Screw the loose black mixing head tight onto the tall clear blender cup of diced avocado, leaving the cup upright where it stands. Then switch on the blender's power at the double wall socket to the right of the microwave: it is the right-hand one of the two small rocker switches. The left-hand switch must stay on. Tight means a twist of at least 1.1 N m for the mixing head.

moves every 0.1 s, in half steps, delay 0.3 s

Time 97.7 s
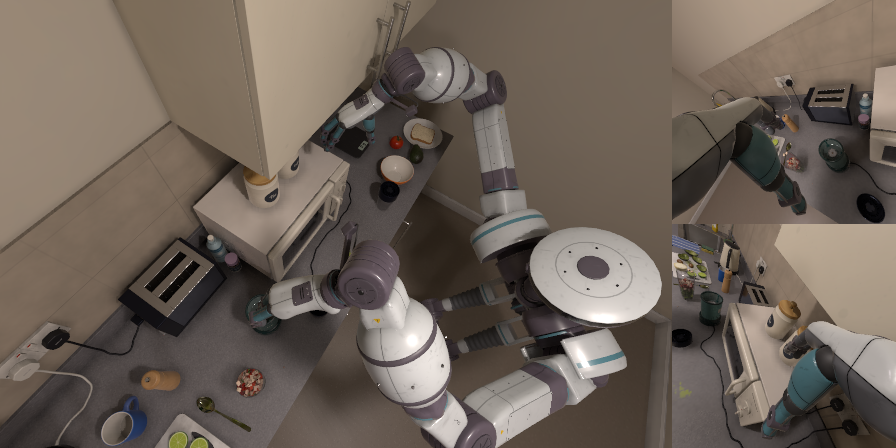C562 R530678409499600500403499478119t521486652i530630654m506630655e646670467 L496668282500600499598500522119t521514652i530370654m506370654e584685222

hold
R504512490501506501500t500503501i500497501m500496500
R509528475504516504500t500504501i500495501m500495500
R515550458510526507500t500505501m500495500
R520564445512532510500t500504501i500495500m500495500
R519580438511532514500t500505500i500496500m500495500
R517590440507528521500t500505501i500498500m500499500
R515586455499516525500t500513502i500493502m500497501
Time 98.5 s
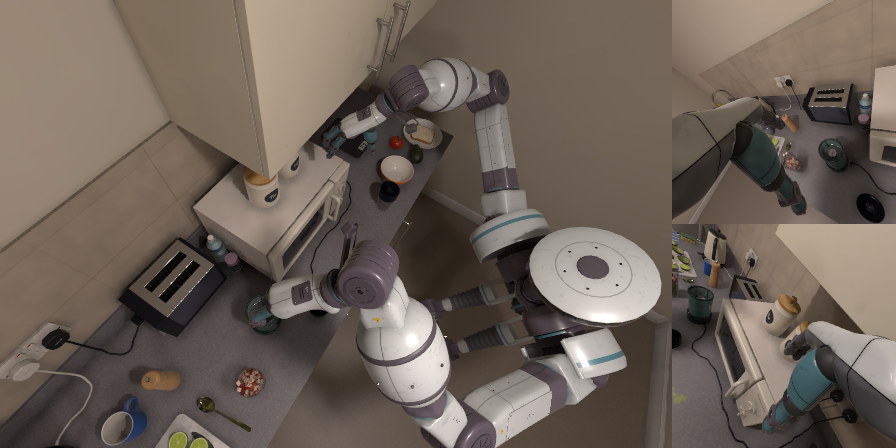C562 R532687402496600505400496493111t521492653i530623655m506624654e649668466 L496668282500600499598500522119t521514652i530370654m506370654e584685222

R513568476492504524500t500500499i500499500m500499500
R510552490488494522500t500503500i500497500m500497500
R504532496490494515500t500494499i500505499m500500499
Ri500503499
R499500496i500502499m500501500
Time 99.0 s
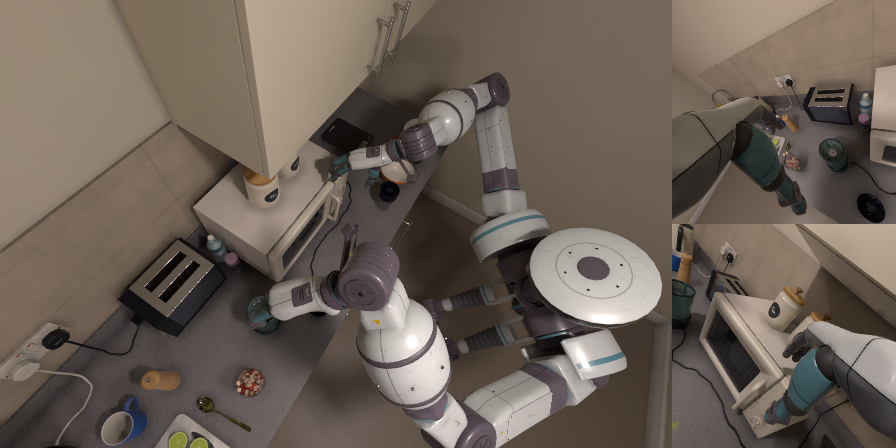C562 R535705392477597505403477506099t522499654i530618655m506620655e651680472 L496668282500600500598500522119t521514652i530370654m506370654e584685222

hold
hold
R504506504497496506500e517514506 L502510493506498503500t500497501i500503501m500503500e505510476
R506514506491492511500e534526512 L502522484510494507500t500494501i500506501m500507500e513520452
R508516500488490514500e553520513 L504534472515492510500t500491501i500509501m500509500e513534432
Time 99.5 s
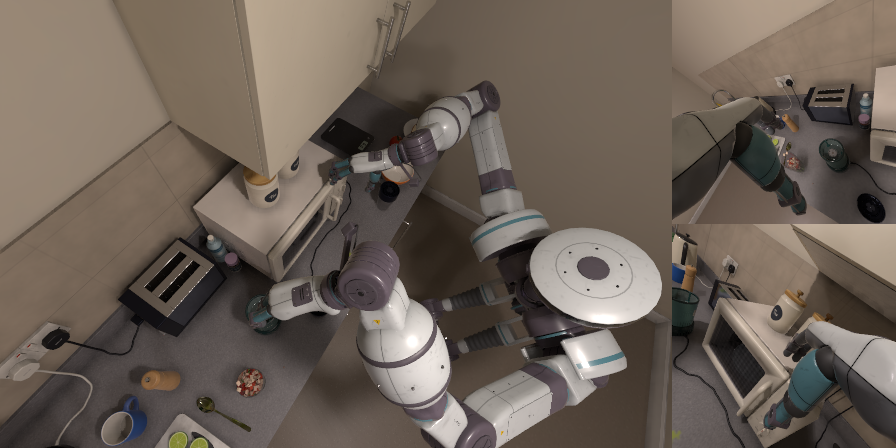C562 R535707391474597503404474505104t521496654i530620654m506621654e651685473 L496668282500600500598500522119t521514652i530370654m506370654e584685222

R510516499485486517500e573500508 L504542463521492513500t500490500i500509500m500510500e516556427
R511520500483484519500 L504556455526490516500t500490500i500509500m500510500e515582420
R513522505477482522500e596500503 L503562451529488519500t500490500i500510500m500511500e521598414
R514524503474480522500 L504566452532486519500t500496500i500502500m500502500e526604417
R514518503473478521500 L504560452532486519500t500485500i500508500m500504500
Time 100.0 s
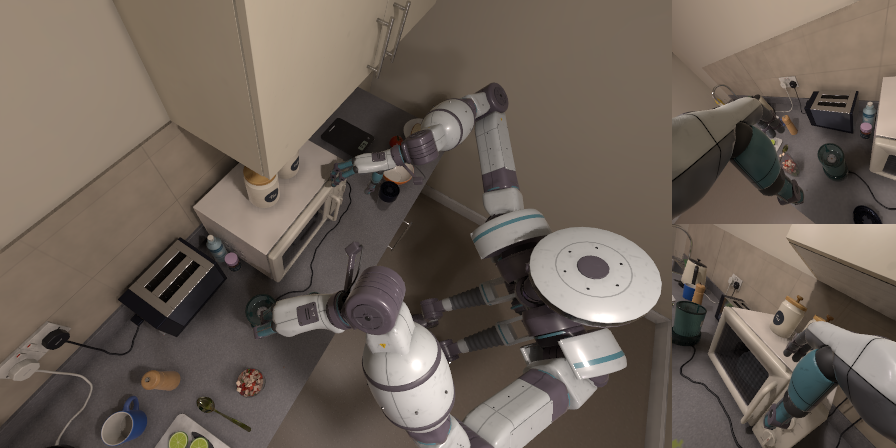C562 R536711391462592490407462499104t521496654i530620654m506620654e665688475 L496676276489598514596507529096t522500653i530384655m506383654e587696206

R517524498473478518500 L506570451531486518500t500498500i500501500
R514522495471478519500 L503568451529486519500t500497500i500501500m500502500
R510524490470478518500 L501568452531486521500t500504500i500499500m500501500
R509528483469480513500 L501568452532488519500m500501500e546618453
R506530478469480510500 L503568453531488518500
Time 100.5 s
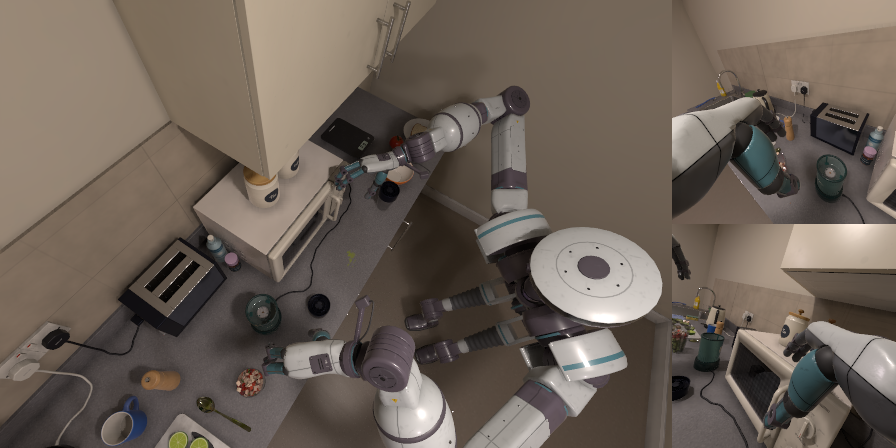C562 R540716390451579462417445493104t521496654i530620654m506620654e684691475 L496692264469588536589514543080t522490653i530391655m506390654e595722187

R504534466467482506500 L503566456528488518500
R500536459469484502500 L502560459526488519500
R496538449473488498500 L501558463525488518500
R491536447478492494500e449590510 L501556463525490515500
R487536440481494488500 L501556466525490515500
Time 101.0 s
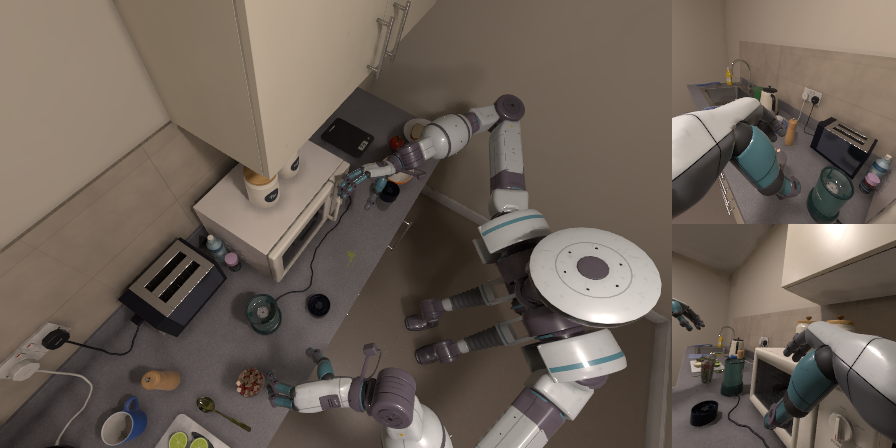C562 R541722382453560435423436497104t521496654i530620654m506620654e683706478 L496707254451570552582516556081t522492653i530391655m506391654e608749177

R481542430483496483500e428560505 L501560460526488516500
R474546423486500477500 L501566458529486519500
R465550414488504470500e394524496 L501570455531486521500e572596498
R461552410492508466500e381498488 L503572456531486521500
R460552411498510463500e372482481 L501570455531486521500
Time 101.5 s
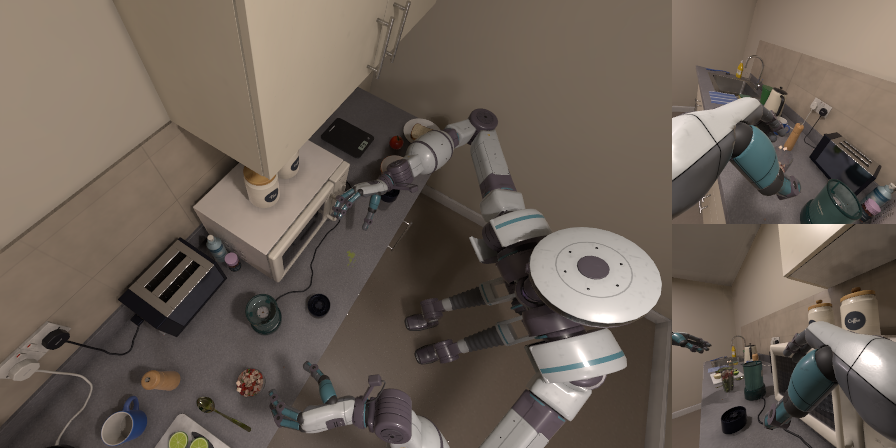C562 R538732366463553424416445503104t521496654i530620654m506620654e667724480 L496720244437549560573513567081t522492653i530391655m506391654e622770173

R458550415502512462500 L501572458531486521500
R457548420505512462500 L498574460532486522500
R457550422508512462500 L492578466531486521500
R455550427509512463500 L478586480525488518500
R459550431509512466500e378472444 L463588499519490515500e518580585
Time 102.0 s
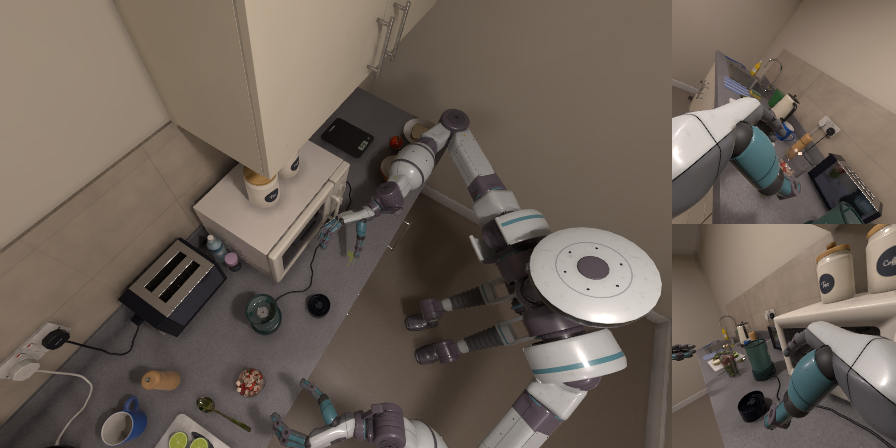C562 R529744346474559424405472511104t521496654i530620654m506620654e642722477 L496735234425523561564506576081t522492653i530391655m506391654e636789176

R467546445508510473500 L459576514e502556572
R477538461506506483500 L466554519e492532552
R489524480 L481526515501498501500e492516530
R497508494503502497500 Le495506513
hold
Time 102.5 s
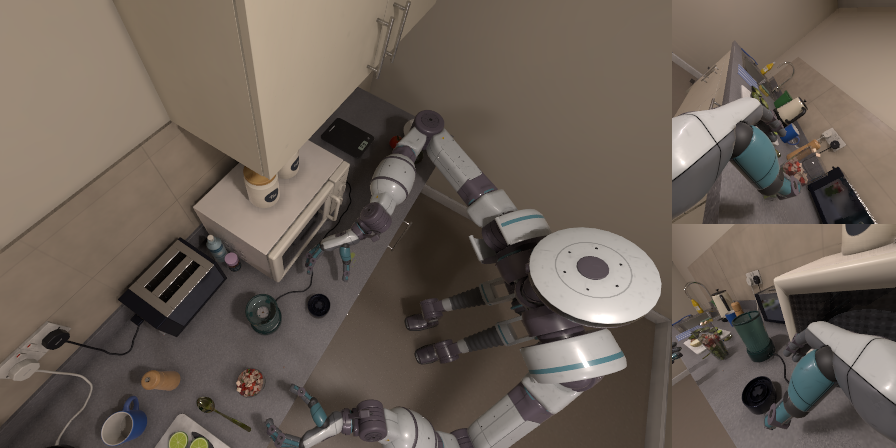C562 R519758329486570430402499519104t521496654i530620654m506620654e609716463 L489754232419504558558500581081t522492653i530391655m506391654e644811195

hold
L499500499
hold
R500502497i500497500m500498500 L496500501
R495516483t500503500m500497500 L480502514
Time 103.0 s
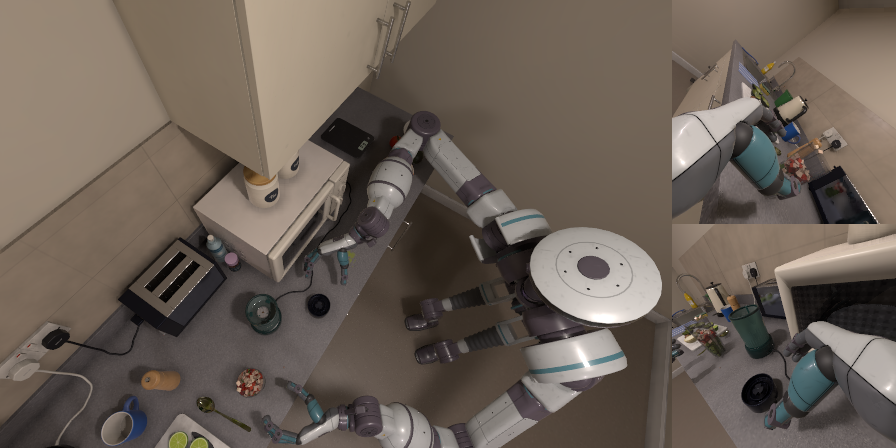C562 R519759328487571431402500520104t521496654i530620654m506620654e607715462 L488755233418504558558500582081t522492653i530391655m506391654e643811196

R490532466t500505501i500495501m500498500 L460506530
R484546454t500499499i500499500m500499500 L442510541
R483550450t500501499m500499500 L438510542
R487548454499500501500t500504500i500497500m500497500 L445506538
R491542459t500501500i500501500m500499500e460510469 L452502534t500499500m500502500
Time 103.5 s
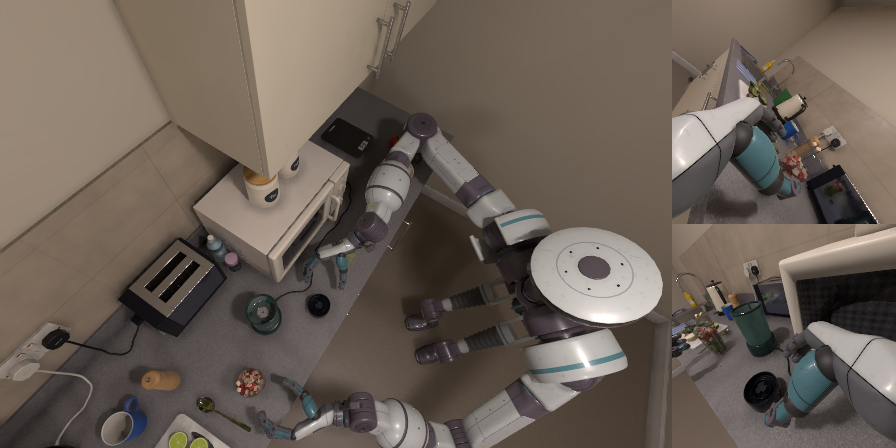C562 R517764323487571431402500519098t522499654i530616655m506618654e601716458 L481756238418503558558500582081t522492653i530391655m506391654e637812202

R494536464 L457502533t500496500i500503500m500505500
R494530467t500501500i500498500m500498500 L457502530m500505500e462490530
R494530473t500505500i500493500m500495500 L458502529t500496500i500503500m500505500e464488529
R495522477t500508500i500490500m500491500 L458502529t500496500i500503500m500505500
R499512487t500510500i500490500m500490500 L464500526t500496500i500504500m500505500
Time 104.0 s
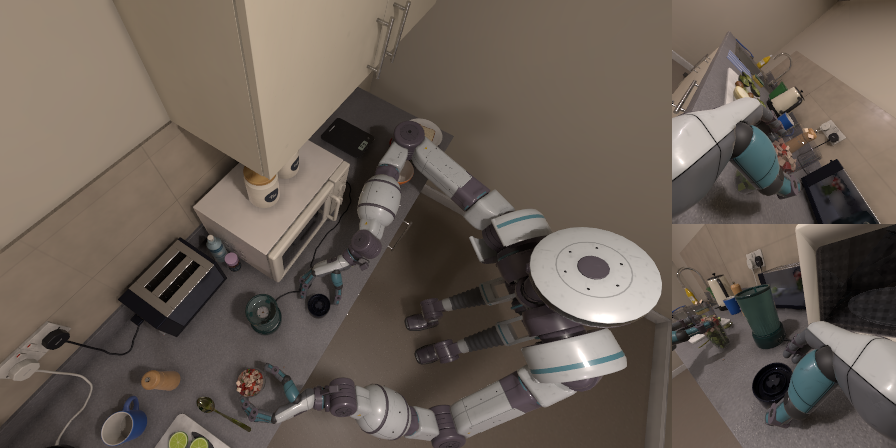C562 R514774313486571431402500519096t522500653i530616655m506616654e590719450 L468757247418504558558500582075t522489653i530393655m506395655e626810212

Rt500511500i500490500m500489500 L471502522t500496500i500504500m500505500
Rt500505500i501500500m500490500 L483500511t500496500i500504500m500505500
R500502500t500509500i500493500m499500500 L493500504i500504500m500505500
Rt501522499i499485499m500498499 L499502499t499496500i500505500m500505500
Rt501532497i499478498m500494499 Lt499496500i500505500m500505500
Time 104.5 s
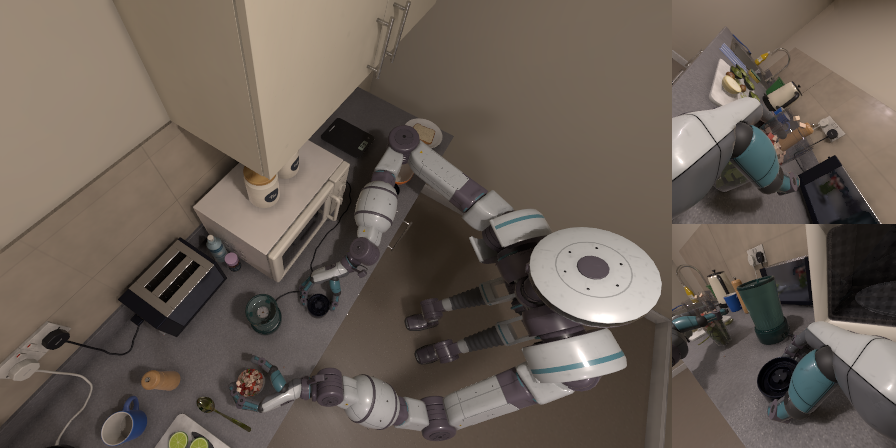C562 R514777309486571431402500519075t522508653i530605655m506604655e588721448 L460757253419504558558500582063t522484653i530398655m506403655e620808219

Lt500496500i500505500m500505500
R499498501t502533495i500475497m500490498 Lt500496500i500506500m500505500
R499476499 Lt500496500i500501500m500505500
R494448494500498500500m500490499 L500500500t500496500m500505500
R491420481500494500500e493460493 Lt500495500m500505500
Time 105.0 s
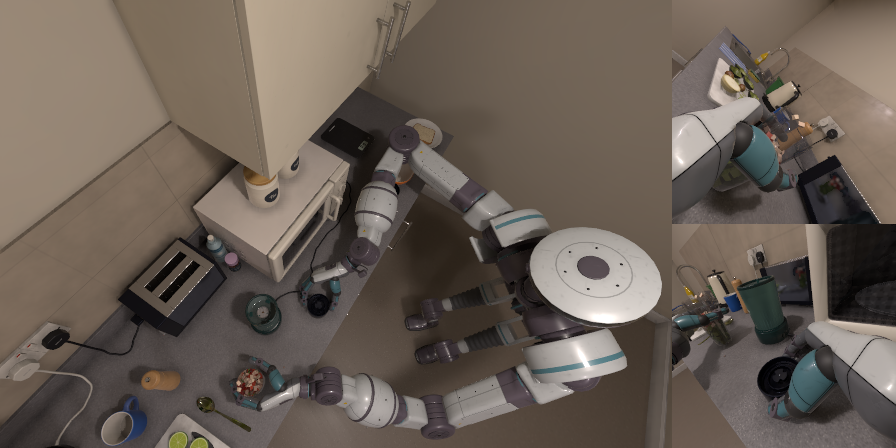C562 R514777310486571430402500519073t522511654i530605655m506604654e588721448 L460758253418504558558500582049t521478653i530406655m506411655e620808219

R484408468501490499500e483448483 Lt500495500m500505500
R477404453500486500500e472444471 Lt500495500m500505500
R472406444500484500500 Lt500495500m500505500
R469412441500484500500 Lt500495500m500505500
R468408440501482501500 Lt500495500m500505500
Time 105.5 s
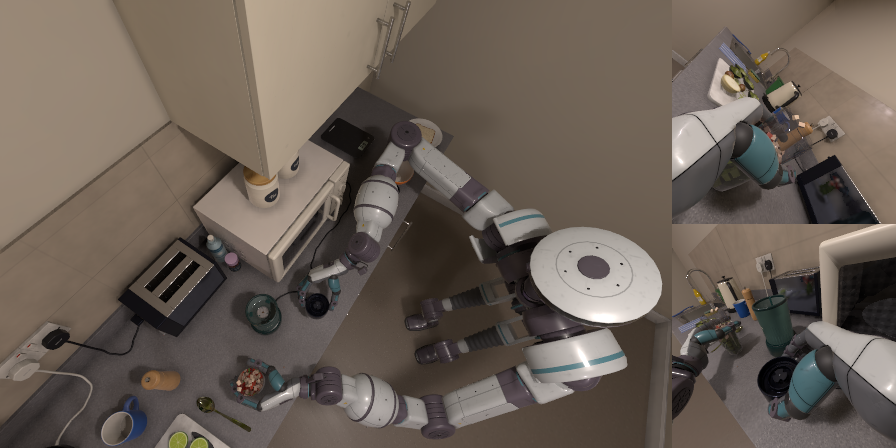C562 R511759304491570430401500513073t522511653i530605655m506604654e585712445 L460757253418503558558500582039t522471654i530405655m506419655e620807219

R465416437501482501500e466446450 Lt500501500m500505500
R461424435500482500500 Lt500495499i500505499m500502499
R454434431500482500500 Lt502482495i500513498m500505497
R448448428500482500500 Lt503471491i500519496m500508496
R442460428499482501500 Lt503471490i500518496m500509496
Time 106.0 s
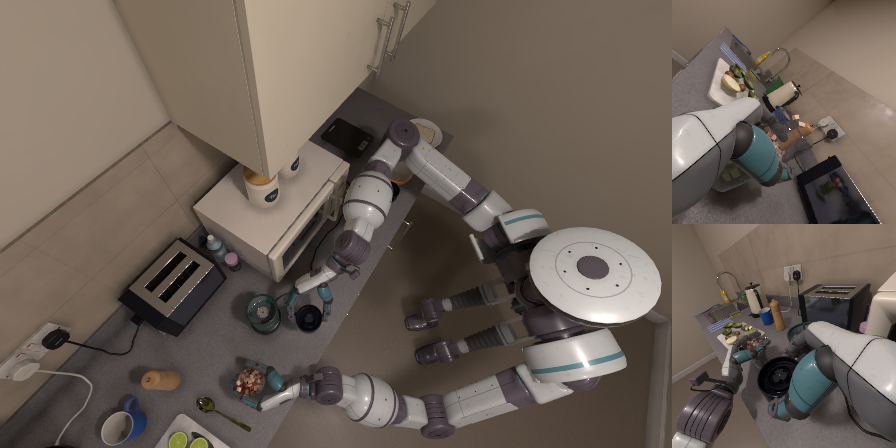C562 R503737288502571430400500498073t522511653i530605655m506604654e576699432 L460758253418504558558500582033t521468654i530406655m506424655e620808219

R440472428499482501500e457488422 Lt503475492
R437484430499484501500 Lm500508497
R434492430499484501500
R434504433500486500500
R434506433499486501500
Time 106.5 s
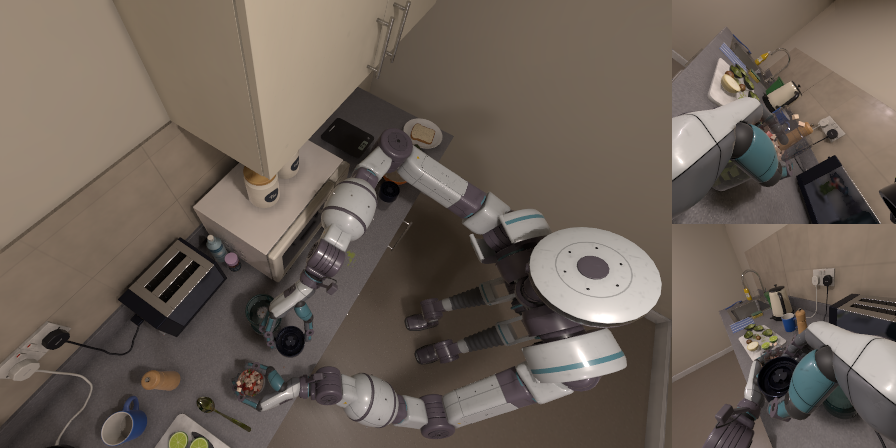C562 R489728270513571431402500481073t522511653i530605655m506604654e565695413 L460758253418503558558500582021t522461651i530412653m506427653e620808220

R435508435499486501500e463534408
R439508439499486501500e467534410
R449506449500490500500e477526420
R463506464500494500500
R481502483499498501500
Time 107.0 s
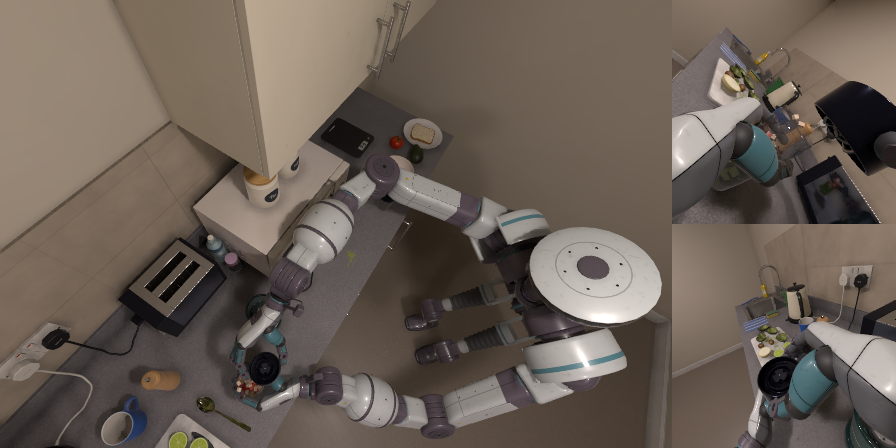C562 R473728253523571433406500467073t522511653i530605655m506604654e554703390 L460758253418504558558500582021t522461651i530413653m506427653e620808220

L501500501
hold
hold
hold
R485510495504500490500 L500500500
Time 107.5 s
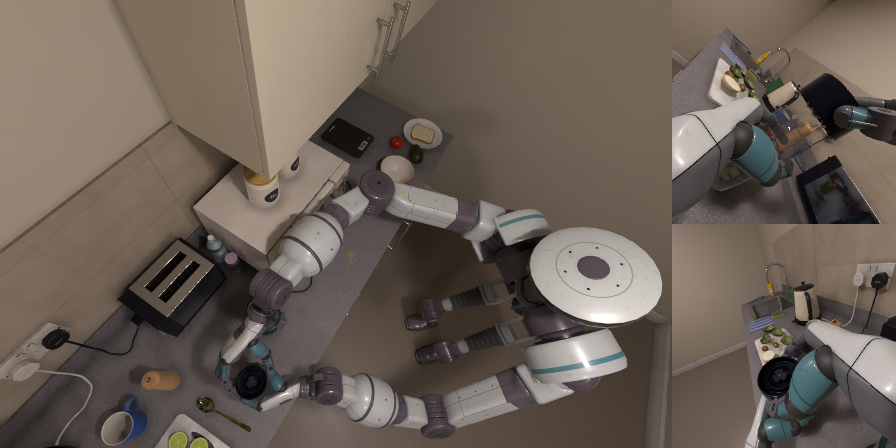C562 R468729248525571434407500464073t522511653i530605655m506604654e552706382 L460758253418504558558500582021t522461651i530413653m506427653e620808220

R472520494508500482500
R468524489509500478500
R475520494508500482500t504533496i498475497 L499500499
R486518497
R496518501
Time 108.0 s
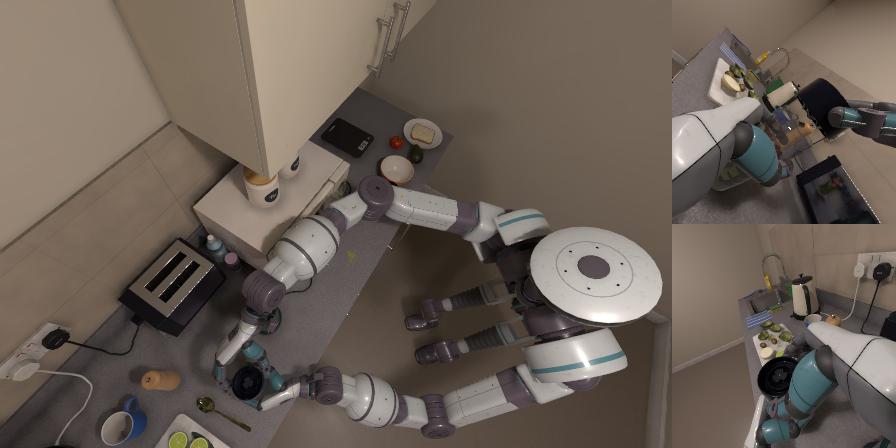C562 R464732247532570437407511465073t522511653i530605655m506604654e551707374 L460758253418503558558500582021t522461651i530413653m506427653e620808220

R508514503
R517508506
R518504508500500503500
R514500506497500506500t501533495e505496531
R513504505494500511500e505498534 Le499498493
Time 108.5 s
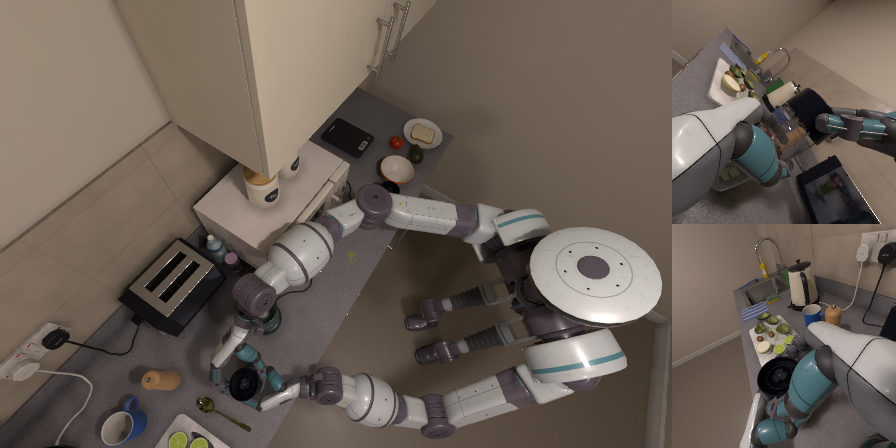C562 R464736247535570438408515465073t523511654i529605655m506603654e550709372 L460758253418504558558500582021t522461651i530413653m506427653e620808220

R510506504494500517500
R506508503494500517500t502534495i500474497m500488498
R504518502495500513500
R499518499
R494518497499498501500
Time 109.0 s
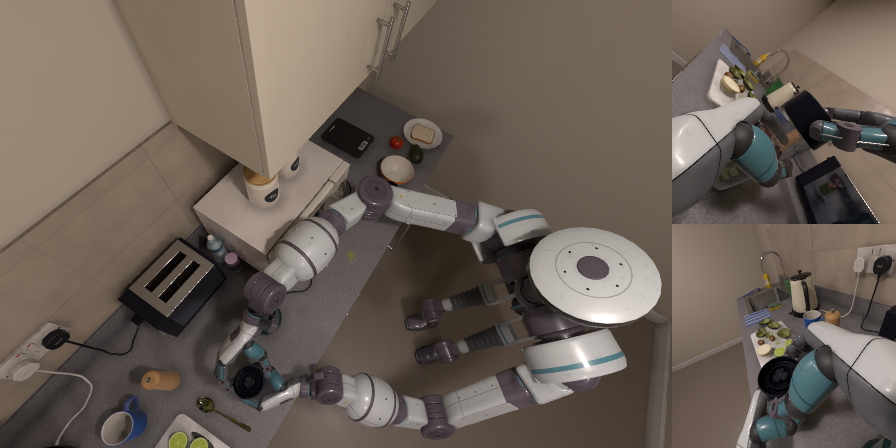C562 R466737248527571435406503465072t522511653i529605655m506604655e551709379 L460758253418503557557501582021t521461651i530413653m506427653e620808219

R494514497
hold
R500504500500500500500
hold
hold
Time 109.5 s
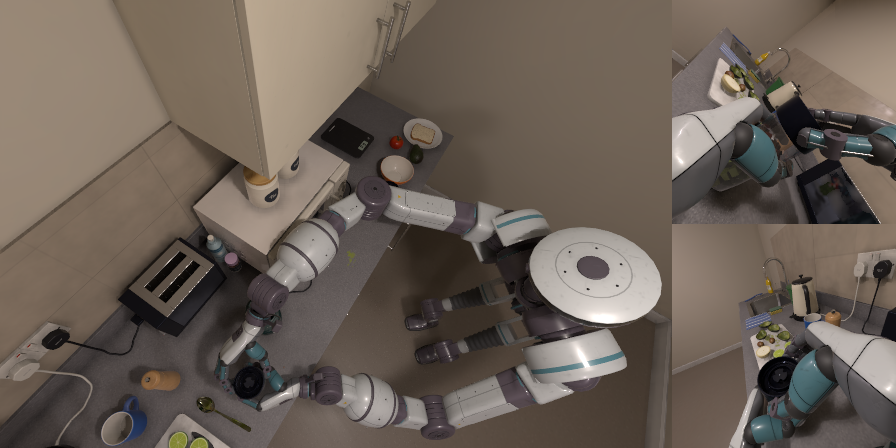C562 R465740248525571434407500464072t522511653i530605655m506603654e551712380 L460758253418504557558500582021t522461651i530413653m505427653e620808219

hold
hold
hold
hold
hold
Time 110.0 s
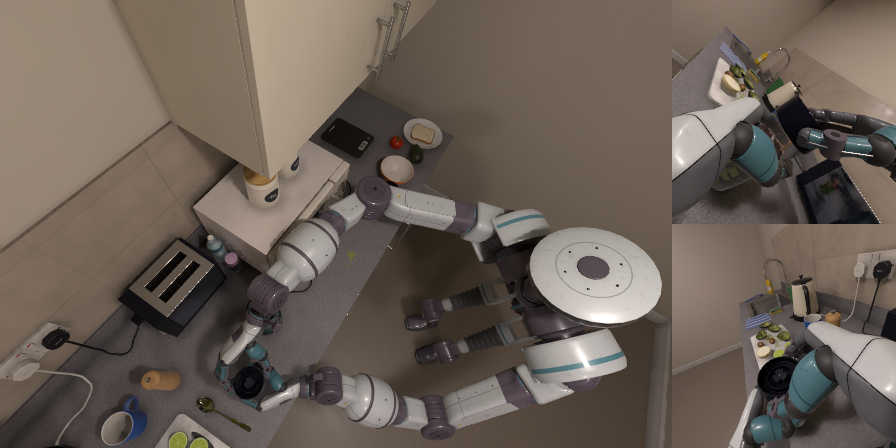C562 R465740248525571434407500464072t522511653i530605655m506603654e551712380 L460758253418503558558500582021t522461651i530413653m505427653e620808219

hold
hold
hold
hold
hold
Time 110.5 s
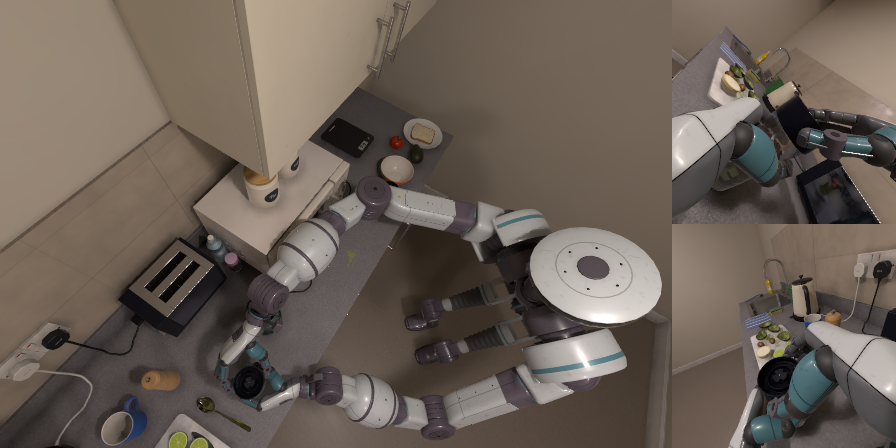C562 R465740248525571434407500464072t522511653i530605655m506603654e551712380 L460758253418503558558500582021t522461651i530413653m505427653e620808219

hold
hold
hold
hold
hold
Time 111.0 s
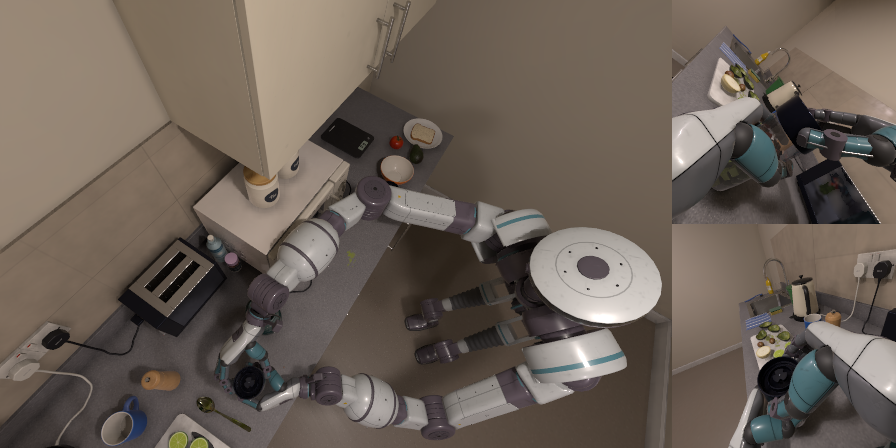C562 R465740248525571434407500464072t522511653i530605655m506603654e551712380 L460758253418503558558500582021t522461651i530413653m505427653e620808219

hold
hold
hold
hold
Rt500534495
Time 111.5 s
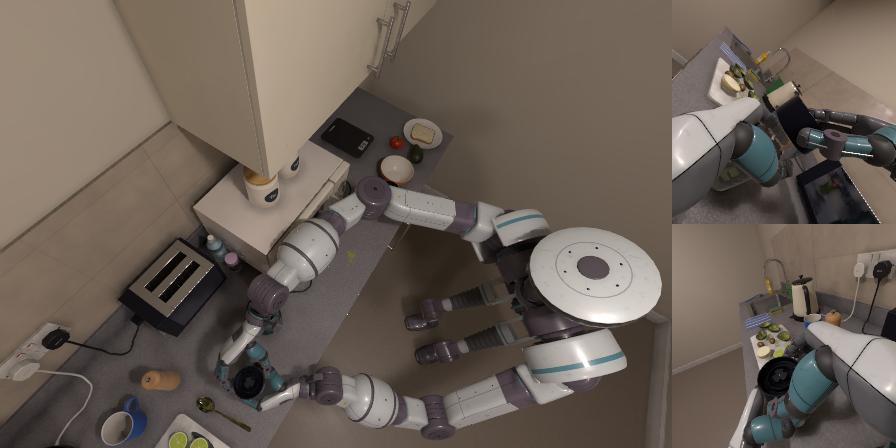C562 R465740248525571434407500464072t522511653i530605655m506603654e551712380 L460758253418503558558500582021t522461651i530413653m505427653e620808219

hold
hold
hold
hold
hold
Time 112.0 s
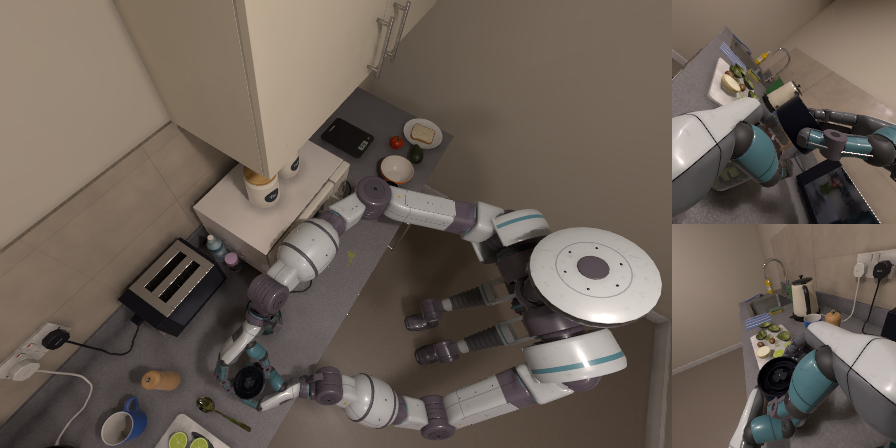C562 R465740248525571434407500464072t522511653i530605655m506603654e551712380 L460758253418503558558500582021t522461651i530413653m505427653e620808219

hold
hold
hold
hold
hold
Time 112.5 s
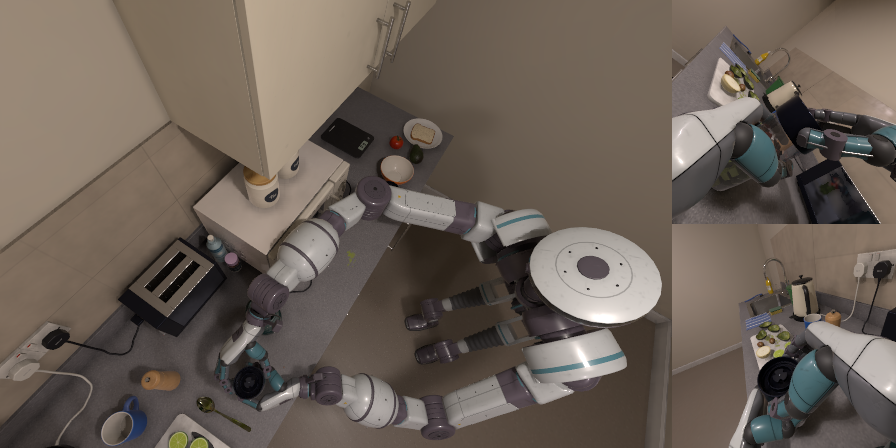C562 R465740248525571434407500464072t522511653i530605655m506603654e551712380 L460758253418503558558500582021t522461651i530413653m505427653e620808219

hold
hold
hold
hold
hold
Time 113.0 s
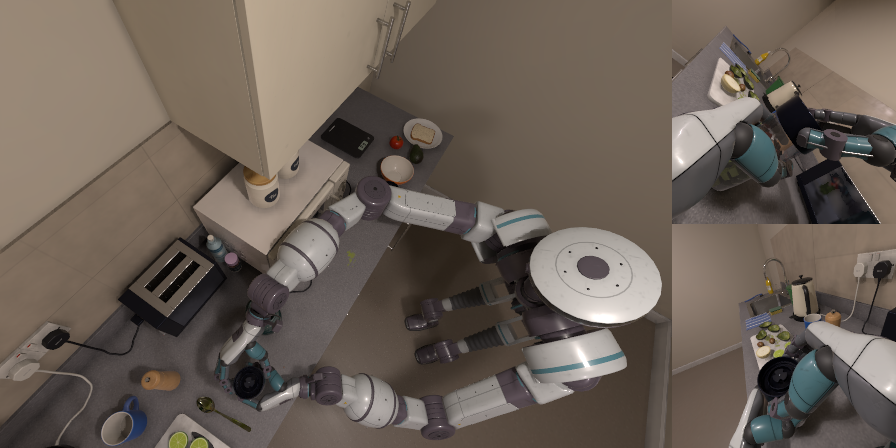C562 R465740248525571434407500464072t522511653i530605655m506603654e551712380 L460758253418503558558500582021t522461651i530413653m505427653e620808219

hold
hold
hold
hold
hold
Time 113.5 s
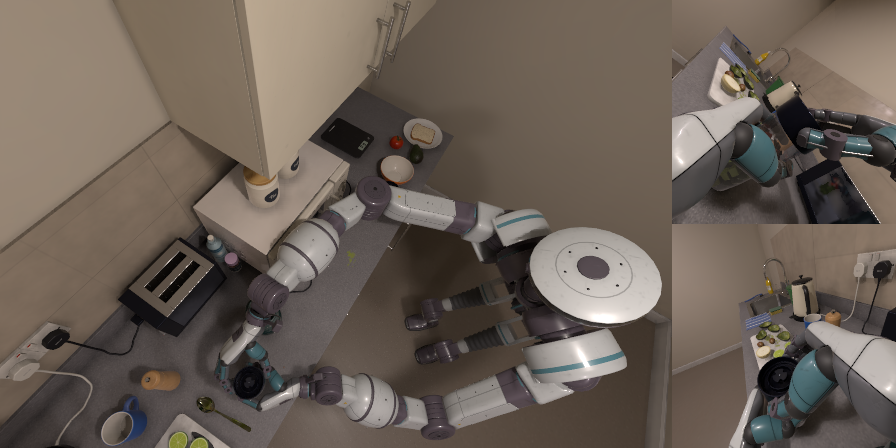C562 R465740248525571434407500464072t522511653i530605655m506603654e551712380 L460758253418503558558500582021t522461651i530413653m505427653e620808219

hold
hold
hold
hold
hold
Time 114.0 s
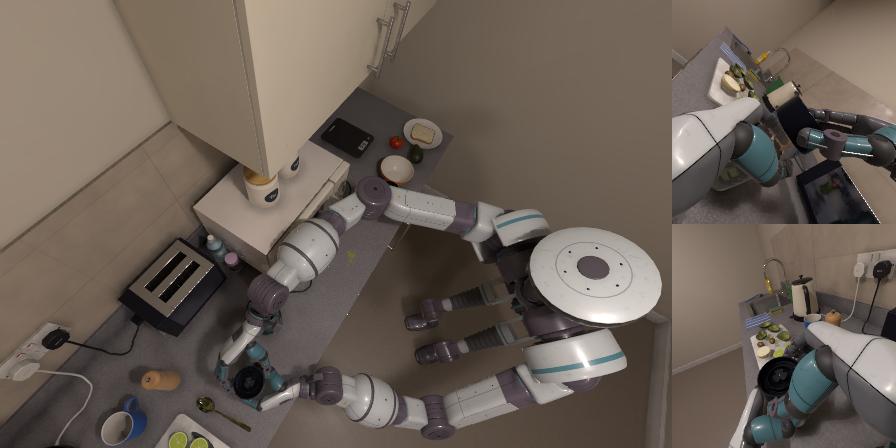C562 R465740248525571434407500464072t522511653i530605655m506603654e551712380 L460758253418503558558500582021t522461651i530413653m505427653e620808219

hold
hold
hold
hold
hold
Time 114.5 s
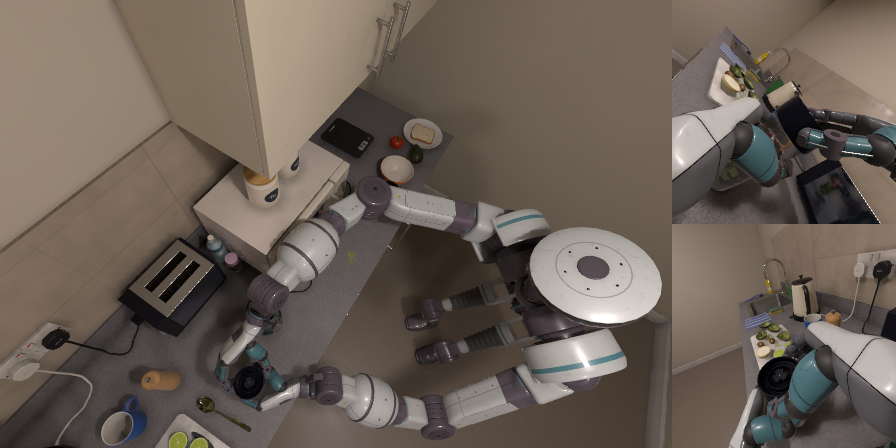C562 R465740248525571434407500464072t522511653i530605655m506603654e551712380 L460758253418503558558500582021t522461651i530413653m505427653e620808219

hold
R503504500501516499500t499528497i500479498m501490499
R504506502501530499500t499520498i500483499m501493499
R508506503500538500500t499516499i500487499m500495499e514422520 Le501500499
R508506503500540500500t499514499i499489499e514422512
R507506502501542501500t500513500i499490500m500496500e511444506
R507506502503546500500m500496500
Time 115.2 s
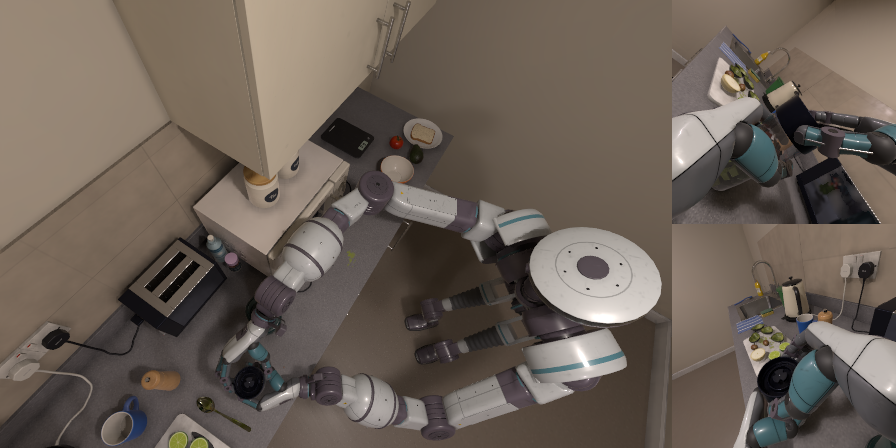C562 R466740248514570431402500480073t521510653i531604655m506603654e553704383 L460758253419503558558500582021t521461651i530413653m505427653e620808219

R507506502503550500500 L499500499
R508506500501554501500t501517499i499488499m500495499
R509506497501556501500t500519499i499487499m500494499
R507504496500556500500t500520499i499486499
R506504494501556499500t500519499e495484433
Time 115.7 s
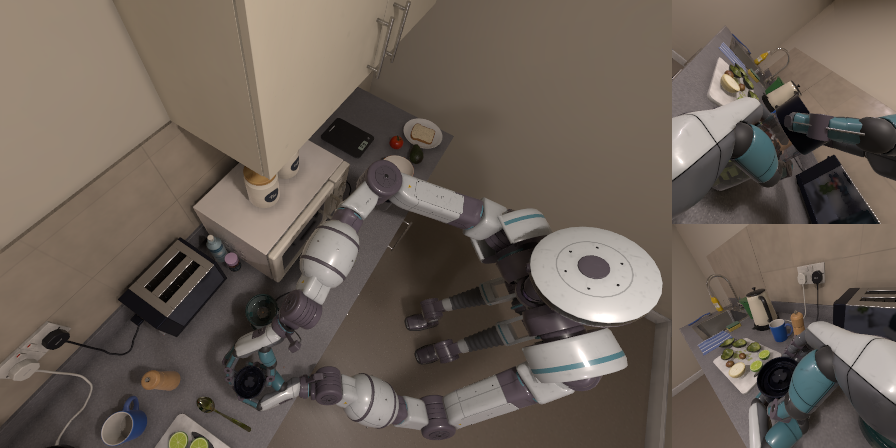C562 R467740249486571430402500519074t522509653i530604655m506603655e554694382 L460758253418503558558500582021t521461651i530413653m505427653e620807219

R507504496503558500500i499487499e496482424
R509502495504558502500e498482414
R507502493501558501500e500486407
R504502493503556500500e503490401
R504502493503556500500t500518499i500488499m500496499e500512395
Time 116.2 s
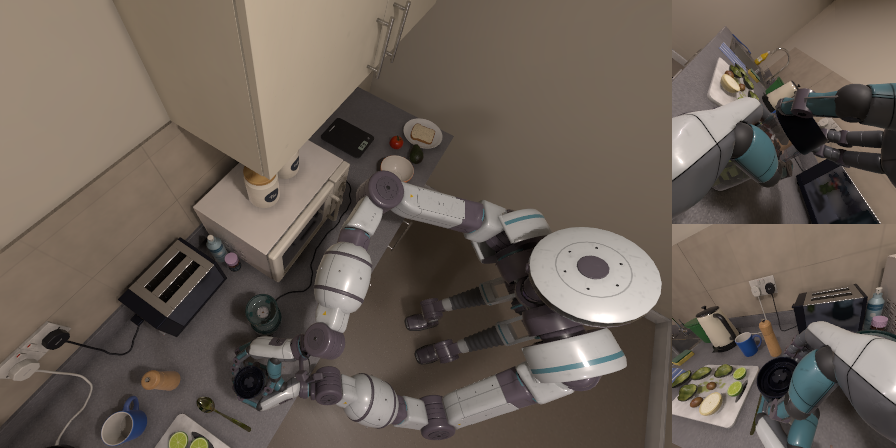C562 R468740248456570444422501563073t522509653i530604655m506603654e553691367 L460758253418503558558500582021t521461651i530413653m505427653e620808219

R504502493503558500500e500532395
R503502492503558500500t500518499i500489499m500496500e504538391
R502502493503556500500t500512500i500492500m500498500e511528387
R502500493503550500500t500504500i500498500m500499500
R502500496501542501500t501500500i500501500m500501500
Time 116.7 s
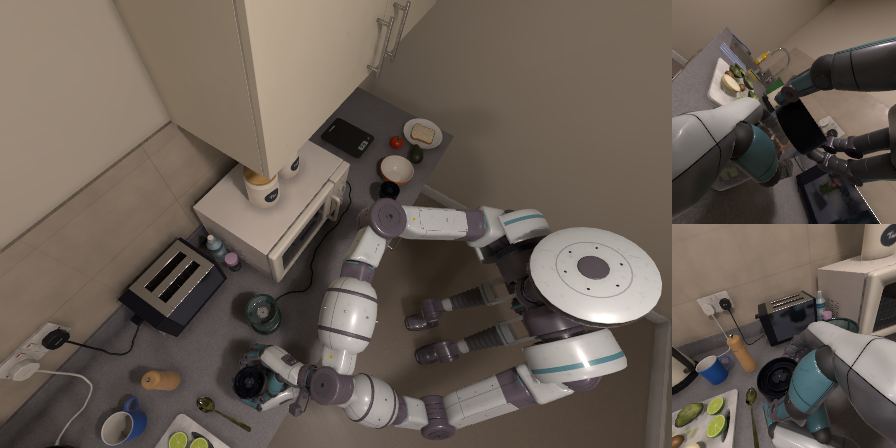C562 R468741247436571470459501591074t522508653i530603655m506602654e553694343 L460758253418503558558500582021t521461651i530413653m505427653e620807219

R500502497501526501500t501500500
Rt501500500i500501500m500502500 L501500501
Ri500502500
R498500504503496500500t500498500i500504500m500504500 L501500501500500500500
R498500504501476501500t500494500i500508500m500509500
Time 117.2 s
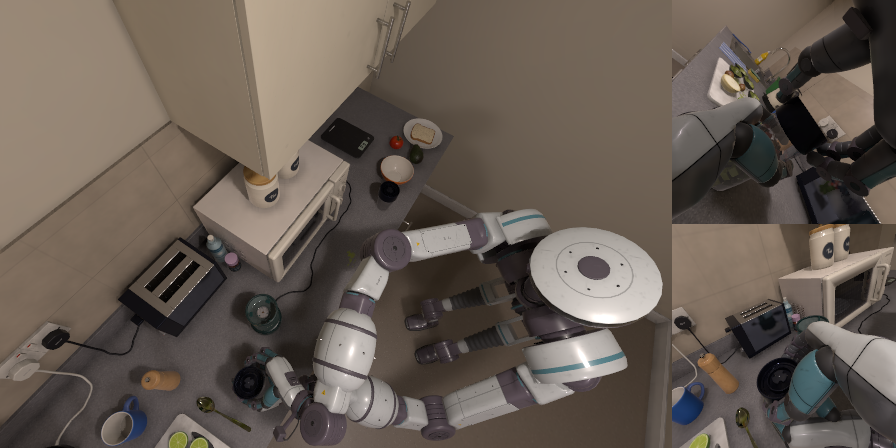C562 R468741247430571490487501599078t521506653i530604655m506603654e556698327 L460758253418504558558500582021t522461651i530413653m505427653e620807219

R497500508500456500500t500493500i500508500m500509500e482478591
R494500514499438499500t500496500e481474628
R493500515499426499500t500501500e483482645
R493500513499420499500e489492651
R493500510499418499500e495506646
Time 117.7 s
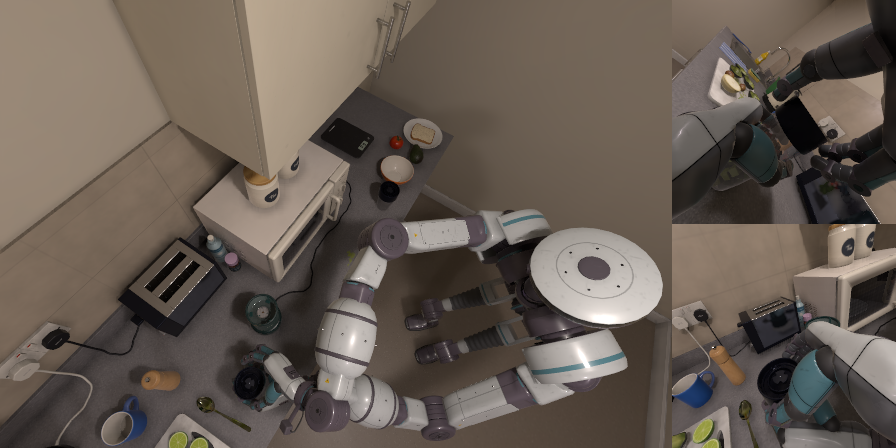C562 R467741248435571473462500592094t521499653i530614655m506613654e553695341 L460758253419503558558500582021t521461651i530413653m505427653e620807219

R491496508499418499500e501514634
R490500507499418499500e505520619 L500500500
R491500505497418497500e507522598
R490500504496422498500e509510574
R491498503496434498500e506506544
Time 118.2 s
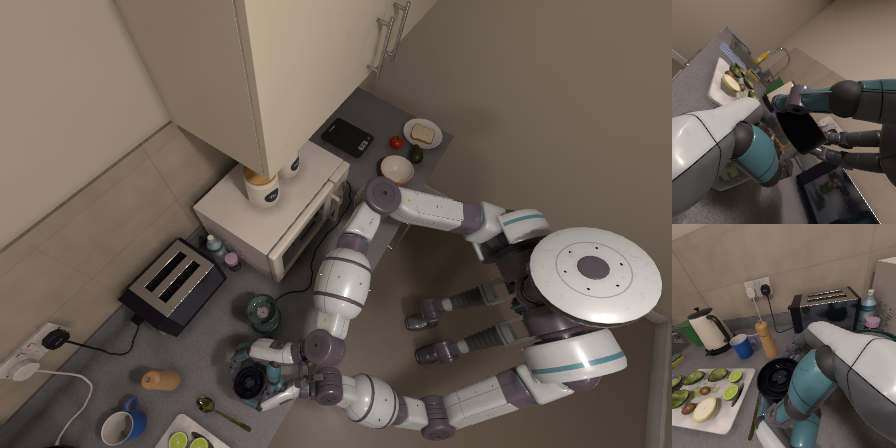C562 R466741248467572439412500548092t522501653i530614655m506614654e553696374 L460758253419503558558500582021t521461651i530413653m505427653e620807219

R490494501496446501500e504506524
R493500498497454500500e498528513
R492494500497456500500t500505500i500497500m500496500
R493498498497456500500t500508500i500494500m500493500
R493498498497458500500t500506500i500491500m500490500e486582483
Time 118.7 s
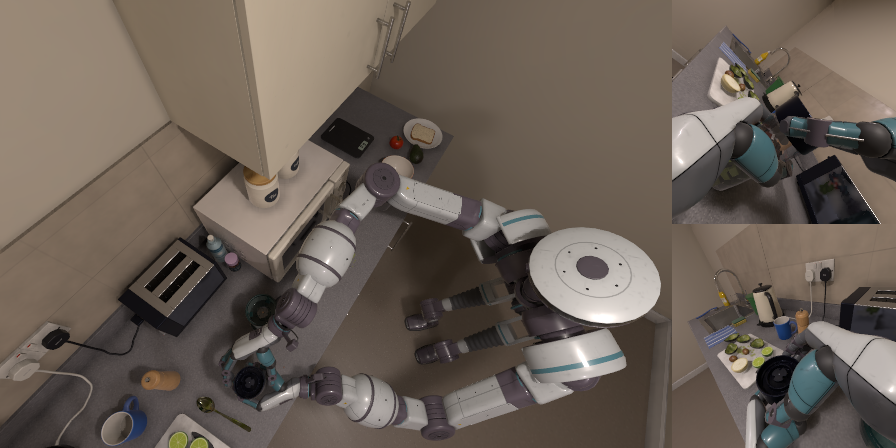C562 R466741248503572430400500496092t522501653i530614655m506614654e554699384 L460758253418503558558500582021t521461651i530413653m505427653e620808219

R494498497497472500500t500506500i500496500m500495500 L500500500
Rt499500500i500496500m500496500
R501498499t500503500i500499500m500499500
Rt500513500i499493500m500496500
R503500500500514500500t501525499i499487499m500493499
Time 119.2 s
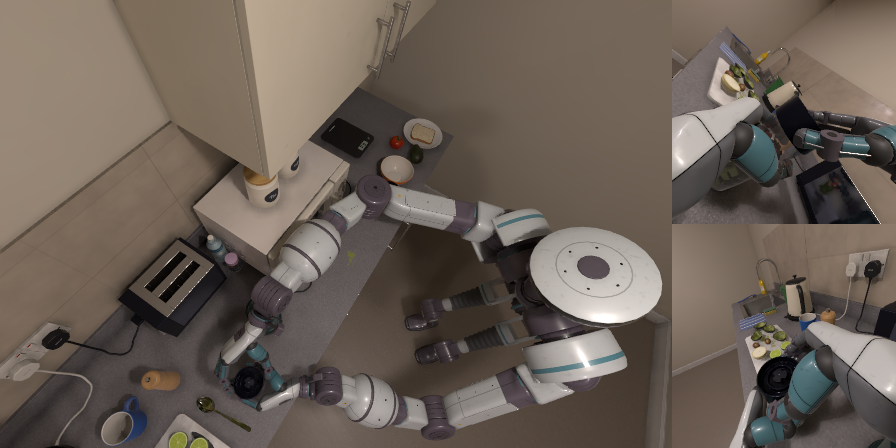C562 R465741248522571433405500469077t522508653i530606655m506605654e551712381 L460758253418503558558500582021t522461651i530413653m505427653e620807219

R504500502500530500500t501528498i500484499m500492499
R508500503500542500500t501524498i500486499e509452521
R508502503500544500500m500492499e507474513
R507502502500546500500t502520499i499488499e501502504 Le499504501
R506502500500552500500t501518499i499489499m500493499e497510491
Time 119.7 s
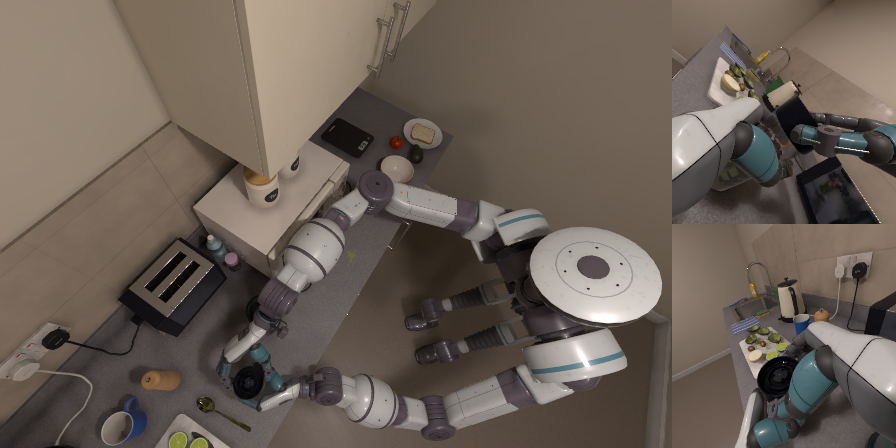C562 R466741248511571430401500485073t521510653i530604655m506603654e553706384 L460758253419504558558500581021t522461651i530413653m505427653e620807218

R507500499501558501500t501517499
R510500496501560501500t500517499i500490499m500494499
R510500496501562501500t500516499m500495499e492486442
R509500495501562501500i500492500e493478429
R507500496501562501500t501515500e492480416
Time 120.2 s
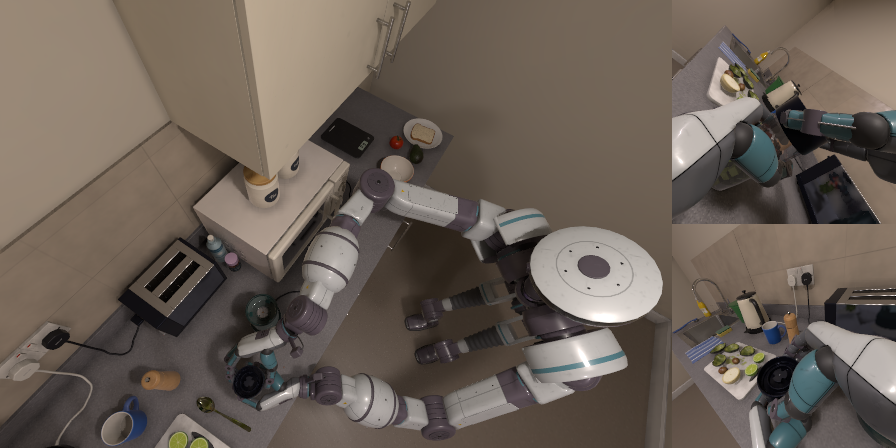C562 R466741248479571432405500530073t522509653i530604655m506603654e552706381 L460758253419504558558500581021t521461651i530413653m505427653e620807219

R506498494503562500500i500493500m500496500e495484405
R507498493503562500500e497492395
R506498492503562500500t501517499i500492499e501494388
R506500492503562500500t501518499m501495499e506496384
R504498493503562500500e512496379
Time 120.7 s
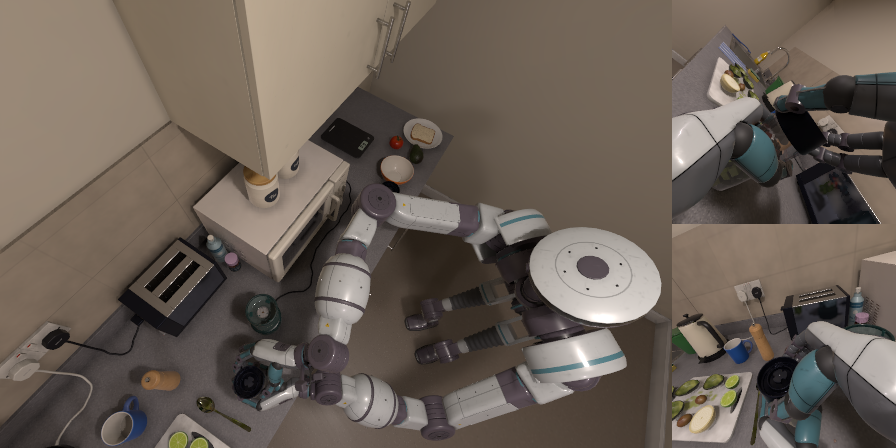C562 R467741248448570451432501574074t521509653i530604655m505603655e551702362 L460758253419504558558500581021t522461651i530413653m505427653e619807219

R506498492503560500500t501511500i500494500m500497500
R504496493503554500500t500503500i500499500m500499500
R503498494503544500500t500499500i500501500m500501500
R503498497503526500500
R503500500t502500500i500501500m500501500 Lt502475492
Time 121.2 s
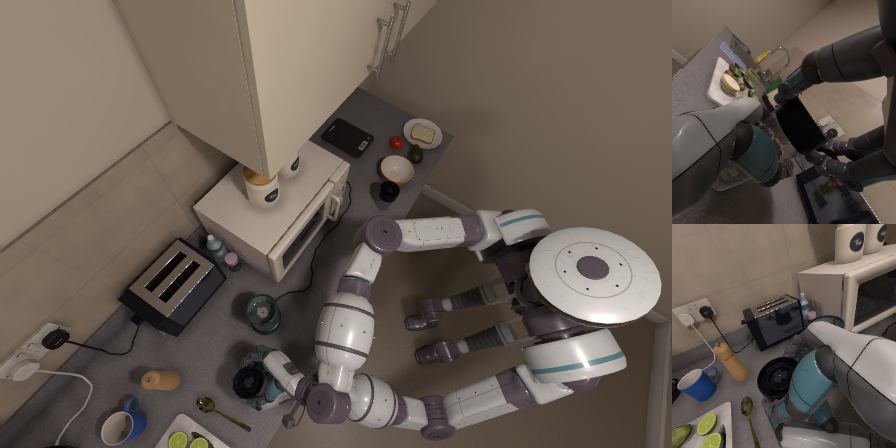C562 R468741247431570482475501597075t520508653i530604655m505603655e553703334 L460758253419504558558500581021t522461651i530413653m505427653e619807219

Rt502500500i500502500m500502500
Rt502497500i500504500m500504500
Rt502494500i500508500m500509500
Rt502493500i500508500m500509500
Rt501496500i500505500
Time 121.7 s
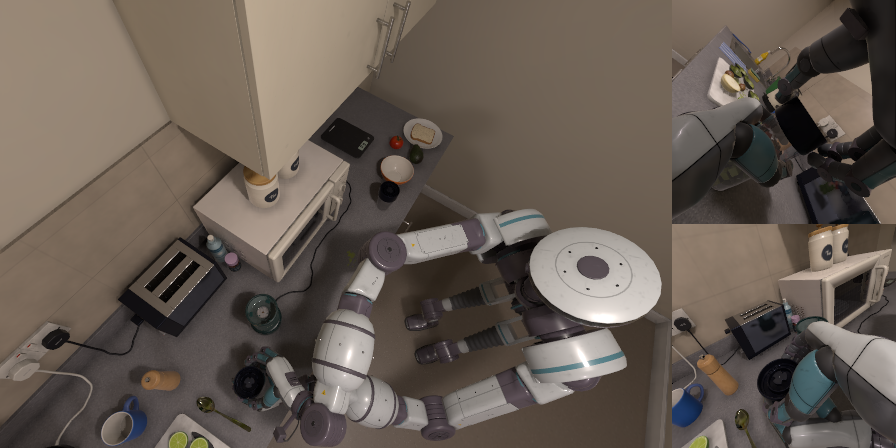C562 R468741247430571490486500599081t520505653i530607655m506605655e555704327 L460758253419504558558500582021t521461651i530413653m505427653e620807219

Rt500501500
hold
hold
R497500503500478500500
R496500507500456500500t500501500e479484591
R493500515499436499500e477482632
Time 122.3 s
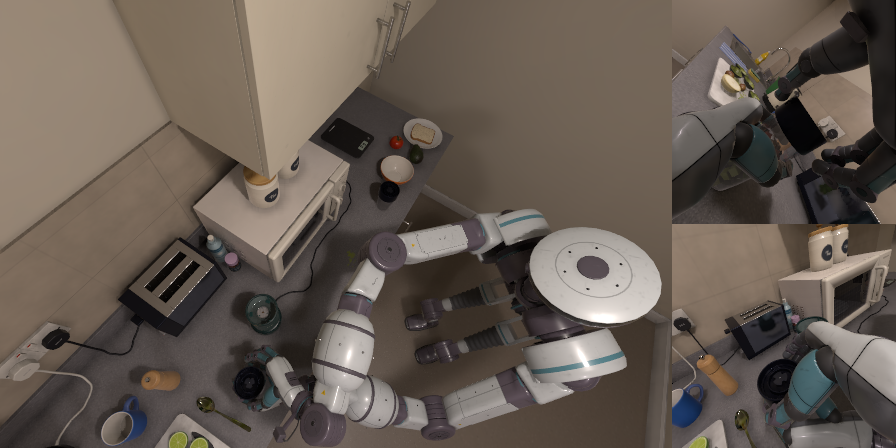C562 R468741247430571491487500599093t522500653i530614655m505614655e555704327 L460758253418503558558500582021t521461651i530413653m505427653e620808219

R494500514499426499500e482486647 L500500503
R493500513499422499500e488500652
R493502510499420499500e495508643
R491500508499418499500e501512632
R490498507499418499500e508518622
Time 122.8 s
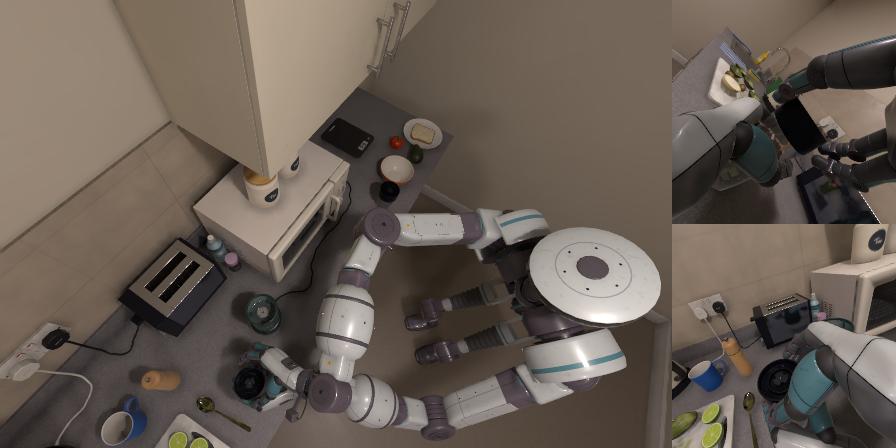C562 R467741248441571462445499584092t522501653i530614655m506614655e551702356 L460758253418503558558500582021t521461651i530413653m505427653e620808219

R490500507499418499500e509522599
R489500505497420500500e509518577 Le501498501
R490500504496430498500e509504550 Le500502500
R491498503496442498500e505504526 Le497502497
R492496500497450500500t500503500i500499500m500499500e500512508
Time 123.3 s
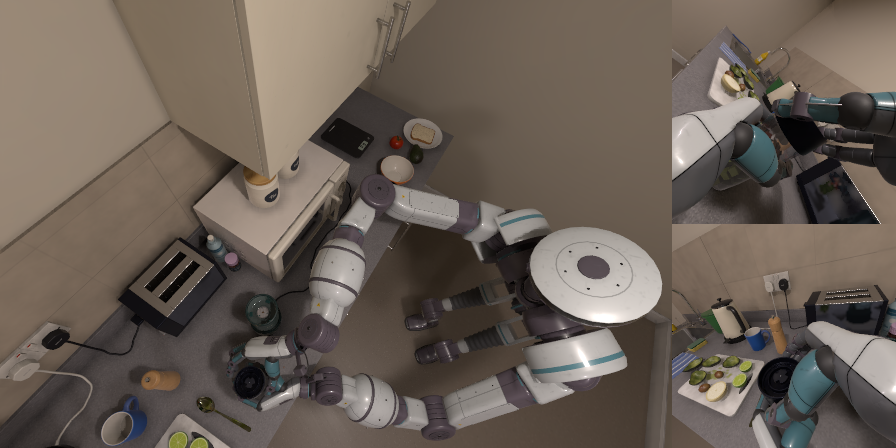C562 R466741248479572434405500530092t522501653i530614655m506614655e552705381 L460758253418503558558500582021t521461651i530413653m505427653e620807219

R490496498497452500500t500506500i500496500m500496500
R489496497497454500500t499509500i500492500m500493500
R493500498497460500500t499510500i500490500m500490500e491564479
R496500498497476500500t500501500i500490500m500489500
Ri500499500m500495500
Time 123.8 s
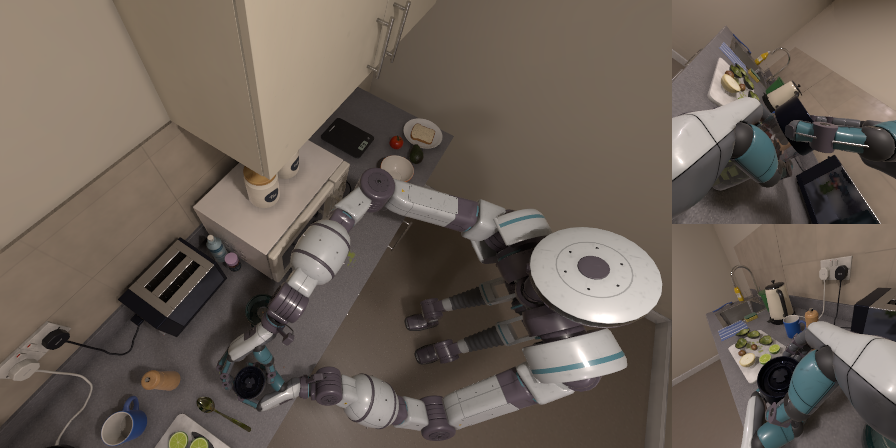C562 R465741248513571431402501483086t522506653i530611655m506612655e552710383 L460758253418503558558500582021t521461651i530413653m505427653e620807219

Rt499511500i500495500m500500499
R503502500500506500500t500526499i500488500m500497499
R503502503500520500500t501536496i500480498m500492498e505488520
R506502503500534500500e505478523
R507504504500544500500t501534495i499477497m501489498e506484524
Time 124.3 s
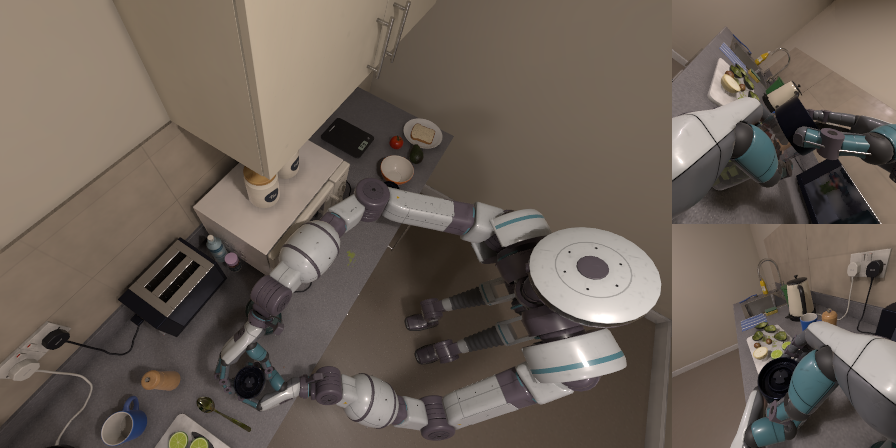C562 R465741248522571433405500469075t522509653i530605655m506605654e551715381 L460758253418504558558500582021t521461651i530413653m505427653e619808219

R507504502501548501500e503502511
R507506499501552501500e497518494
R507506499501556501500
R507506499501558501500
R506506497501558501500
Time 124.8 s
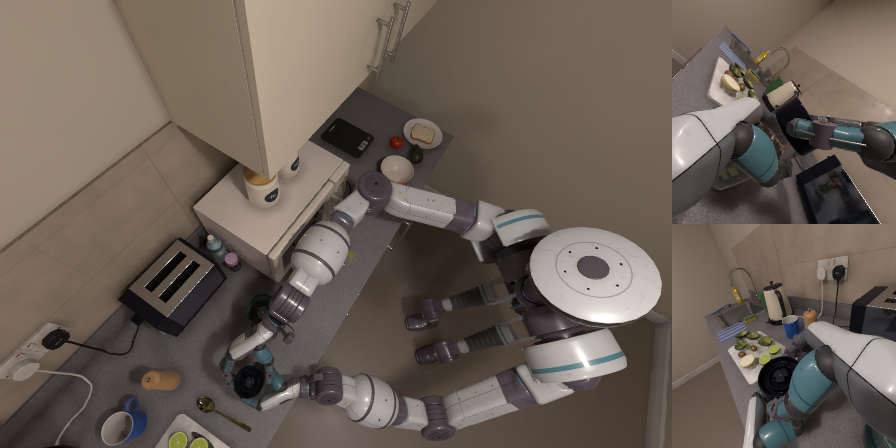C562 R466741248500571429400501501073t522511653i530604655m506604654e552714385 L460758253419504558558500581021t521461651i530413653m505427653e620807218

R506506497501558501500e492488442
R506506497501558501500
R506506497503554500500
R504506496503550500500e495486422 Lt505475492
R502506496504546502500
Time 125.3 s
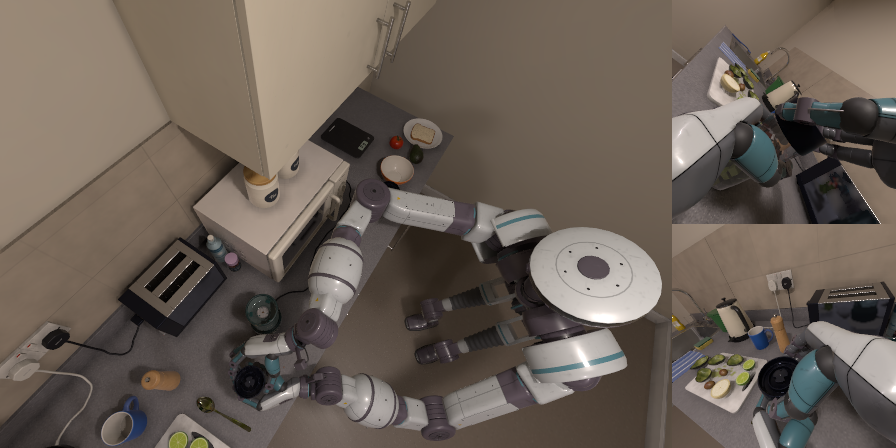C562 R467741248466570437412501548073t523510653i530604655m506604654e550713374 L460758253419503558558500581021t521461651i530413653m505427653e620807219

R503506497504546502500
R501506499506544500500
R501508499506540500500t507535496i498479498m499491499
R499508499506536500500e505496432 L500500497
R499508501504532502500t510534496i498479497e504494438
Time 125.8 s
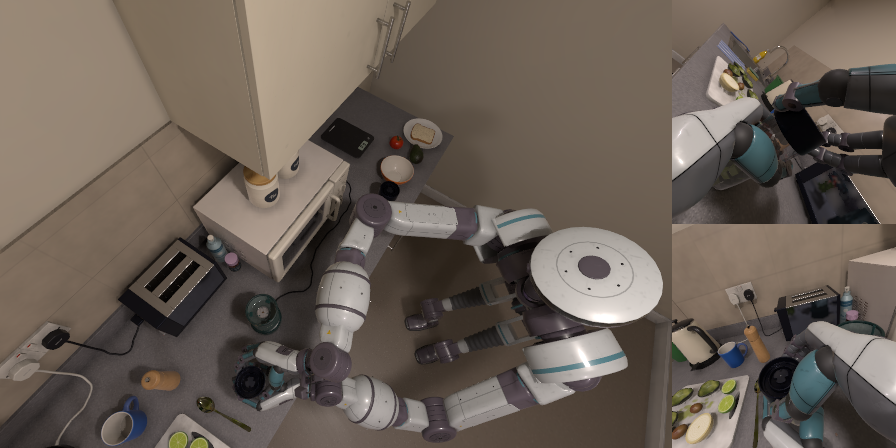C562 R468741248446570453436502577072t518511653i531603655m507603654e550711358 L460758254420503559559500580020t521461651i530413653m506427653e620806217

hold
R497508503503514500500t512534496
hold
Rt513535496i497479497
hold
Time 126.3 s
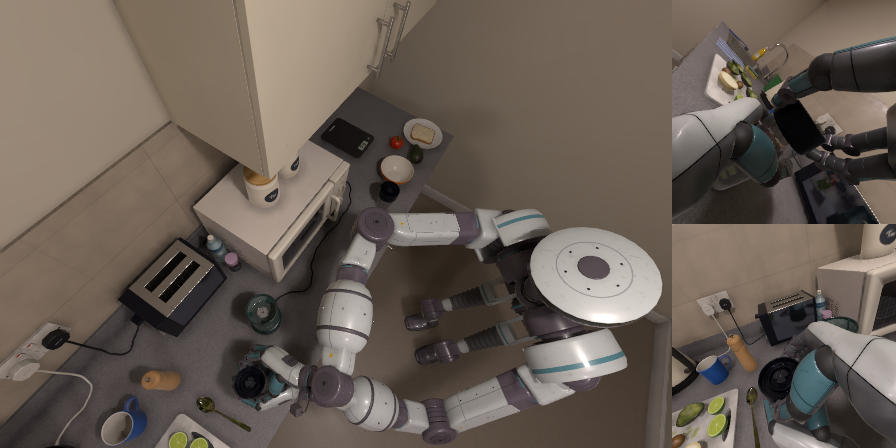C562 R468741247438570464451501587072t516511653i532603655m506603654e550711350 L460758254420503561561500580019t522461651i530414652m506428652e620806216

R494506503503506500500t507518499i498489499m500495499
R496504504503500500500t499500500i501500500m500499500
R494500506503496500500i500501500m500501500 Lt502488497i500507499m500503499
R496498504503492500500t500501500 Lt499500500i500500501m500500501
R497498503503494500500t500502500i500502500m500502500 Li500499500m500499500
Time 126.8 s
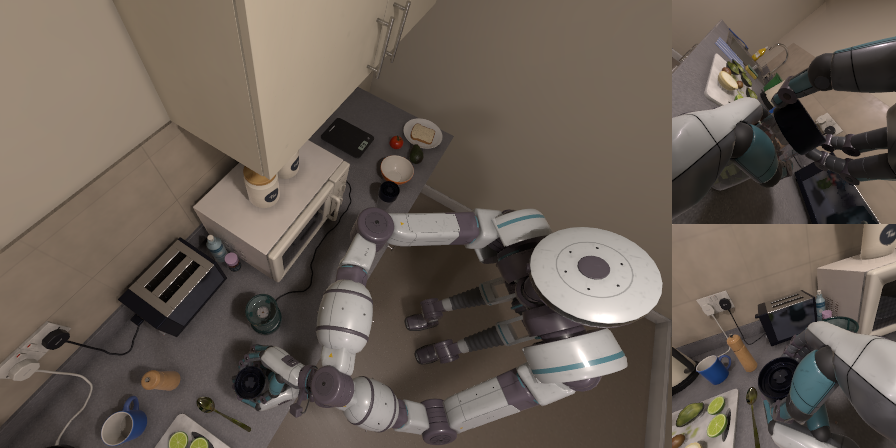C562 R468741247439570463450501586074t517509652i532603655m506603654e550711351 L460758254420503560560500580019t522461651i530414652m506429652e620806216

Rt501501500i500502500m500502500 Lt500499500
Rt501498500i500505500m500505500 Lt500498499i500500499m500499499
Rt504495501i499508500m500508500 L501500499t500499500m500499500
R504488502t506493501i499508500m500508500 Lt500503500i500496501m500495500
R514462506t507495501e503476511 Lt500511501i500488502m500487501
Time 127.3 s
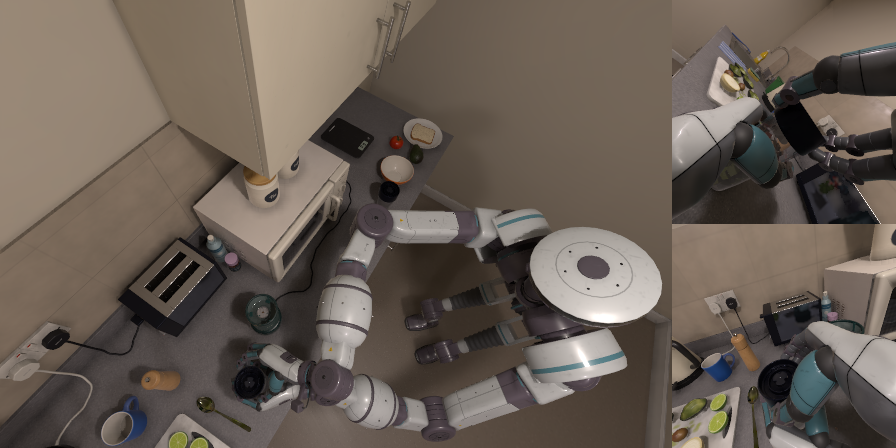C562 R468740248440570462446500584081t516505652i532607655m506606654e550710353 L460758253419503558558500581025t521464651i530411652m505427653e620807218

R524432519t503499500i499502499e504458524 Lt500518501i500482502m500482501
R533412538t500502500m500501500e505452543 Lt500517501i500483500m500481501
R537412559497500500500e505458564 Lt500514501i500488500m500482501
R532424580e506468582 Lt500511501i500491500m500485501
R526440597496500498500e510476601 Lt500508500i500494500m500489500
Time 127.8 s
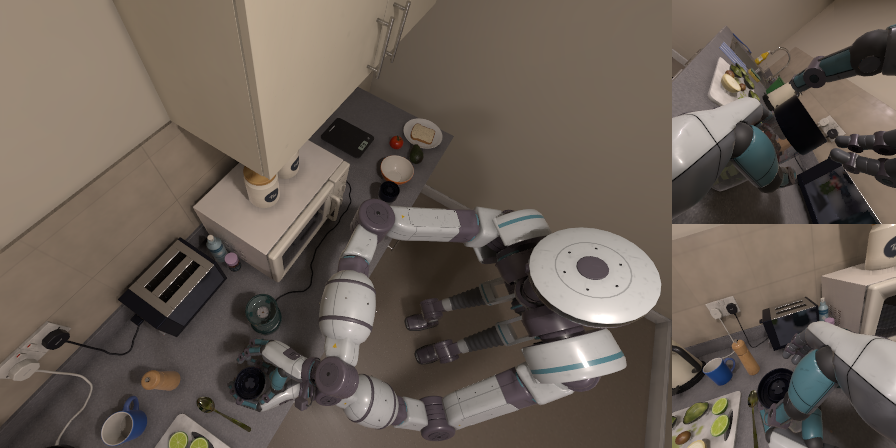C562 R472729252440570462446500584094t522500653i530614654m506614654e550704357 L460758253419503558558500582060t521481653i530393654m505407654e620807218

R523454608494500500500e514484611 Lt500505500i500497500
R522464614494500500500e518494615 Li499500500
R522462614494498500500e522500614 Li500502500
R521462612494498500500e528498611 Li500503500
R522466614494500500500e534500611 Li500503500
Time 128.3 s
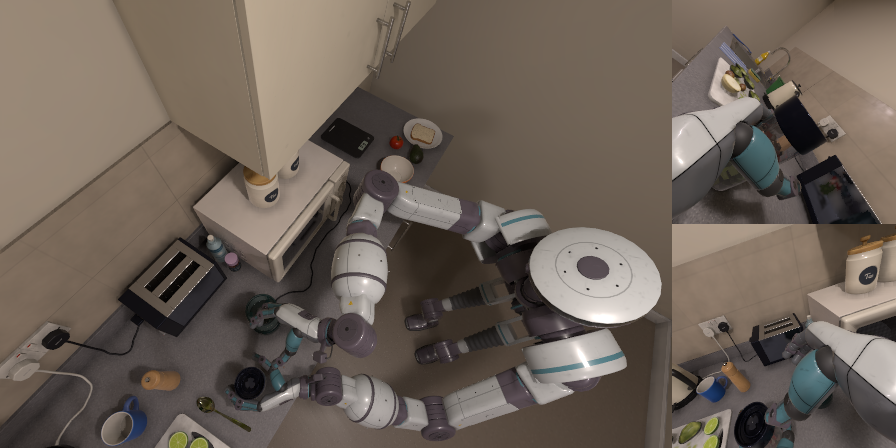C562 R479714275439568459446503584093t521501653i530615654m506614654e553698382 L460758253418504558558500582085t521493653i530384654m505391654e620808218

R522468614496500498500e540498609 L510502493i500503500
R527466612497498500500e545500609 L526498481i500503500
R531466611e551500609 L543498470
R538470610500496500500e557502606 L555496465i500502500
R541472610503494497500 L559496461
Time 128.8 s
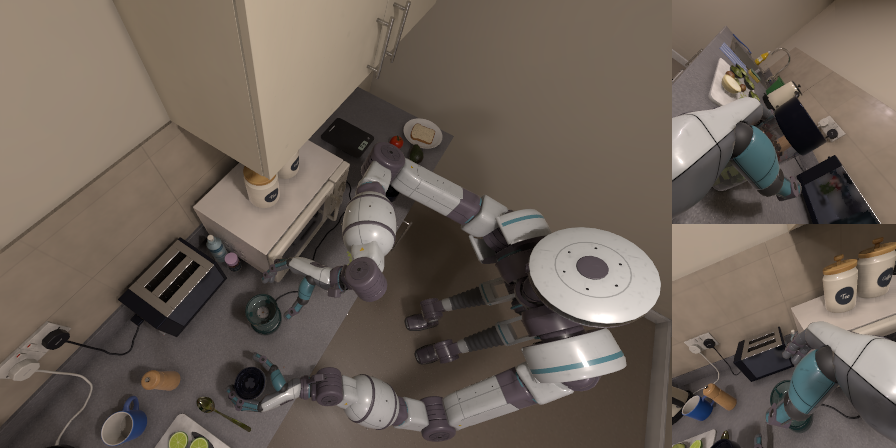C562 R485705303439565455445506584093t521501653i530615654m506614654e562698410 L462758251418504558558500582084t521493653i530388654m505391654e621808217

R545476609504492496500 L558498459
R548476606504492496500 L559492458
R554480603507492496500e574506590 L566486454
R560482601510490496500e583502590 L572474451
R565482598511488495500 L575464448
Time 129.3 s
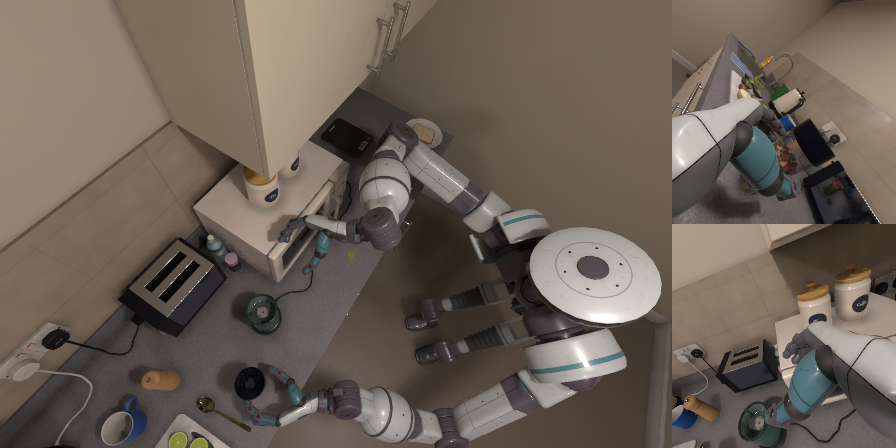C562 R496698331442567453441505581093t521501653i530615654m506614654e578700435 L476757242418504557557500582083t521493653i530390654m505391654e633812206

R568486598513486493500 L566464454e548484435
R568490595514486495500 L550470466
R571494592516484493500 L530484480
R573496591517484492500
R573498594519484493500 L502498496
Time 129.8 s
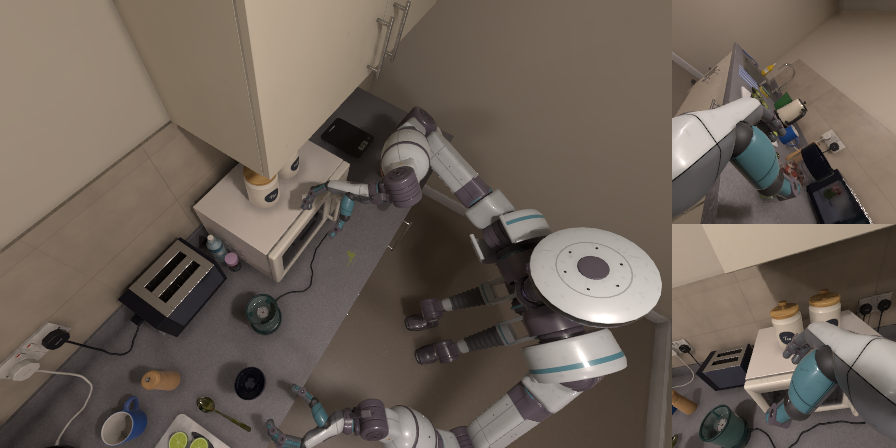C562 R513694356449573454433500574093t521501653i530615654m506614654e600703456 L493749230418503557557500582083t521493653i530390654m505391654e646810192

R567500597520486495500
R561504599521488496500
R553508602523490498500
R544514604524492502500
R534518608525494503500
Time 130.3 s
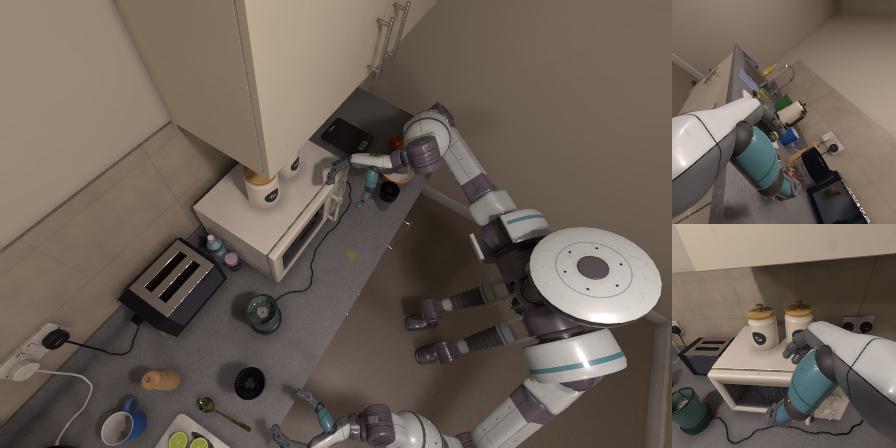C562 R531694380457582461424491564093t521501653i530615654m506614654e624710471 L495749228418503558558500582083t521493653i530390654m505391654e647809190

R525522611527498505500
R517526611528500506500e596540519 Le501500499
R507532609528502509500e593540517
R499534609528504512500e590540508
R489538607529506513500e590532508
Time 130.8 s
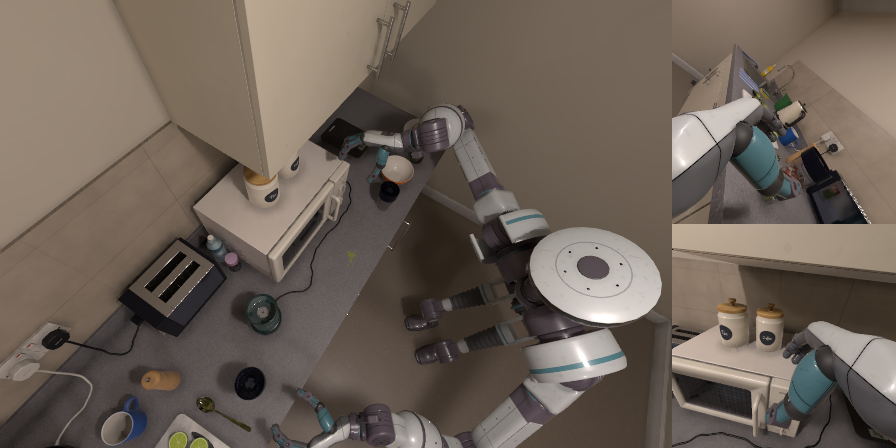C562 R539699408456587479422474557093t521501653i530615654m506614654e650719478 L495749229418503558558500582083t521493653i530390654m505391654e647809190

R482540606529506516500e585526502
R477544604529508516500e581522501 L500500500
R477544604528508518500e575522498
R476544603528508518500e568520496
R477544604528508518500e561516495 Le501502501
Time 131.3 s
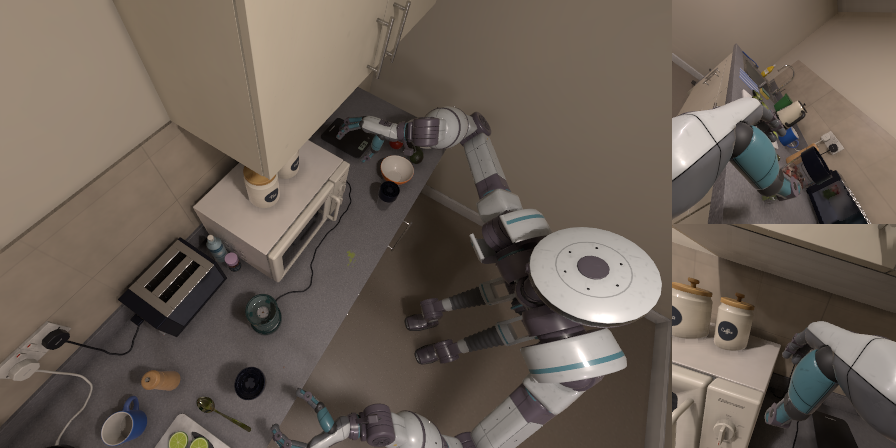C562 R536709436445584503429452551093t521501653i530615654m506614654e671727480 L495749229418503558558500582083t521493653i530390654m505391654e647809190

R475542604529508519500e555514494
R475546604529508519500e547516494
R475548604528508518500e533518494
R473548603528508518500e523526495
R466546598525506515500
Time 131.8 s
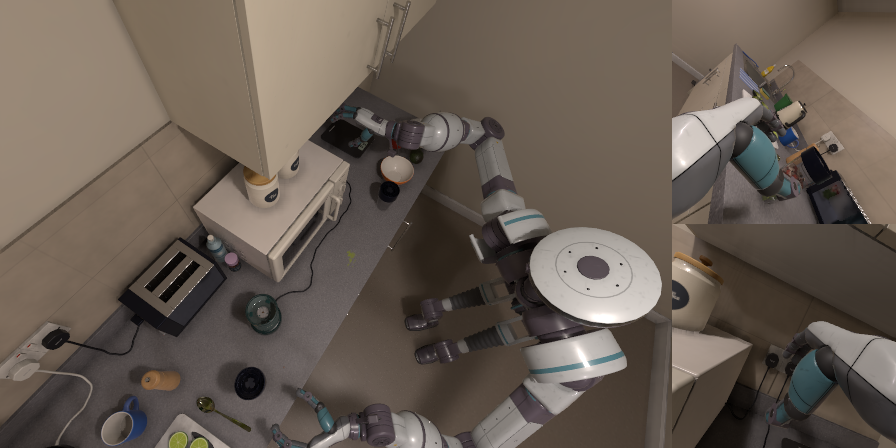C562 R530719464435571527441431541093t521501653i530615654m506615654e685731478 L495748229418503558558500582083t521493653i530390654m505391654e647809190

R452544589521504513500
R449536571512504510500
R452528545506502506500
R467516523
R483504508
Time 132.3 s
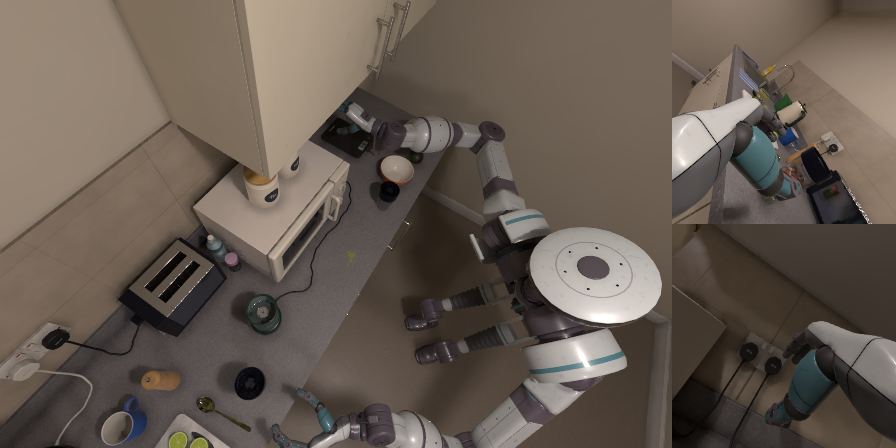C562 R521730488430557542451418529093t521501653i530615654m506615654e685735478 L495749229418504558558500582083t521493653i530390654m505391654e647809190

hold
hold
hold
hold
Rt521512502i501511498m500505501
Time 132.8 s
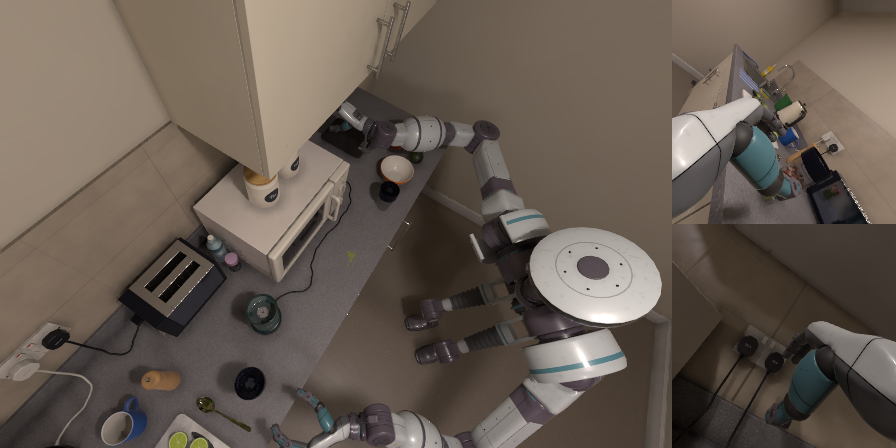C562 R516732491429556543452417528093t521501653i530615654m506615654e681735479 L495749229418503558558500582083t521493653i530390654m505391654e647809190

Rt554539495i502528492m500520500
Rt568570475i505545479m500547492
Rt545590452i506545472m501557480
Rt496589444i505527480m501547474
Rt477558462i502512490
Rt485523484i501507493m500506494
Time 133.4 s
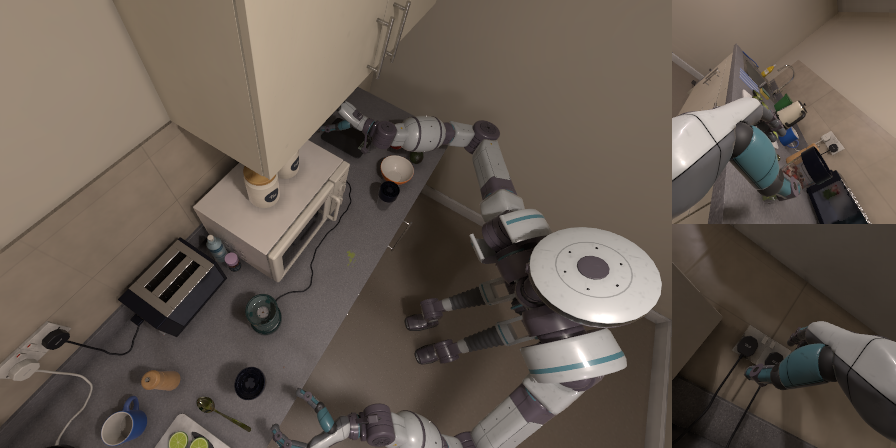C562 R516731491429556543452417529071t596570629i535661634m506663647e681735479 L495749229418503558558500582083t521493653i530390654m505391654e647809190

Rt493502501i501500500m500489509
Rt495490513i502485513m500433527
Rt486482520i503476520m501380497
Rt475477519i502472519m501387444
Rt475482511i501482511m500441427
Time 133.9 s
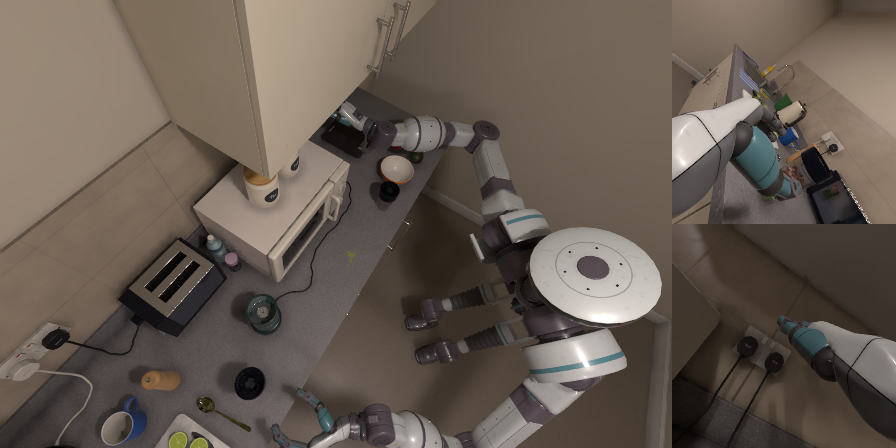C562 R516731491429556543452417529023t575622598i538670628m506661647e681735479 L495749229418503558558500582083t521493653i530390654m505391654e647809190

Rt483490503i500489506
R500500500t493497499i500492504
Rt498497502m500500496
R496502501t500497501
R479504504
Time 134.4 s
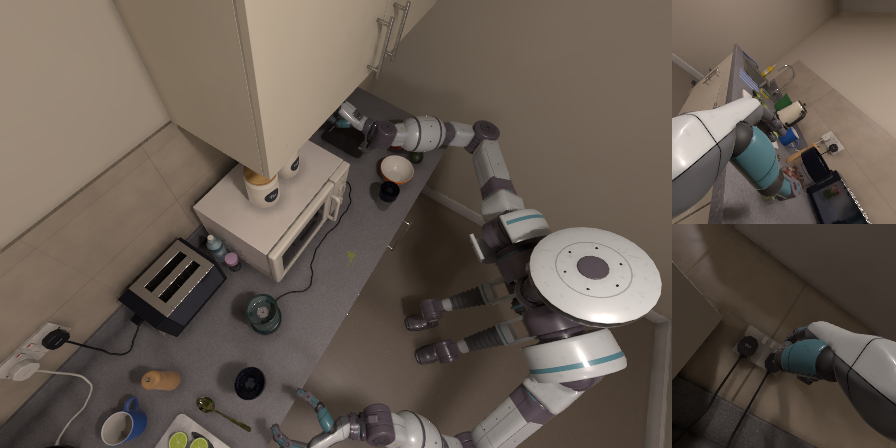C562 R516731491429556543452417528000t545599616i540640648m508550582e681735479 L495749229418503558558500582083t521493653i530390654m505391654e647809190

R456508506e456498503
R439512511
R437514513
R450512514
R466508513
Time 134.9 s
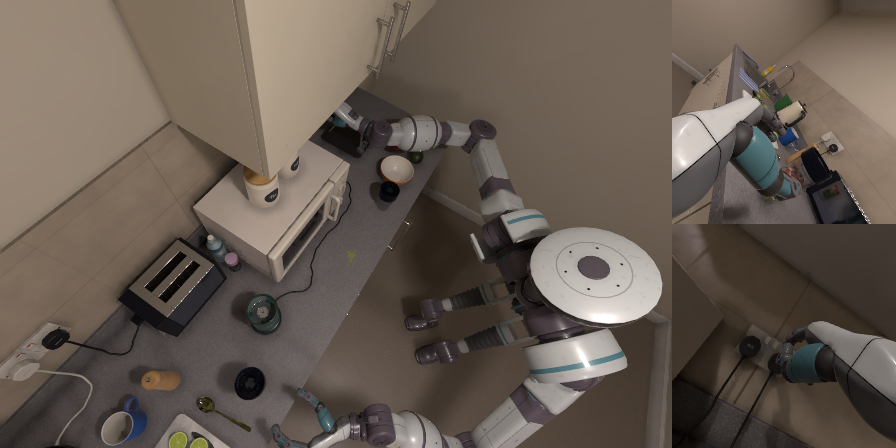C562 R511732492429556543452417529000t545596617i540636649m508550580e677735479 L495748229418503558558500582083t521493653i530390654m505391654e647809190

R477506514
R481506512
R484508509
R484508509
R484508509
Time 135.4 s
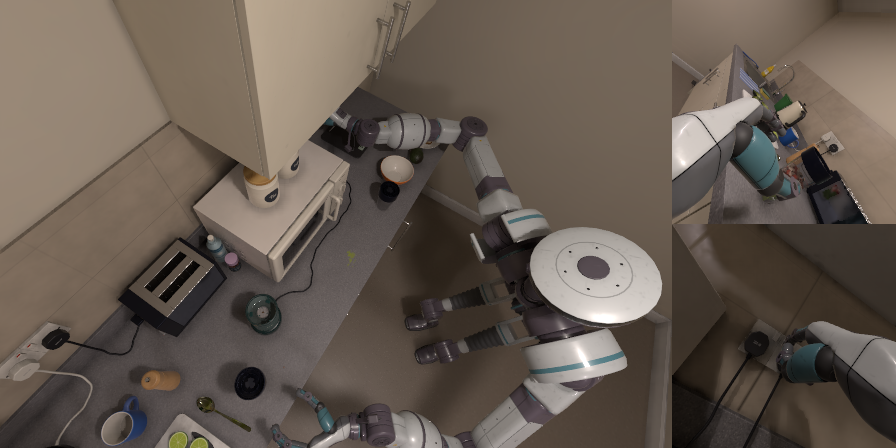C562 R500735495429556543452417528000t545596617i540635650m508550580e666732479 L495749228418503558558500582083t521493653i530390654m505391654e647809190

R488508508i501503499
R503504500
R523498489i501505498
R546488479
R567478475i500501500e558520497
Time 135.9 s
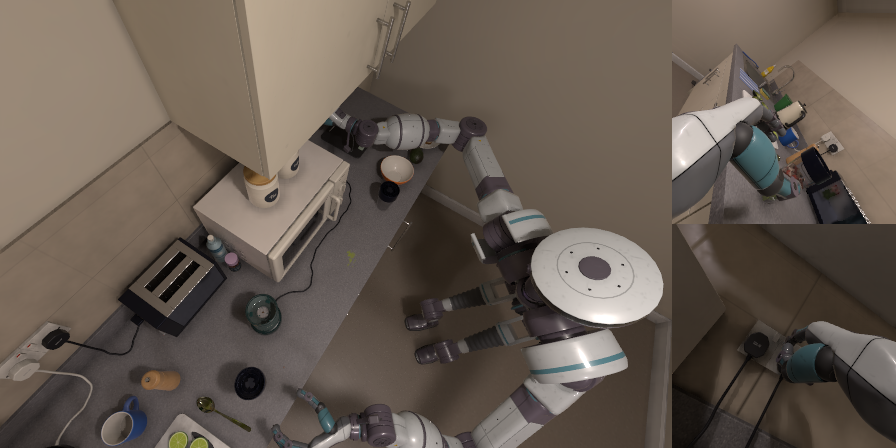C562 R500735496428554543454416527000t545596617i540634650m508550580e666732479 L495749228418503558558500582083t521493653i530390654m505391654e647809190

R581474478i500499501
R588476485
R585480488
R578478489
R561482492
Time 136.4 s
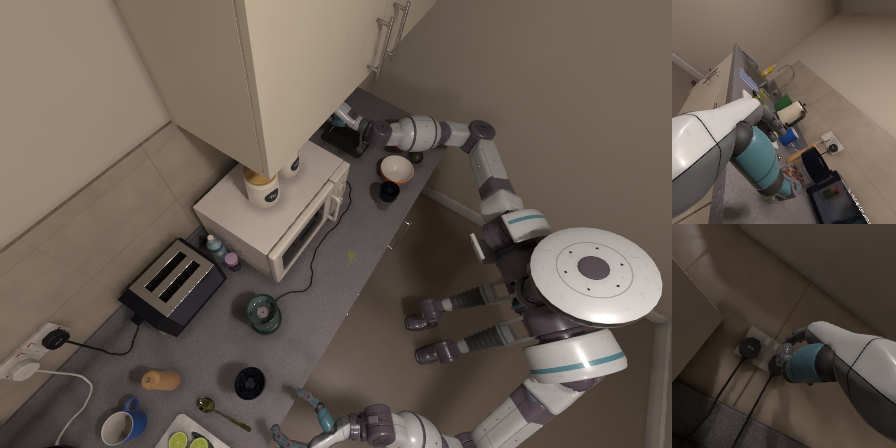C562 R516731490429556543452417528000t545596617i541637650m508550580e681736478 L495749229418503558558500582083t521493653i530390654m505391654e647809190

R543488495
R521496499
hold
R500500500
hold
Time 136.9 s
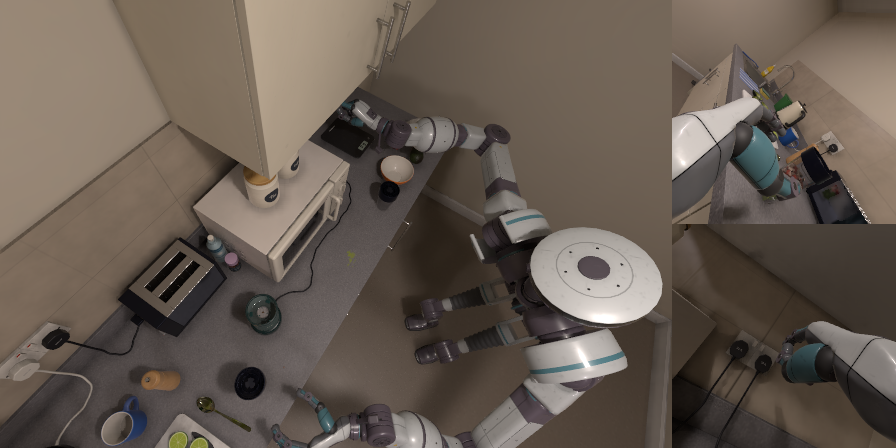C562 R530727489429556543452417528000t545596617i541637650m508550580e694737476 L495749229418503558558500582083t521493653i530390654m505391654e647809190

hold
hold
hold
hold
hold
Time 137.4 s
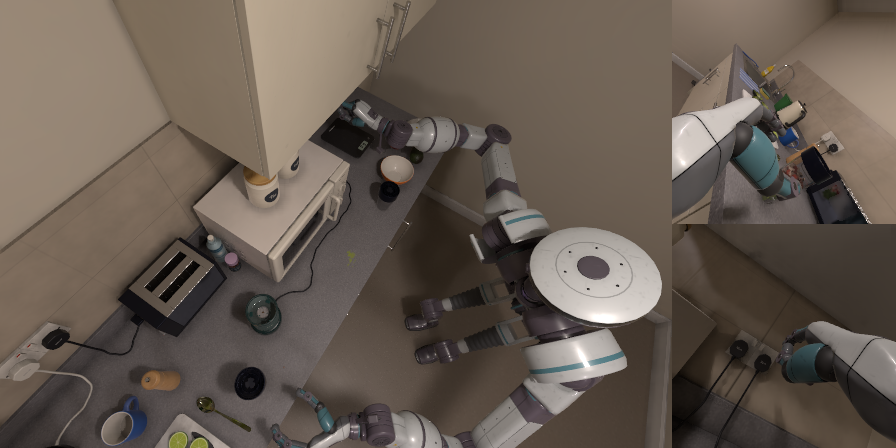C562 R530727489429556543452417528000t545596617i541637650m508550580e694737476 L495749229418503558558500582083t521493653i530390654m505391654e647809190

hold
hold
hold
hold
hold
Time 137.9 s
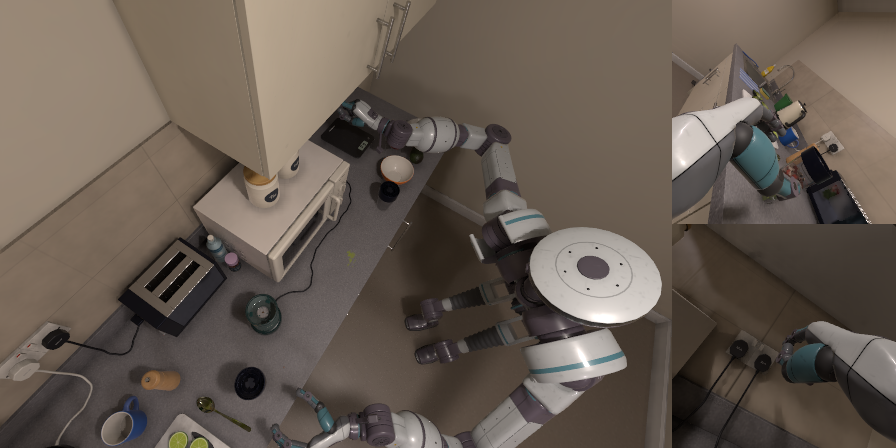C562 R530727489429556543452417529000t545596617i541637650m508550580e694737476 L495749229418503558558500582083t521493653i530390654m505391654e647809190

done
